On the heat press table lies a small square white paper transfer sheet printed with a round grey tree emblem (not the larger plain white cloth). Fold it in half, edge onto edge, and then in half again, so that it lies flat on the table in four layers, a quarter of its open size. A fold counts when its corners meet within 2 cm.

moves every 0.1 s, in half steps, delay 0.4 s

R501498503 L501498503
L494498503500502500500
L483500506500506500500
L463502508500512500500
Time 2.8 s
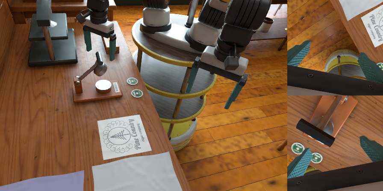C543 R465631441500600500412500548110e495506502 L558609362500600500412500548110e587513441

L440502511500520500500
L418506514500528500500
L407514517500532500500
L403524520500532500500
L404530518499534502500
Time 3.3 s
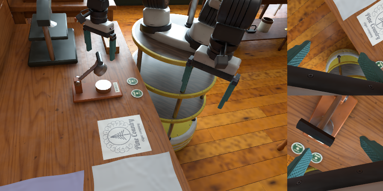C543 R465631441500600500412500548110e495506502 L552609363500600500416500554110e586514440

L407540517499534502500
L412550516499534502500
L419560515500534500500
R502500501 L427570513498532499500
L437572512499530502500
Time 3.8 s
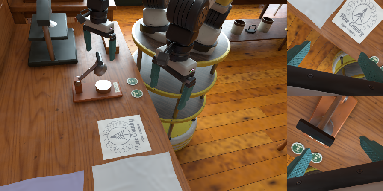C543 R465631441500600500412500548110e495506502 L523617367500600500439500579110e572520435

L455568510499528502500
L469552505499522502500
L481534505499514502500
L494518503499506502500
hold
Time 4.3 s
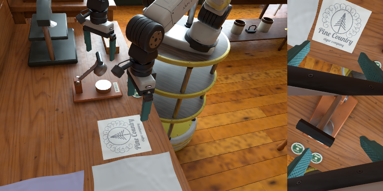C543 R465631441500600500412500548110e495506502 L504636370501600500466500594110e560532428

L502498501500500500500
hold
hold
L502508501
L500524500
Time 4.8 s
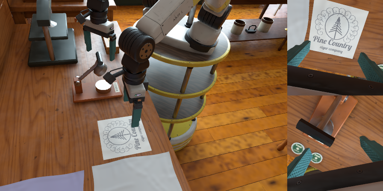C543 R465631441500600500412500548110e495506502 L501641371500600500472500596110e558534426

L498548499
L497572498
L498584499
L500586500
L499574502499502502500
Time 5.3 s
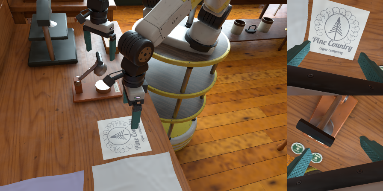C543 R465631441500600500412500548110e495506502 L500647371500600500472500596110e557537424

L499556502
L502538501
L502522501
L502514501
L502512501
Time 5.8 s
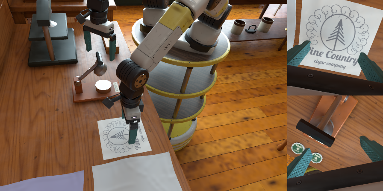C543 R465631441500600500412500548110e495506502 L500669370500600500473500596110e552548419

L502508501
hold
hold
L501506503
L501508503
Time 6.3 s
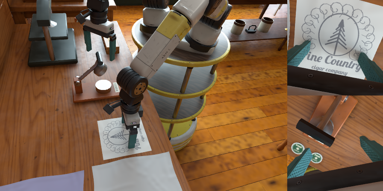C543 R465631441500600500412500548110e495506502 L500673370500600500473500596110e551551418

hold
hold
L501506503500500500490
L501506503500500500490
L501506503500500500490
hold
hold
L502506504500500500490
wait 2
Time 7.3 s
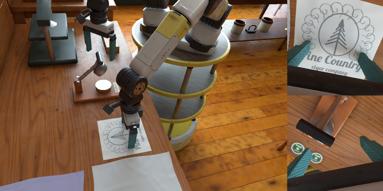C543 R465631441500600500412500548110e495506502 L500673370500600500473500596102e551551418

hold
hold
L502506504500500500497
hold
hold
L502506504500500500492
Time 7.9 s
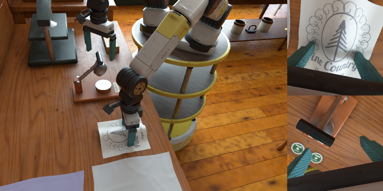C543 R465631441500600500412500548110e495506502 L500673370500600500473500596091e551551418

hold
L502504504500500500490
L502498504500500500490
L502492504500500500490
L501486503500500500490
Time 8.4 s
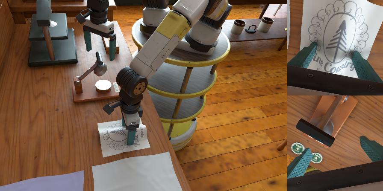C543 R465631441500600500412500548110e495506502 L500673370500600500473500596081e551551418

L502482501500500500490
L502480501
L502480501500500500490
L501480503
L499482502500500500490
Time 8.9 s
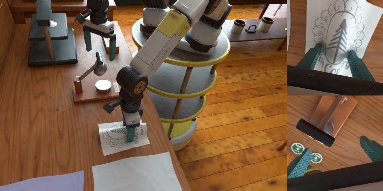C543 R465631441500600500412500548110e495506502 L500672370500600500473500596061e551550418

L500482500500500500490
L502484501500500500490
L503486502500500500490
L502490501500500500490
hold
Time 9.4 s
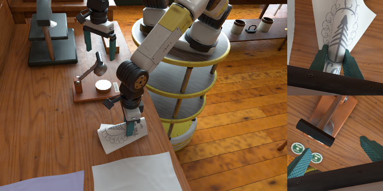C543 R465631441500600500412500548110e495506502 L500667370500600500473500596032e553547420

hold
L501498503500500500494
L501498503500500500494
L502498501500500500495
hold
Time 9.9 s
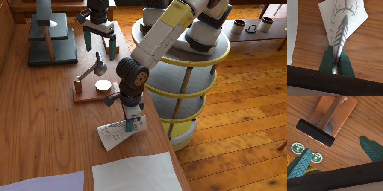C543 R465631441500600500412500548110e495506502 L500664370500600500473500596012e553546420

hold
hold
hold
hold
L502498504
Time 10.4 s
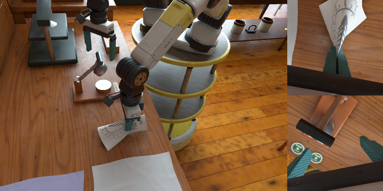C543 R465631441500600500412500548110e495506502 L500664370500600500473500596002e553546420

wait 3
L502498501500500500540
L502498501500500500540
L502498501500500500540
L501498503500500500540
L501498503500500500531
hold
hold
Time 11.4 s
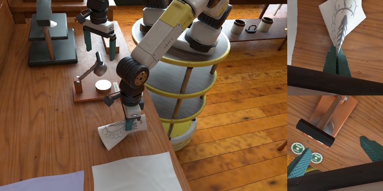C543 R465631441500600500412500548110e495506502 L500664370500600500473500596006e553546420

hold
L492500498500500500490
L474500494
L471500495
L485500498
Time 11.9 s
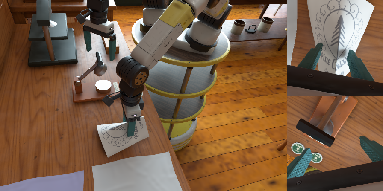C543 R465631441500600500412500548110e495506502 L500664370500600500473500596058e553546420

hold
L502498501
L502498501499500502490
L502498501499500502490
L502498501500500500490
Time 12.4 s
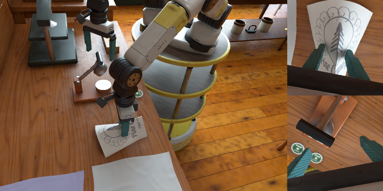C543 R465631441500600500412500548110e495506502 L495664369500600501473500596048e550549420

L502498501500500500490
L501498503500500500490
hold
L502498501500500500490
L502500501500500500490
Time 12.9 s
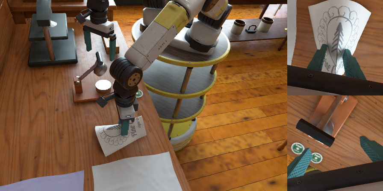C543 R465631441500600500412500548110e495506502 L495664369500600500473500596038e550549420

L502500501500500500491
L502498501500500500491
L502498501500500500491
hold
L501498503498500499491
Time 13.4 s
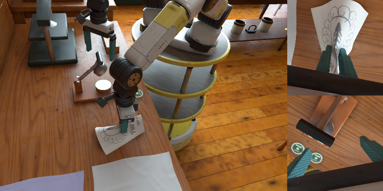C543 R465631441500600500412500548110e495506502 L495664369500600500473500596018e550549420

hold
hold
hold
L502500501500500500495
hold
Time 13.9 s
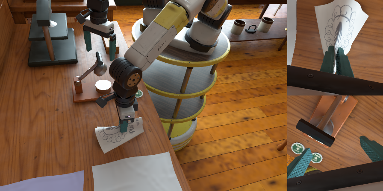C543 R465631441500600500412500548110e495506502 L495664369500600500473500596008e550549420

hold
hold
L502498501499500502540
L502498501499500502540
L502498504500500500540
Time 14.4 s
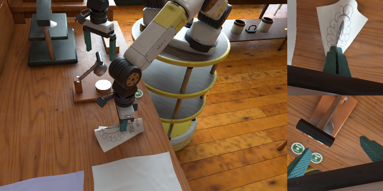C543 R465631441500600500412500548110e495506502 L495664369501600500473500596002e549549420

L501498503500500500540
L502498501500500500540
L502498501500500500540
L502500501500500500540
L501498503500500500540
L501498503500500500540
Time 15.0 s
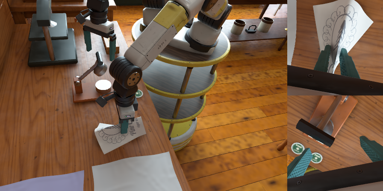C543 R465631441500600500412500548110e495506502 L495664369500600500473500596042e550549420

L502498501500500500539
hold
hold
L489498498
L466498491
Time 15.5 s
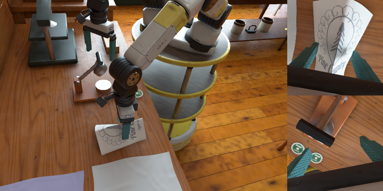C543 R465631441500600500412500548110e495506502 L495664369500600500473500596083e550549420

L450498487500500500490
L445500487
L459500490
L483498497
hold
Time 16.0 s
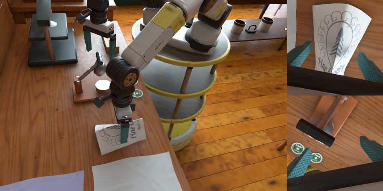C543 R465631441500600500412500548110e495506502 L491664368500600500473500596104e547551420

hold
L502500501499500502460
L502500501499500502460
L502498501500500500460
L502498501500500500490
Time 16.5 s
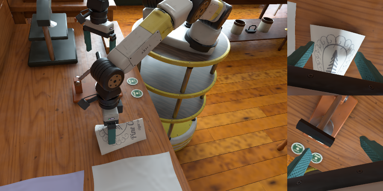C543 R465631441500600500412500548110e495506502 L483664366501600500473500596094e542559420

L501498503500500500490
L502498501500500500490
L502498501500500500490
L503500502500500500490
L502498504500500500490
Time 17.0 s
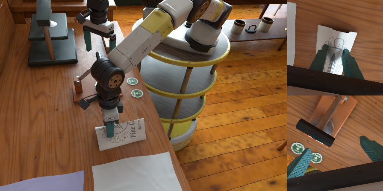C543 R465631441500600500412500548110e495506502 L482664365500600500473500596033e542559420

L502498501500500500490
L502498501500500500490
L502498501500500500490
L501498503500500500494
L502500504500500500493
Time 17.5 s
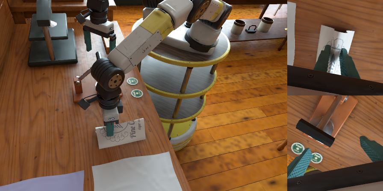C543 R465631441500600500412500548110e495506502 L482664366500600500473500596025e542559420

L503500502499500502493
L502498501499500502495
hold
hold
L502498501
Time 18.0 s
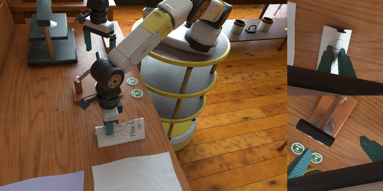C543 R465631441500600500412500548110e495506502 L482664366501600500473500596010e542559420

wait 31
L502498501500500500540
L502498501500500500540
L502498501500500500540
L503498502500500500540
L502500504500500500540
L501498503500500500540
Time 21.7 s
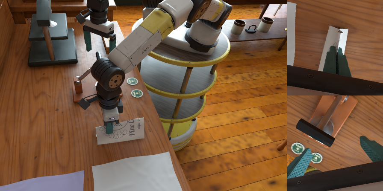C543 R465631441500600500412500548110e495506502 L482664365500600500473500596002e542558420

L502498501500500500540
L502498501500500500540
L502500501500500500540
L502498501500500500540
L503498502500500500529
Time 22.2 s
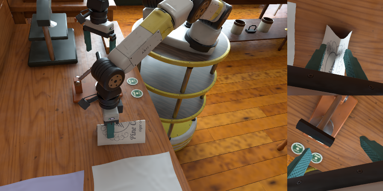C543 R465631441500600500412500548110e495506502 L482664366500600500473500596042e542558420

hold
hold
hold
L511498504
L527498509
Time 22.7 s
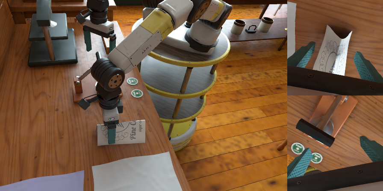C543 R465631441500600500412500548110e495506502 L483664366500600500473500596096e542559420

L549498515
L570498520
L582498522
L584498523
L573498522500500500490
L557498517
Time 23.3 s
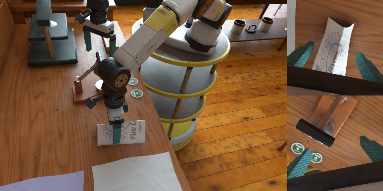C543 R465631441500600500412500548110e495506502 L488664367500600500473500596096e546553420

L534498513
L515498506
hold
hold
R501498503 L501498503500500500460
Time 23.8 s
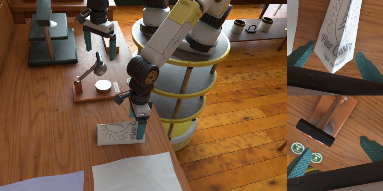C543 R465631441500600500412500548110e495506502 L508664373500600499473501596096e558541421

L502498501500500500460
L502498501500500500460
L501498503500500500490
L501498503500500500490
L502498501500500500490
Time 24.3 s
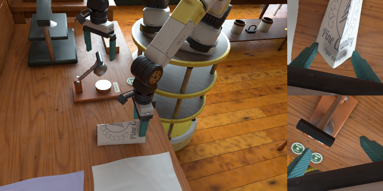C543 R465631441500600500412500548110e495506502 L510664373500600500473500596055e559540422

L502500501500500500490
hold
hold
L500498500500500500492
L500498500500500500492
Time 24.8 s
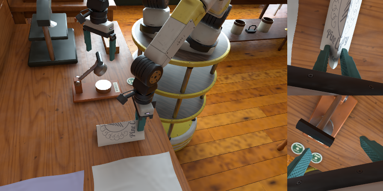C543 R465631441500600500412500548110e495506502 L510664373500600500473500596027e559540421

L501498503500500500495
hold
hold
L502498501
hold
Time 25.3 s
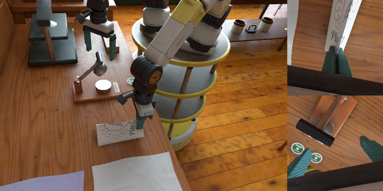C543 R465631441500600500412500548110e495506502 L510664373500600500473500596005e559540421

hold
hold
L502494501511500504500
L503488499525500508500
L504490498532500509500
L503496499533500510500
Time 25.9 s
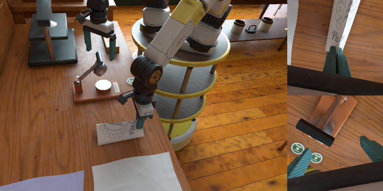C543 R465631441500600500412500548110e495506502 L510664373500600500473500596002e559540421

L501500498535500511500
L501504498535500511500
L503506499533500510500
L502504501530500508528
L502502501519500504500
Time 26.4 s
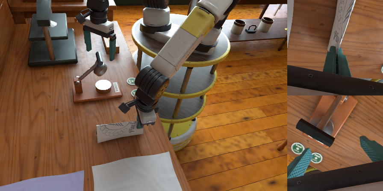C543 R465631441500600500412500548110e495506502 L510662373493597525474474593002e566553411

hold
hold
hold
hold
L502500501499500502525
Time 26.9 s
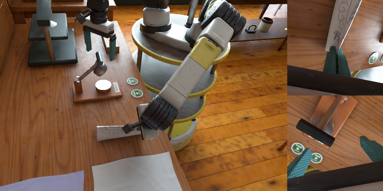C543 R465631441500600500412500548110e495506502 L511664372487587548477450583002e567568405

L502506497496500500500
L505510491490500497519
L507508481484500495500
L510504471481500496500
L509504468481500496500
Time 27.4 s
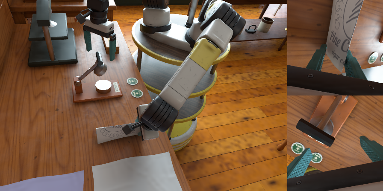C543 R465631441500600500412500548110e495506502 L511664372487587548477450584051e567568405

L510502467482500494506
L510494471481500493500
L510490476480500495505
L505490487486494496500
L500488496495488497505
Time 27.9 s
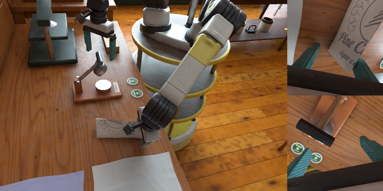C543 R465631441500600500412500548110e495506502 L513666365490593536475463590070e566565406

L499484502498478496500
L499480502496468495505
L496478502497466494500
L494478503499466495505
L492480502498464496500
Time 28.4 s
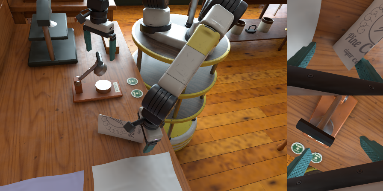C543 R465631441500600500412500548110e495506502 L514664360493597523469476592086e565559408

L491480504498464496505
L489480503497466494500
L486482504497466494505
L486484504498466496500
L485484505498464496504
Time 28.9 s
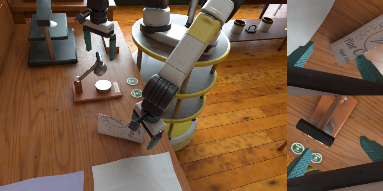C543 R465631441500600500412500548110e495506502 L512659360491598517437481576101e564550413

L485486505497464494500
L485486505497466494500
L483486506498466496500
L484488504498466496500
L484490504497466494500
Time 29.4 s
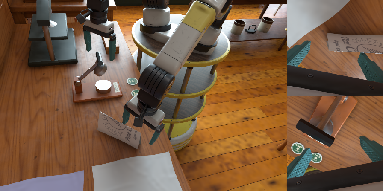C543 R465631441500600500412500548110e495506502 L508655360491599512416486553110e560546416

L483490506497466494500
L483490506496464495500
L483492506496464495500
L483492506499466495500
L483492506499466495500
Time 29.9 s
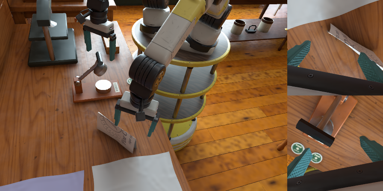C543 R465631441500600500412500548110e495506502 L503651361494600506402493519110e552543422

L484492507496468495500
L484494507496470495500
L488494505498474496500
L491496504499480497500
L494496503498486499500
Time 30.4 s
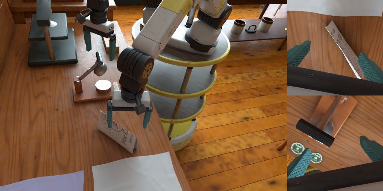C543 R465631441500600500412500548110e495506502 L498649362497600503401497488110e547543426

L499498502498492499500
L501498503
hold
hold
L497504505500494500491
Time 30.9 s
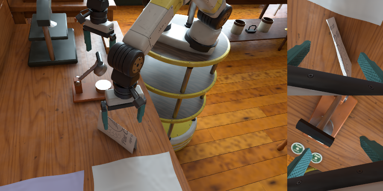C543 R465631441500600500412500548110e495506502 L495648363500600500406500465110e541544429

L492508507500486500482
L488518509500476500500
L485526510500468500474
L485532510499466502500
L490534508499464502491
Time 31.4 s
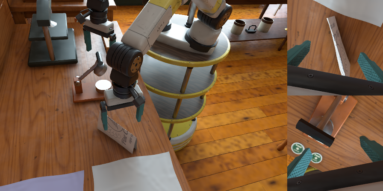C543 R465631441500600500412500548110e495506502 L494649364500600500408500462110e541544429

L497534505500464500500
L498536503500466500490
L499526502500474500500
L501516503500484500500
L501506503499492502500
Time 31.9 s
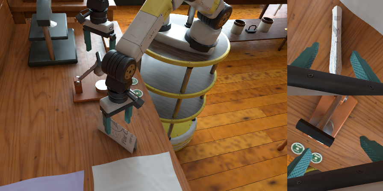C543 R465631441500600500412500548110e495506502 L490659366500600500427500432074e535550430

hold
hold
L502498501500500500480
hold
hold
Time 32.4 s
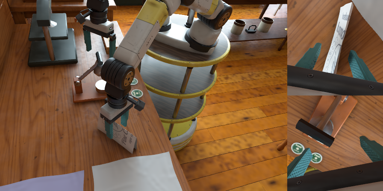C543 R465631441500600500412500548110e495506502 L490663366500600500437500422064e533552430

hold
hold
hold
L502498501500500500480
hold
hold
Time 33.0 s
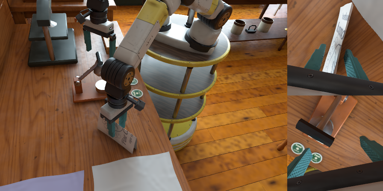C543 R465631441500600500412500548110e495506502 L490663366500600500437500422044e533552430

hold
L502496501500500500484
hold
hold
hold
L503498502500500500495
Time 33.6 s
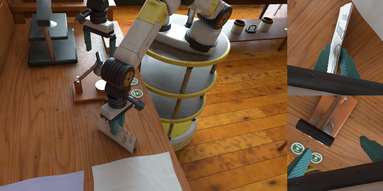C543 R465631441500600500412500548110e495506502 L490663366500600500437500422024e533552430

L503496502
L502496501
hold
hold
hold
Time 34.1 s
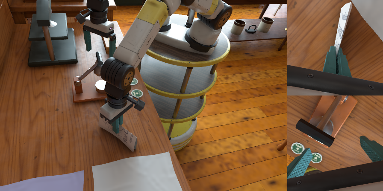C543 R465631441500600500412500548110e495506502 L490663366500600500437500422002e533552430

hold
L511492513508500493500
L522488527518500485500
L532490540523500481500
L541494549527500478500
L545496554529500478500
L546500557529500478500
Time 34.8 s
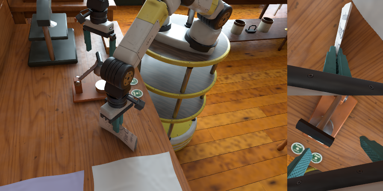C543 R465631441500600500412500548110e495506502 L491661368504600505437506422002e532554430

L541504552529500478500
L537506545528500477500
L527510532527500478500
L517512519522500483500
L506514506517500487500
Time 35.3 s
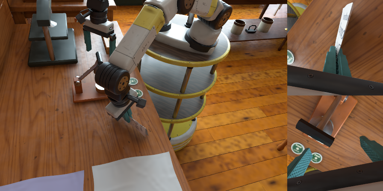C543 R465631441500600500412500548110e495506502 L501661380522594527441535427002e531559428

L500512500512500491528
L500508500507500495500
hold
hold
hold
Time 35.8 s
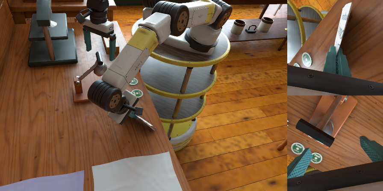C543 R465631441500600500412500548110e495506502 L506664387538579547450561438002e529583422

hold
L501498503499500502522
L498502496493500505500
L492504490488500509514
L487504483483500513500
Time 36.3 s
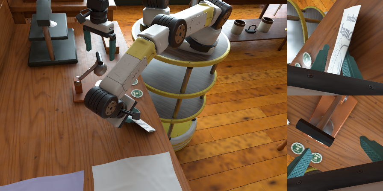C543 R465631441500600500412500548110e495506502 L506665386540578549451563440030e529586421

L482504476479500516508
L478502471477500519500
L476500470476500521504
L478494473475500520500
L484488477476502518505
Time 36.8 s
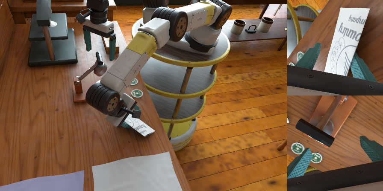C543 R465631441500600500412500548110e495506502 L503666383533585541447552434072e529576423

L489488487485506514500
L498490496495512509505
L503488499500524504500
L504482500500532504505
L503480502499534506500
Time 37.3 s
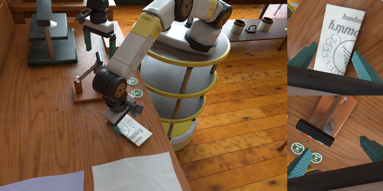C543 R465631441500600500412500548110e495506502 L498665376518596522440529426082e531562427

L503480502498536508505
L504482505499536506500
L505480503499536506506
L505480503500536507500
L506482506500536507505
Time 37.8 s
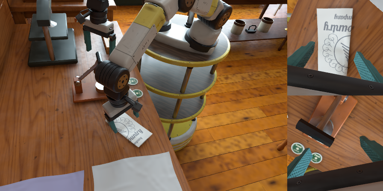C543 R465631441500600500412500548110e495506502 L497661375516598515420522444097e533554429

L508482507499536506500
L509484508499534506500
L509484508499534506500
L509484508499536506500
L508486510500536507500
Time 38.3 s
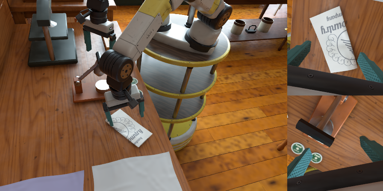C543 R465631441500600500412500548110e495506502 L498657376514599510405516473108e536547431

L510486511500534507500
L509486512499534506500
L510488511499536506500
L512488512500536507500
L512490512500536507500
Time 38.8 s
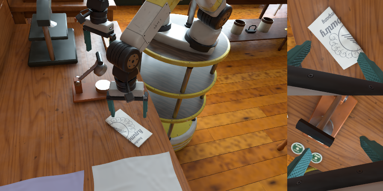C543 R465631441500600500412500548110e495506502 L500653378510599504401509510108e544537433

L511490513499534506500
L511490513499532506500
L509494512500528504500
L507496508500522504500
L505496507501516503500
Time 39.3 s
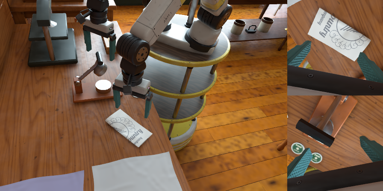C543 R465631441500600500412500548110e495506502 L503650381504600501410503544108e551531434

L504496505499508502500
hold
L502498501500500500500
hold
hold
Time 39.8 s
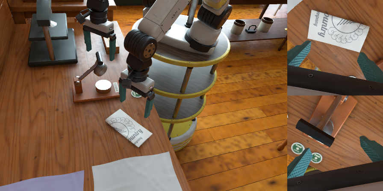C543 R465631441500600500412500548110e495506502 L504649383500600500421500562108e555528434

L490516489
L476538474
L469562466500502500500
L469578466
L477578475
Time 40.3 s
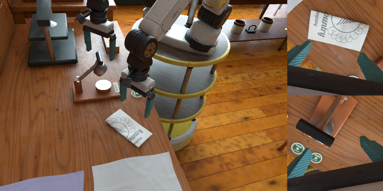C543 R465631441500600500412500548110e495506502 L504649383500600500422500563108e554530433

L489566487
L498544496
L502524501
L502514501
L502510501
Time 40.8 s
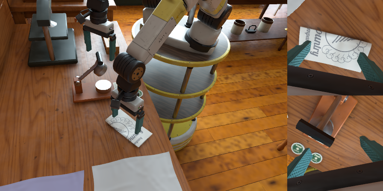C543 R465631441500600500412500548110e495506502 L497666375501600500423500563108e546544425

L502506501
L502506501500500500503
hold
hold
hold
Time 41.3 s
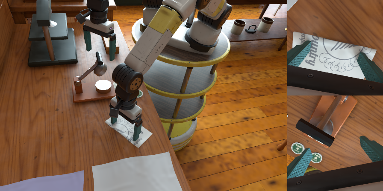C543 R465631441500600500412500548110e495506502 L496673374500600500423500563108e545549423

hold
hold
hold
L503506502500500500490
L502504504500500500490
L503504502500500500490
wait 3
L502504504500500500492
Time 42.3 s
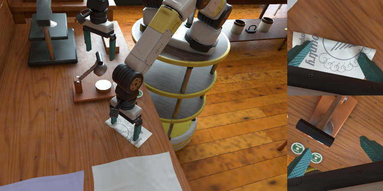C543 R465631441500600500412500548110e495506502 L496673374500600500423500564100e545549423

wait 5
L503504502500500500492
hold
hold
hold
hold
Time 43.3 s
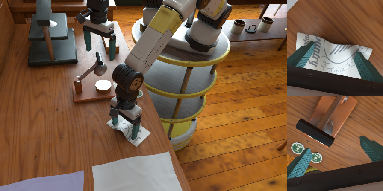C543 R465631441500600500412500548110e495506502 L496673374500600500423500564092e545549423

hold
L502504504500500500492
hold
hold
hold
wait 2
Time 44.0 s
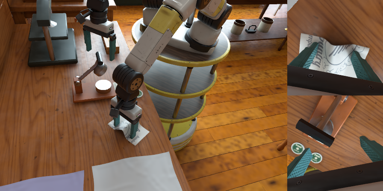C543 R465631441500600500412500548110e495506502 L496673374500600500423500564076e545549423

L502498504501500498497
L502492504501500498490
L502486501
L502480501499500502490
L501478503499500502490
L502478501500500500490
L502478501500500500490
L500478500500500500490
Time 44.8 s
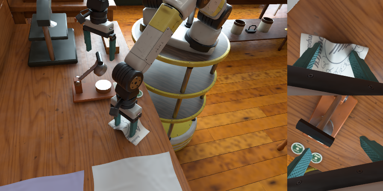C543 R465631441500600500412500548110e495506502 L497671374500600500423500564066e545547424

L501478503500500500490e506498497
L501478503500500500490
L503480499500500500490
L502482501500500500490
L502490501500500500490
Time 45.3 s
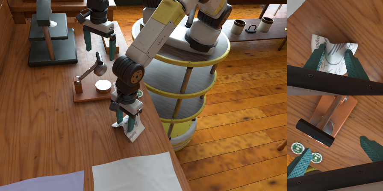C543 R465631441500600500412500548110e495506502 L496665374500600500423500564038e547544425

L502496501500500500490
L502498501500500500492
L501498503500500500492
L501500503500500500495
hold
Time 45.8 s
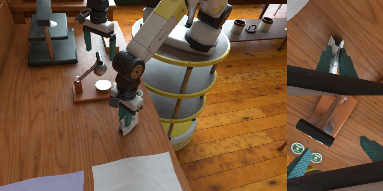C543 R465631441500600500412500548110e495506502 L496662374500600500423500564016e548542425

hold
hold
L502498501
hold
hold
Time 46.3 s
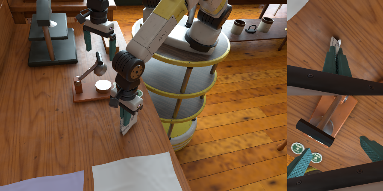C543 R465631441500600500412500548110e495506502 L496662374500600500423500564003e548543425

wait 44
L502498501500500500540
L502498501500500500540
L503500502500500500540
L503500502500500500540
L502498501500500500540
L499498502500500500530
L501498503
hold
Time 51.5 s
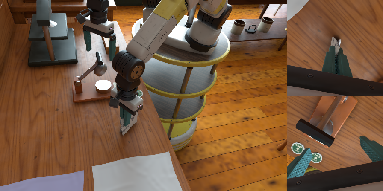C543 R465631441500600500412500548110e495506502 L497662374500600500423500564026e548543425

hold
hold
L510500511
L523504528
L533506538
L534504541
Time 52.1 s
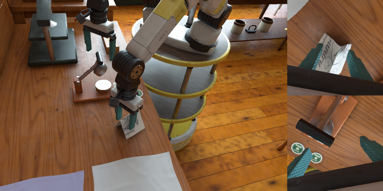C543 R465631441500600500412500548110e495506502 L497662374500600500423500564056e548543425

L527504532
L514502515
hold
hold
L502498501500500500490
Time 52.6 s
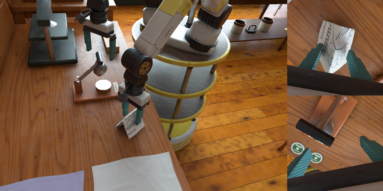C543 R465631441500600500412500548110e495506502 L504663383500600500423500564056e551536429

L502496501500500500490
L502496501500500500490
L502498501500500500490
hold
hold
hold
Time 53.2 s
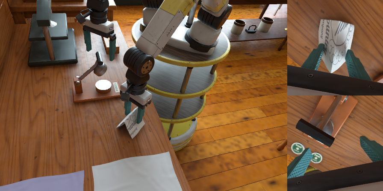C543 R465631441500600500412500548110e495506502 L504663383500600500423500564046e552536429

hold
hold
hold
L501496503500500500490
L501494503500500500490
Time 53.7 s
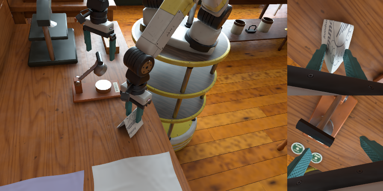C543 R465631441500600500412500548110e495506502 L504663383500600500423500564040e552536429

L502492501499500502490
L502490501499500502490
L502490501500500500490
L501490503500500500490
L502490501500500500490
L502490501
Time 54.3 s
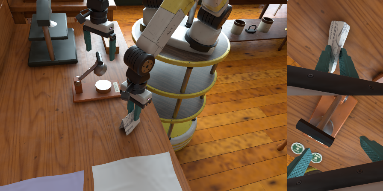C543 R465631441500600500412500548110e495506502 L504662383500600500423500564020e552535429

L502490501500500500491
L501490503500500500495
L501492503500500500495
L502494501500500500495
hold
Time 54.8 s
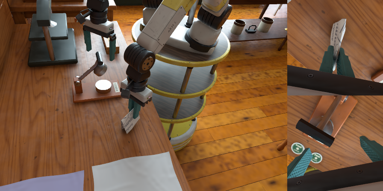C543 R465631441500600500412500548110e495506502 L504659383500600500423500564010e553534430

hold
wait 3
L502498497494514506500
L504498493489528510500
L504498493488532512500
L502498492489534510500
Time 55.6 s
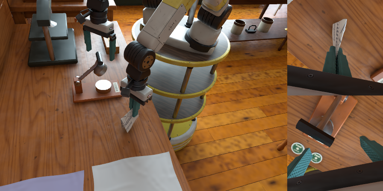C543 R465631441500600500412500548110e495506502 L504658383500600500423500564003e553533430

L503498490489534510500
L503498490490534508500
L503498488492534507500
L503498488492534507500
L501498487490534506500
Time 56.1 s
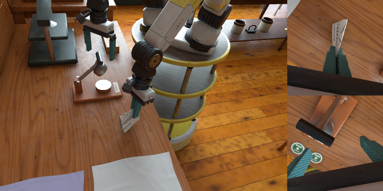C543 R465631441500600500412500548110e495506502 L505658381491599493440500580003e559530430

L499500486488534505500
L498502487486534504500
L500500488486532501500
L500500488486532501500
L499500486483532502500
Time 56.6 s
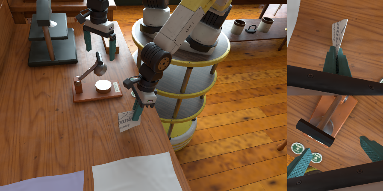C543 R465631441500600500412500548110e495506502 L505658377482598489469505595003e566530426

L497502485481532501500
L496500486481530501500
L497502489479528504500
L499504490475526506500
L500508493473524507500
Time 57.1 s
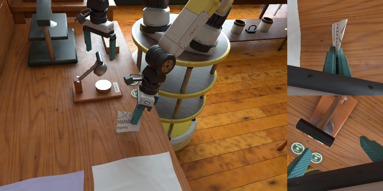C543 R465631441500600500412500548110e495506502 L504659373475595482501519598003e570531424

L498510496473520507500
L498512499469514510500
L499512502468510511500e382516556
L502510508465506512500e396530548
L511512513465502512528e405540540
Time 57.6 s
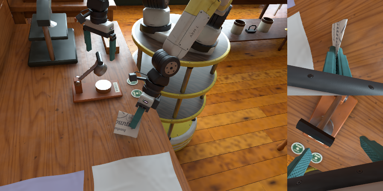C543 R465631441500600500412500548110e495506502 L503660370465589469525540588003e566529427

L508506510477500507500
hold
L503500502
hold
hold
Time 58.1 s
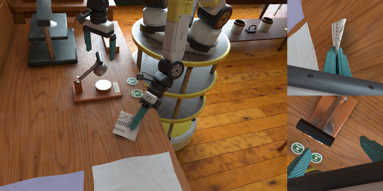C543 R465631441500600500412500548110e495506502 L504664371453572449527567569003e538534441

hold
hold
L501498503501500498520
L501500510505494491500
L505502519509490484530
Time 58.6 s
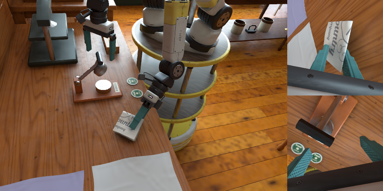C543 R465631441500600500412500548110e495506502 L504665372453570446526569567031e536535442

L508502530517488480500
L511502537521488475512
L513502542524492475500
L511502544525494477506
L514498543525494477500
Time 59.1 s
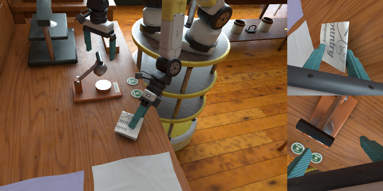C543 R465631441500600500412500548110e495506502 L505665375461576448529563572061e535532447

L513492542525494477500
L504472525524496482500
L493454508525498489500
L481450496524500491500
L473456491524500491460
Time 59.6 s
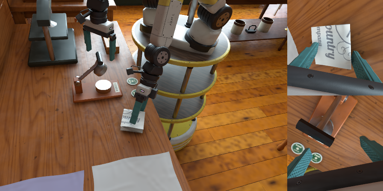C543 R465631441500600500412500548110e495506502 L508665386484593466534538586076e542526447

L462464489523500493460
L459472487523500493460
L467482490519500495500
L476490493514500496460
L488496497506500497460
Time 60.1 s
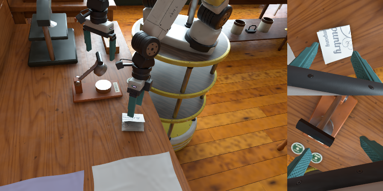C543 R465631441500600500412500548110e495506502 L503654387496599487536514592076e553526437

L497498501500500500464
L502498501499500502500
hold
hold
hold
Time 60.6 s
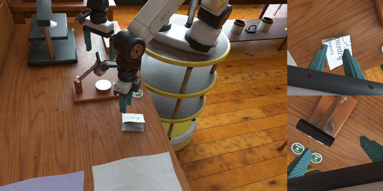C543 R465631441500600500412500548110e495506502 L496651384501600500536500593028e551533432

L499504513500492500500
L495510525500484500500
L494526531500476500500
L495544529500468500500
L497556521500466500500
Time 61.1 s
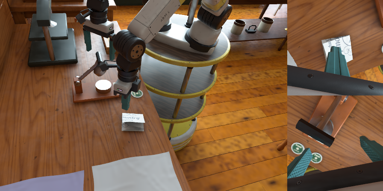C543 R465631441500600500412500548110e495506502 L496651385500600500534500594000e551532433

L500558512500468500500
L500546507500474500500
L501534503500480500500
L502528501
L502528501499498502500
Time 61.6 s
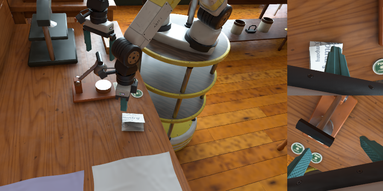C543 R465631441500600500412500548110e495506502 L494664391500600500506500600000e544536434

L502528501
L502528501
L502518501
L501512503
L501490503
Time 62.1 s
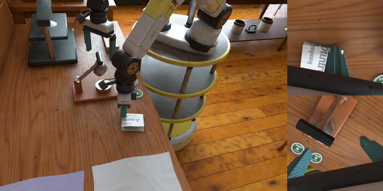C543 R465631441500600500412500548110e495506502 L494673392500600500497500600000e540541432

L502462501500500500500
L504434500
L508418498
L513422494
L515436490
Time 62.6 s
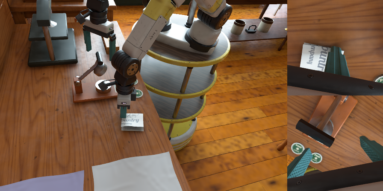C543 R464631441500600500412500548110e495506502 L494670391500600500497500600000e541539433

L511464493
L505488499
hold
hold
hold
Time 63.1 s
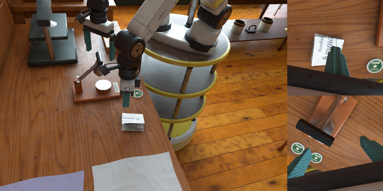C543 R465631441500600500412500548110e495506502 L496652390500600500497500600000e548530437

hold
hold
L529504505
L557512510
L569534513
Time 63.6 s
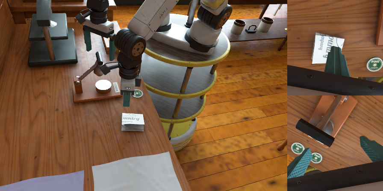C543 R465631441500600500412500548110e495506502 L496652390500600500497500600000e548530437

L562556513
L542566508
L520562505
L507548504
L502532504
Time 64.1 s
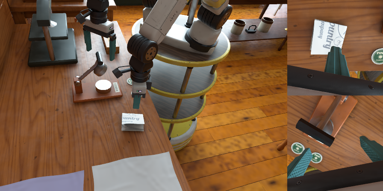C543 R465631441500600500412500548110e495506502 L508658391500600500497500600000e553527436

L502528501
L502528501
L501518503
L501512503
L502492501e493498508
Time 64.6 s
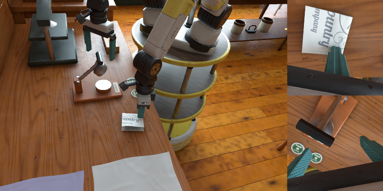C543 R465631441500600500412500548110e495506502 L512672392500600500497500600000e551534431

L497470501e498486515
L477468503e493492512
L462486501
L470510499
L490526501
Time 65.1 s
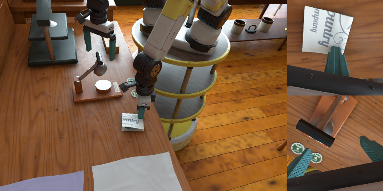C543 R464631441500600500412500548110e495506502 L512670392500600500497500600000e550533432

L502530501
L504524500
L503516502
L503512502
L503492502
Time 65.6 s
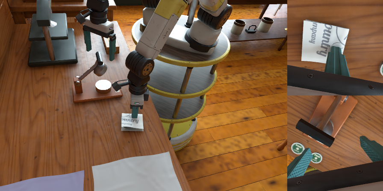C543 R465631441500600500412500548110e495506502 L506673392500600500497500600000e546536432

L499470502
L478470501
L462486501
L472510500
L491526499
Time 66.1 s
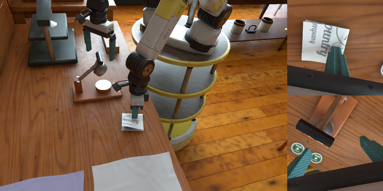C543 R464631441500600500412500548110e495506502 L506672392500600500497500600000e546536432

L500528500
L502524501
L502516504
L503512502
L503492502
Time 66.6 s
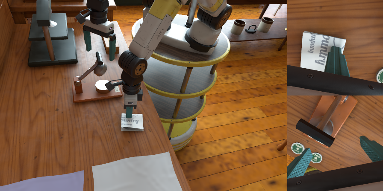C543 R465631441500600500412500548110e495506502 L500673392500600500497500600000e543539432

L499470502
L479470500
L462486498
L473510498
L491526499
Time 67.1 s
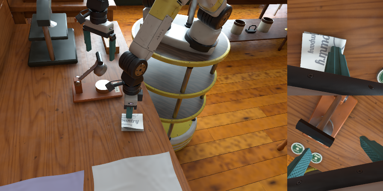C543 R464631441500600500412500548110e495506502 L500672392500600500497500600000e543539432

L500528500
L502524501
L503516502
L503512502
L503492502
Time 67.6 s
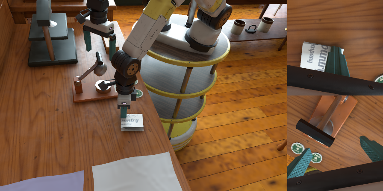C543 R465631441500600500412500548110e495506502 L494673391500600500497500600000e540541433

L503464502
L504436500
L505420499
L510422494
L514432492
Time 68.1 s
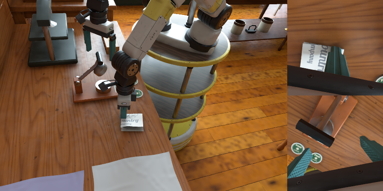C543 R464631441500600500412500548110e495506502 L494672391500600500497500600000e540541432

L511460493
L505488499
hold
hold
hold
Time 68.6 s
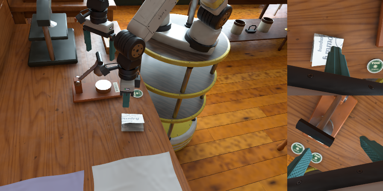C543 R465631441500600500412500548110e495506502 L496652389500600500497500600000e547530437

hold
hold
L510524522500498500500
L518552541500496500500
L516570532500496500500
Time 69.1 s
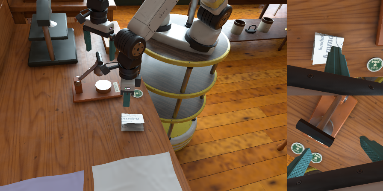C543 R465631441500600500412500548110e495506502 L496652389500600500497500600000e548530437

L507574516500496500500
L503558506
L502538504
L503530502
L502528501
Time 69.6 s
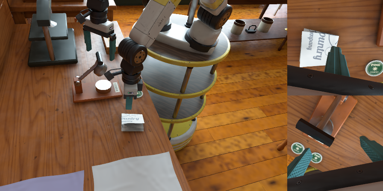C543 R465631441500600500412500548110e495506502 L499667395500600500494500600000e544534435

L502518501
L502512501
L502494501
L506474501
L526472503
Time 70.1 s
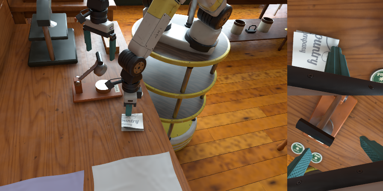C543 R465631441500600500412500548110e495506502 L499673396500600500494500600000e542538433

L541486505
L530508504
L513522501
L503528502
L502524501
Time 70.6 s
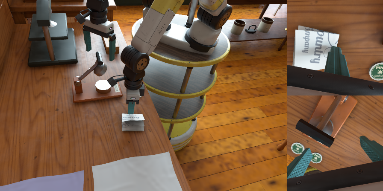C543 R465631441500600500412500548110e495506502 L504669396500600500494500600000e546534434

L501516503
L501512503
L501494503
L505474503
L524472502e515478511
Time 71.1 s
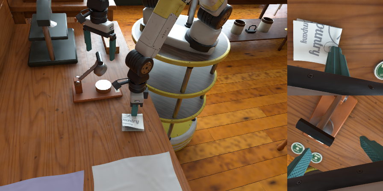C543 R465631441500600500412500548110e495506502 L505673396500600500494500600000e545536433

L542486504e519482504
L530508504
L511522502
L502528501
L502524501
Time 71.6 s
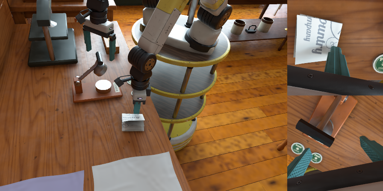C543 R465631441500600500412500548110e495506502 L509669396500600500494500600000e547532435

L502516501
L502512501500500500500
L503494502
L500468500
L487440495
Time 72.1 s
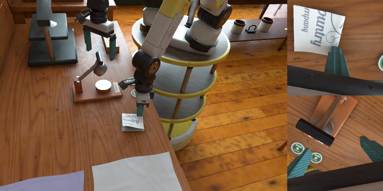C543 R465631441500600500412500548110e495506502 L511673396500600500494500600000e548534433

L474422489
L456430481
L443444474
L447460476
L460474481
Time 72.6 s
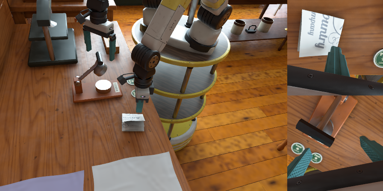C543 R465631441500600500412500548110e495506502 L509664395500600500494500600000e550530435

L478486490
hold
hold
hold
hold
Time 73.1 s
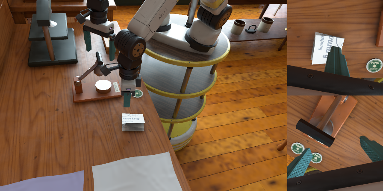C543 R465631441500600500412500548110e495506502 L496652389500600500494500600000e547530437

L502500497505498503510
L503500490512498507518
L506500482519496511500
L506500478526494515526
L506500474529494517500
L506502474529494517509
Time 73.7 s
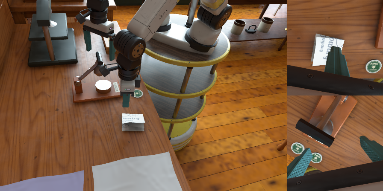C543 R465631441500600500412500548110e495506502 L496652388498600505493495600000e549532434

L505504475529494517500
L504508477529494517509
L506512478529494517500
L505514480529494517500
L505518484529492517500
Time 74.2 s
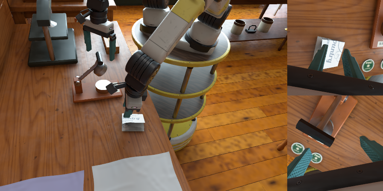C543 R465631441500600500412500548110e495506502 L497653381484595528490471595035e557541422

L503522488529492517500
L501524494529494517500
L500526500528494516500
L501520503522494513500
L499514506516496509500
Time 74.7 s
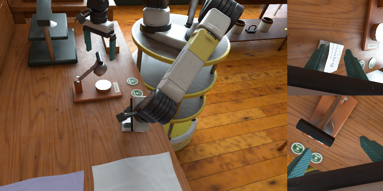C543 R465631441500600500412500548110e495506502 L498657375468580551491443582044e564562408

L497510517
L492510530
L490508533
L492506530
L496502519
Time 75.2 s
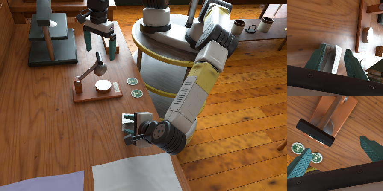C543 R465631441500600500412500548110e495506502 L498663376457563565495427568044e567583402

hold
hold
hold
hold
L502494504500500500488
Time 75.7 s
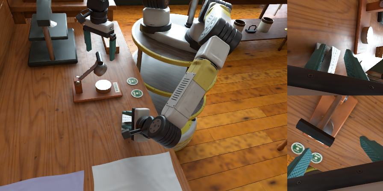C543 R465631441500600500412500548110e495506502 L496665382457563564495427568044e568578402

L501490505500500500474
L500486504
L500484504500500500464
L500484507
L500488507
hold
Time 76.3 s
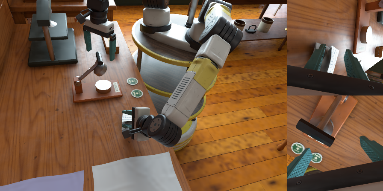C543 R465631441500600500412500548110e495506502 L496663382457563564495427568028e568577402

L501496503
L502496501500500500495
L502498501
L501498503
L505490503491494499500
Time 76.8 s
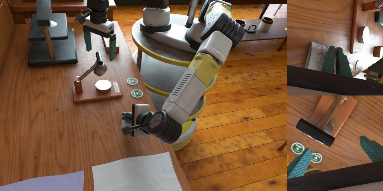C543 R465631441500600500412500548110e495506502 L496661383457563565495427568006e568575403

L508482502480486498500
L512478500474480497500
L511478497473478496500
L509480496473478496500
L508484493474478494500
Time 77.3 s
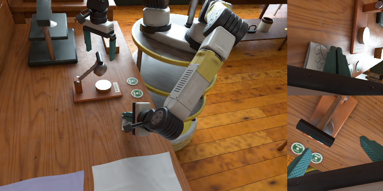C543 R465631441500600500412500548110e495506502 L496659383454568558491432573002e572566404

L510488492473478491500
L507490492474478489500
L506492490475478488500
L505492487475478488500
L504494486473476487500
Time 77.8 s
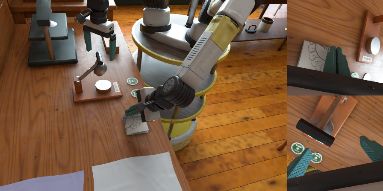C543 R465631441500600500412500548110e495506502 L499655381449581528471454584002e578542414

L504494486474476485500
L502494485477478484500
L501496482477478484500
L501498482480480483500
L500496484481482484500
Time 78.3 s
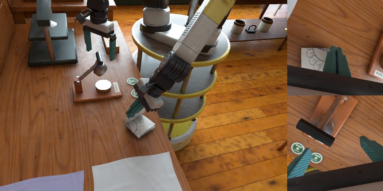C543 R465631441500600500412500548110e495506502 L500653378455589499450476584002e574531423

L500496493489490491500
L501498498
hold
L501500503500500500500
hold
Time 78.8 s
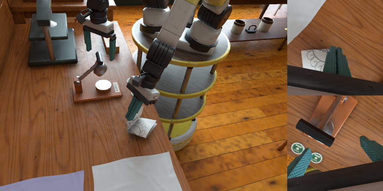C543 R464631441500600500412500548110e495506502 L500652373470592474434500575002e555524438

hold
hold
L507500495508500507500
L512502488519500516500
L517504482525500521500
L519504483527500525500
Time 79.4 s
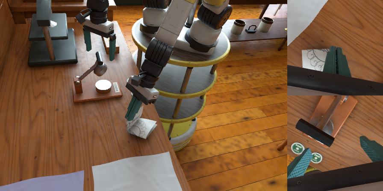C543 R465631441500600500412500548110e495506502 L500653373471592474434500575002e555524438

L519504483528500528500e579548433
L517506482528500528500e569554438
L516510484529500526500e563564440
L516512484529500526500e558570444
L515512486528500528500e551574449
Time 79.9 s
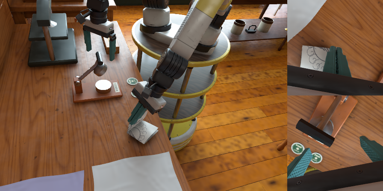C543 R465631441500600500412500548110e495506502 L503654369456589492435475572002e574532422

L514514487526500527500e543578454
L513516486527500525500
L512516488529500526500
L511518490527500525500
L508516493524500523500
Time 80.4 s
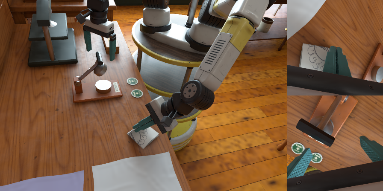C543 R465631441500600500412500548110e495506502 L507657364435575514446442561002e590550408

L505510499515500514500
hold
hold
hold
hold
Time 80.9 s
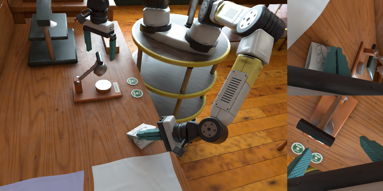C543 R465631441500600500412500548110e495506502 L510662361422555530461420545002e596568401

hold
L499498502
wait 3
L501498503500500500518
hold
hold
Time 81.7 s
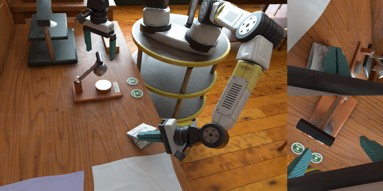C543 R465631441500600500412500548110e495506502 L510662361421553531462418543002e596570401

hold
L499498502
hold
L499500506502506497500
L497502512505516491500
L494504518508524486500
L496506523512528484500
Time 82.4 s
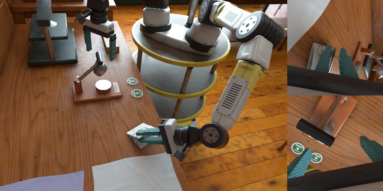C543 R465631441500600500412500548110e495506502 L510662361421553531462418543020e596570400

L495508529513528482500
L496508530513528482500
L498508527508522486500
L498508524502512492500
L500504516
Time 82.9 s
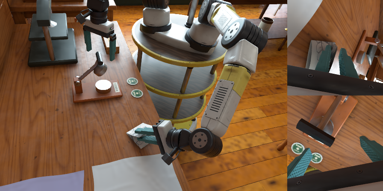C543 R465631441500600500412500548110e495506502 L509664365437558552461419544020e583578399

L499500509500500500500
hold
hold
hold
hold
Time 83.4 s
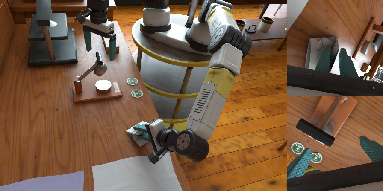C543 R465631441500600500412500548110e495506502 L509666370447560560460420545020e576582400

L499500509504500505500
L497504517508500510500
L495506525509500508500
L495506529507500504500
L496504527
L495502525
L495500516
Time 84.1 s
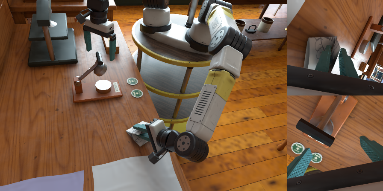C543 R465631441500600500412500548110e495506502 L508667372445556562463417542020e578584399

hold
hold
hold
hold
R502490501500498500495
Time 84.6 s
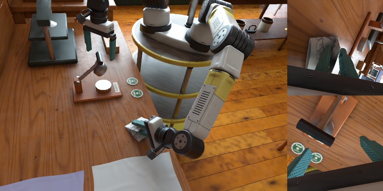C543 R465631441500600500412500548110e495506502 L506668378444554563464416540020e578582399

R502476501500494500491
R505458499500486500500
R512442491500480500486
R527430474500476500500
R538428455500470500495
R548444438500468500500
R555468426500468500496
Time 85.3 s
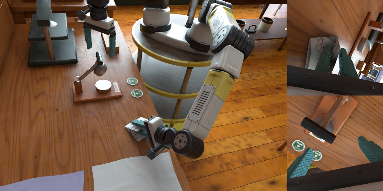C543 R466624440500600500409500541096e497504506 L506668378444554563464416540020e578582399

R559494419500468500500
R559514419500468500495
R556532424500468500500
R554546427498468499495
R548560433498468499500
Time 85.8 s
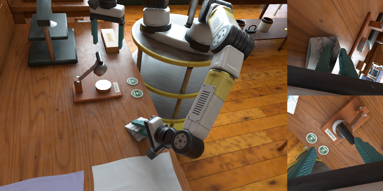C543 R478610424500600500401500513087e500506499 L506668378444554563464416540020e578582399

R541570441498468499496
R535580448498468499500
R530586457497468501495
R526592464497468501500
R521596473498468499495
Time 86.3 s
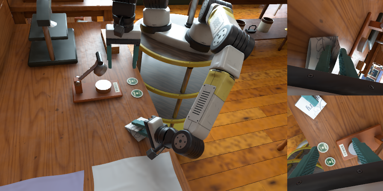C543 R493623403500600501402500481073e500516479 L506668378444554563464416540020e578582399

R513598482498468499500
R507596488497468501496
R504584493497474501500
R503568499500480500495
R501544503500486500500
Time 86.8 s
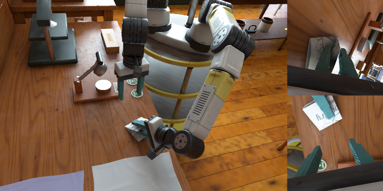C543 R500648392500600501413501451063e499531462 L506668378444554563464416540020e578581399

R501528503497490501500
R502524501
R504526498
R502522497
R501514498 L500498504
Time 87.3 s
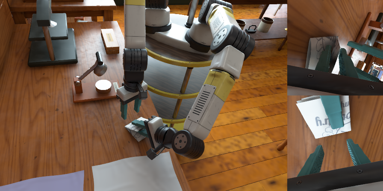C543 R501668390500600501424500435054e497540455 L506668378444554563464416540020e578581399

L498498508
L496498511
L495498516
L493500517
R501498503 L495500513
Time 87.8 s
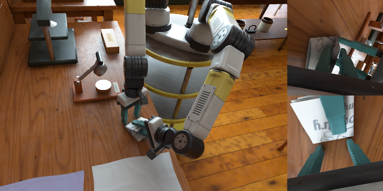C543 R502673389500600500425500434054e497544453 L506668378444554563464416540020e578581399

hold
hold
hold
hold
hold
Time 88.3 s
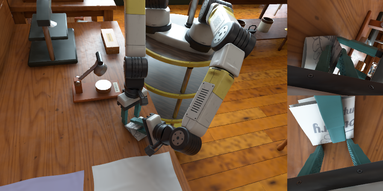C543 R502673389500600500425500434054e497544453 L505668381444554563464416540020e578579400

R500498504
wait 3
L498498508
L496498511499500502480
hold
R499498502 L500498504500500500500
hold
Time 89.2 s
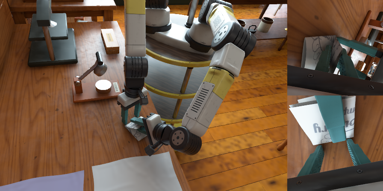C543 R502673389500600500425500434054e498544453 L505668381444554563464416540020e579579400

L501498503
hold
hold
hold
hold
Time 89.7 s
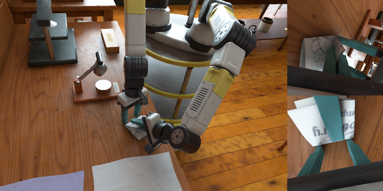C543 R502673389500600500425500434054e497544453 L504668382444553563465415540002e579578400

hold
R496486507
R493472512
R493456512
R492438509
R490418513
R488402516 L499498502498500499500
R483398520 L499496502488500488500
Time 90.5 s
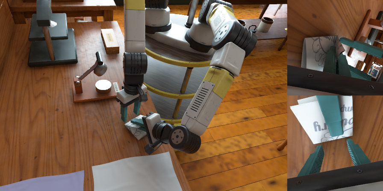C543 R501669391500600500425500434054e497541455 L505668382444553564465415540002e579578400

R479400525 L501494503477500480500
R476402530 L502492501472500477500
R470404536 L503494499471500474500
R465410544 L502494501471500474500
R459418550 L502494501473500475500
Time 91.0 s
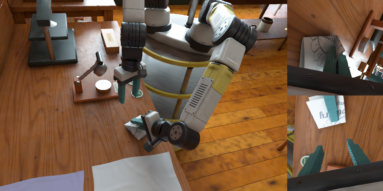C543 R497645394500600499425499434054e496528467 L504668382447560560460420545002e578575401

R454428559 L503494499473500475500
R447440566 L500494500470500476500
R442452572 L502494501470500476500
R440464579 L502496501473500475500
R438478582 L502496501473500475500
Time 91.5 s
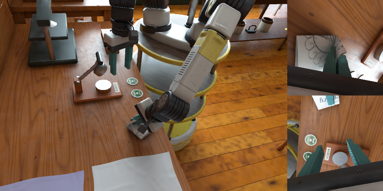C543 R488620406500600499425499434054e494515484 L505667382464584541444446563002e570555409

R438488582 L503496499471500474500
R447494575 L508496493471500474500
R455500564 L514498487473500475500
R468502546 L520498482473500475500
R481502528 L521500480471500474500
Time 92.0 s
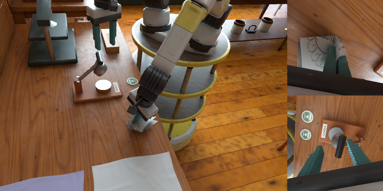C543 R469609429500600499425499434054e493505507 L505666381488598513435482574002e553539425

R492500514 L522500478471500474500
L523502476471500474500
L526502476473500475500
L526502476473500475500
L526502476470500476500
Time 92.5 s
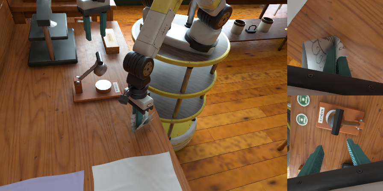C543 R461610440500600499425500434054e493503513 L509666377509599490434514574002e540537436

L525502477472500477500
L515500486483500485500
L505498496494500494500
hold
L503500502
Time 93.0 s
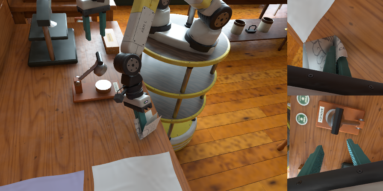C543 R461610440500600500425500434054e493503513 L516666369531588465441547566002e522544450

hold
hold
L504500500
R504498500
L504500500
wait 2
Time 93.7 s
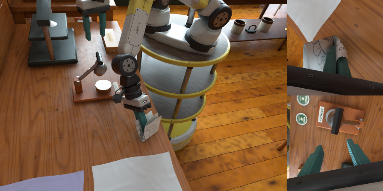C543 R461610440500600500425500434054e493503513 L517666368535585460444553563002e517548455

hold
L495504509
L488510516
L486512520503500502500
L485512521506500506500
L484512519512500512500
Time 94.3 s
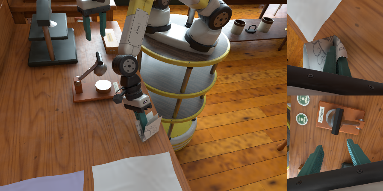C543 R461610440500600500425500434054e493503513 L517667368535585460444553563002e517548454

L486510520518500517500
L487508518525500521500
L487506518528500523500
L488504516527500525500
L489502515527500525500
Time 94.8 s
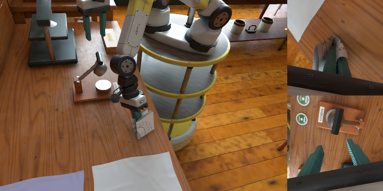C543 R461610440500600500425500434054e493503513 L512671374529590468440543567002e520546451

L490500513524500523500
L493500512521500519500
L496498507512500512500
L499500502504500505500
hold
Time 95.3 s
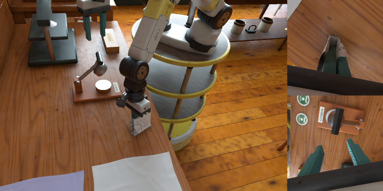C543 R461610440500600500425500434054e493503513 L508672378508599492434511574002e538541434

hold
hold
L500490500509500508500
L496480502519500516500e541504466
L495476504523500520500
L494476506525500524500
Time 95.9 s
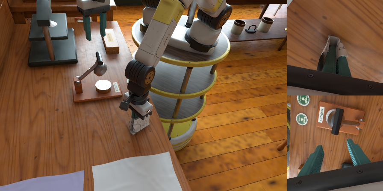C543 R461610440500600500425500434054e493503513 L507672379502600497434503575002e542541431

L493480508527500525500
L492484509527500525500
L493490512527500525500
L493496512527500525500
L493500512527500525500
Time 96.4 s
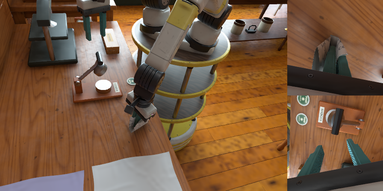C543 R461610440500600500425500434054e493503513 L506667379486598516435479573002e557543420

L494500510527500525500
L495502509527500525500
L496502507527500525500
L497502505527500525500
L498502503526498522500
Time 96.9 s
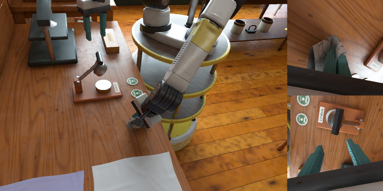C543 R461610440500600500425500434054e493503513 L504666382465584540444447563002e570554409

L501500503515498514500
L501498503504500505500
hold
L501500503
L502500501500500500500
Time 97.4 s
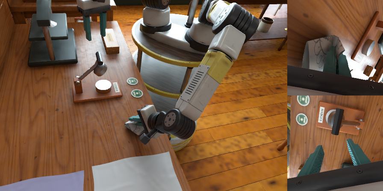C543 R461610440500600500425500434054e493503513 L503667383449564558457423548002e577569402

hold
hold
hold
L501496503489500491500
L501494503477500480500
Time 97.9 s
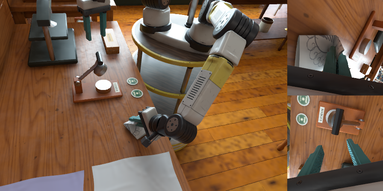C543 R461610440500600500425500434054e493503513 L503667383448562559459421546002e577571402

L501492503473500475500
L502494501473500475500
L504496498473500475500
L504496498473500475500
L506496497472500477500
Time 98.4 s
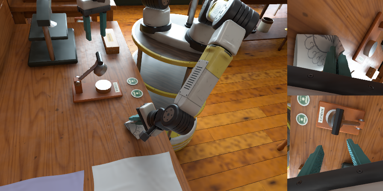C543 R461610440500600500425500434054e493503513 L503666383454572552452431554002e575564404

L508496493472500477500
L512498488473500475500
L515498486471500474500
L520498482471500474500
L523500476473502475500
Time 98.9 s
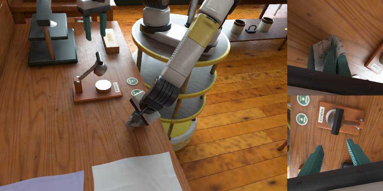C543 R461610440500600500425500434054e493503513 L504665382473592530439460568002e565547414

L526504476473500475500
L523506476474500478500
L511512490
L497518505498500499500
L491520516508500507500
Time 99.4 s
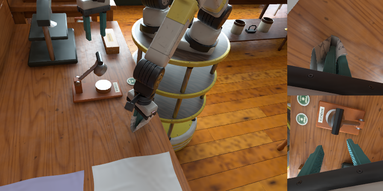C543 R461610440500600500425500434054e493503513 L509666376496600504434494575002e551539426

L487516518515500514500
L487512518519500518500
L487510518523500520500
L488506516525500521500
L492500514525500521500
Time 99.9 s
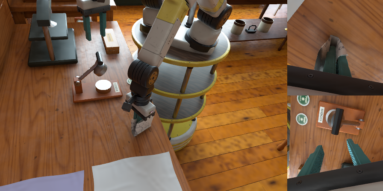C543 R461610440500600500425500434054e493503513 L509670377499600501434498575002e547541427

L494498510523500520500
L495496509518500517500
L497498505510500511500
L498498503506500506500
L500492504511500509500
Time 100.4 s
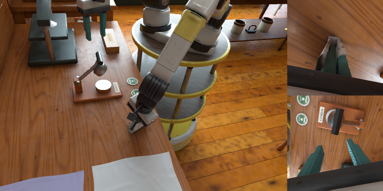C543 R461610440500600500425500434054e493503513 L505672380480595523437470571002e560547416

L500484504518500517500
L499480506522500522500
L495480509525500524500
L492484509528500523500
L494490510528500523500
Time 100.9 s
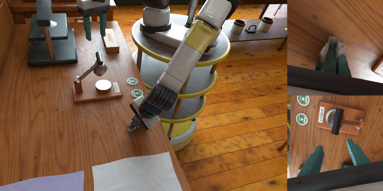C543 R461610440500600500425500434054e493503513 L505670381470589534441455567002e567552411

L495496509527500525500
L497500505525500524500
L501500503515500514500
L501500503504498505500
hold
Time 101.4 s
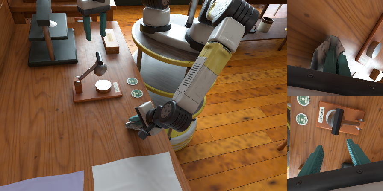C543 R461610440500600500425500434054e493503513 L503667383454572553453430554002e575562405

L502498501500500500500
hold
hold
hold
hold
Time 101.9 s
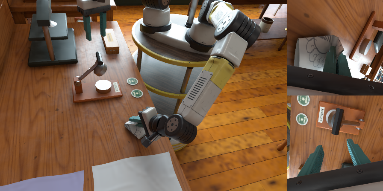C543 R461610440500600500425500434054e493503513 L503667383448562559459421546002e579571401

L499498502
L498498503
hold
hold
hold
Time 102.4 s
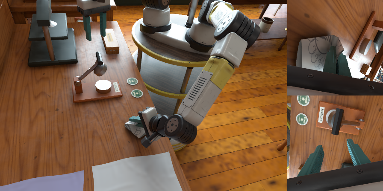C543 R461610440500600500425500434054e493503513 L503667383448562559459421546002e579572401

hold
hold
L502498501500500500518
hold
hold
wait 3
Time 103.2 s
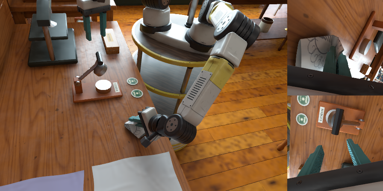C543 R461610440500600500425500434054e493503513 L503667383448562559459421546002e579572401

L504496498500500500504
L512494488
L521492480498500499508
L528490472
L534490466497500498506
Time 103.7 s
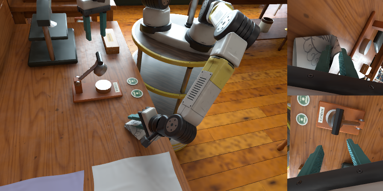C543 R461610440500600500425500434054e493503513 L503667383448562559459421546020e579572401

L537492461494500494500
L537490461492500493504
L536488463491500492500
L534484466489500491500
L531478472487500490500
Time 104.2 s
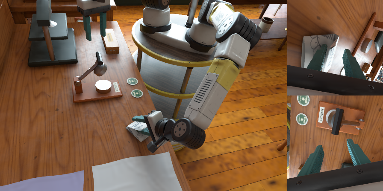C543 R461610440500600500425500434054e493503513 L509665376449563558458423547038e581573401

L522480483489500491500
hold
L503498502499500497503
hold
hold
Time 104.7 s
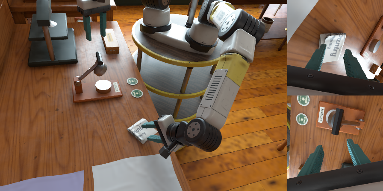C543 R461610440500600500425500434054e493503513 L519661365454573551452432555042e582568402

hold
hold
hold
L499494502495500497511
L502488501489500491523
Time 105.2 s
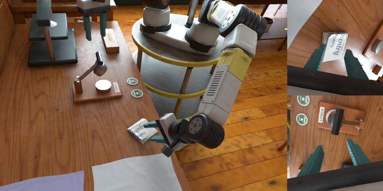C543 R461610440500600500425500434054e493503513 L520660365456575550450433556045e582567402

L501482503483500485500
L500478504479500481512
L497478505476500477500
L495480509474500478512
L493482512475502479500
L492484514476500477508
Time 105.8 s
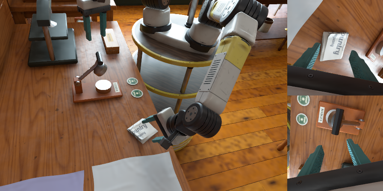C543 R461610440500600500425500434054e493503513 L519658365462582542445443562078e580560405

L490486513476500477500
L489488515475500479500
L488490516475500479500
L490490517475500479500
L493492512481500484500
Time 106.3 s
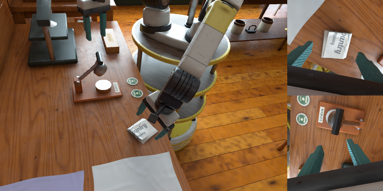C543 R461610440500600500425500434054e493503513 L517653367482596521436472572100e570542416

L496496507490500489500
L500498504496502495500
L501498503
hold
hold
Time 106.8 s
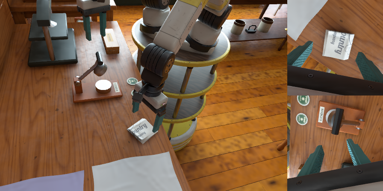C543 R461610440500600500425500434054e493503513 L515651371499600501433498575100e558532428

L496510495500496500460
L492524486500494500460
L491538483500494500460
L493548484500492500500
L494550490498492499460
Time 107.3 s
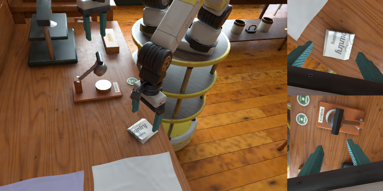C543 R461610440500600500425500434054e493503513 L514651371500600500434500575100e557531429

L498546496497492501460
L498534499499494502460
L502526501500498500460
L502524501
L502526501499500502468e488520493
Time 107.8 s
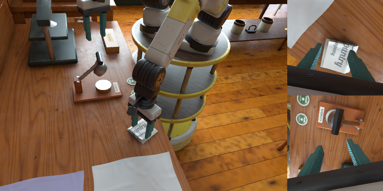C543 R461610440500600500425500434054e493503513 L512664367500600500428500569060e551542424

L502528501499500502500
L501526503
L502516501
L502510501500500500495
hold
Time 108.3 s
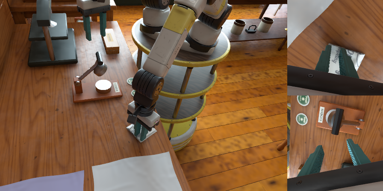C543 R461610440500600500425500434054e493503513 L512672366500600500427500569020e550545422

hold
hold
hold
hold
L503492502
L503472502
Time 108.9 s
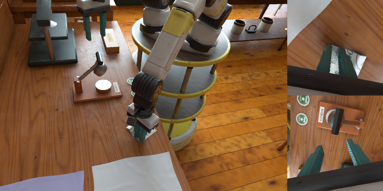C543 R461610440500600500425500434054e493504513 L511673366500600500427500569017e549547422

L502450501
L501452503
L501476503
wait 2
L502478504500504500540
L505458507500508500540
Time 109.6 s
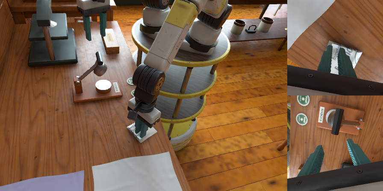C543 R461610440500600500425500434054e493503513 L512665366500600500427500569015e551542424

L509450512500508500540
L512452519500508500540
L512458516500508500540
L511468513500506500540
L507484508500504500521
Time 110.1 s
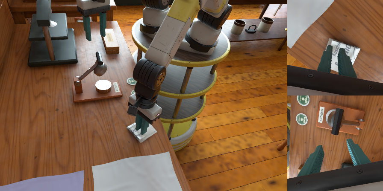C543 R461610440500600500425500434054e493503513 L512659367500600500430500571029e553537427

hold
hold
hold
L502498501
hold
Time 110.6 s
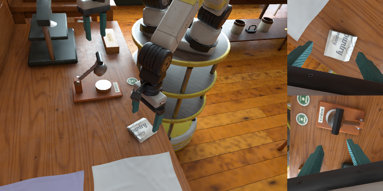C543 R461610440500600500425500434054e493503513 L515651371500600500434500575100e556532430

L502498501
hold
L502498501
hold
L502498501
hold
L508482502
L518456506
L525436508
L525432508
L519448507
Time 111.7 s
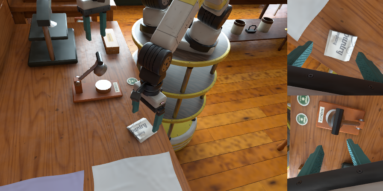C543 R461610440500600500425500434054e493503513 L515650370500600500434500575100e557531430

L510476503
hold
hold
L501498503
L501498503
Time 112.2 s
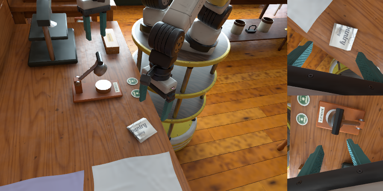C543 R461610440500600500425500434054e493503513 L520636372500600500434500575100e563523436

hold
hold
hold
hold
hold
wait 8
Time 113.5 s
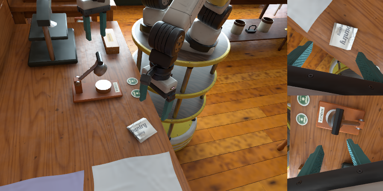C543 R461610440500600500425500434054e493503513 L520636372500600500434500575100e563523436

hold
hold
hold
hold
hold
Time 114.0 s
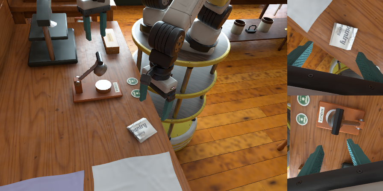C543 R461610440500600500425500434054e493503513 L520636372500600500434500575100e563523436

done
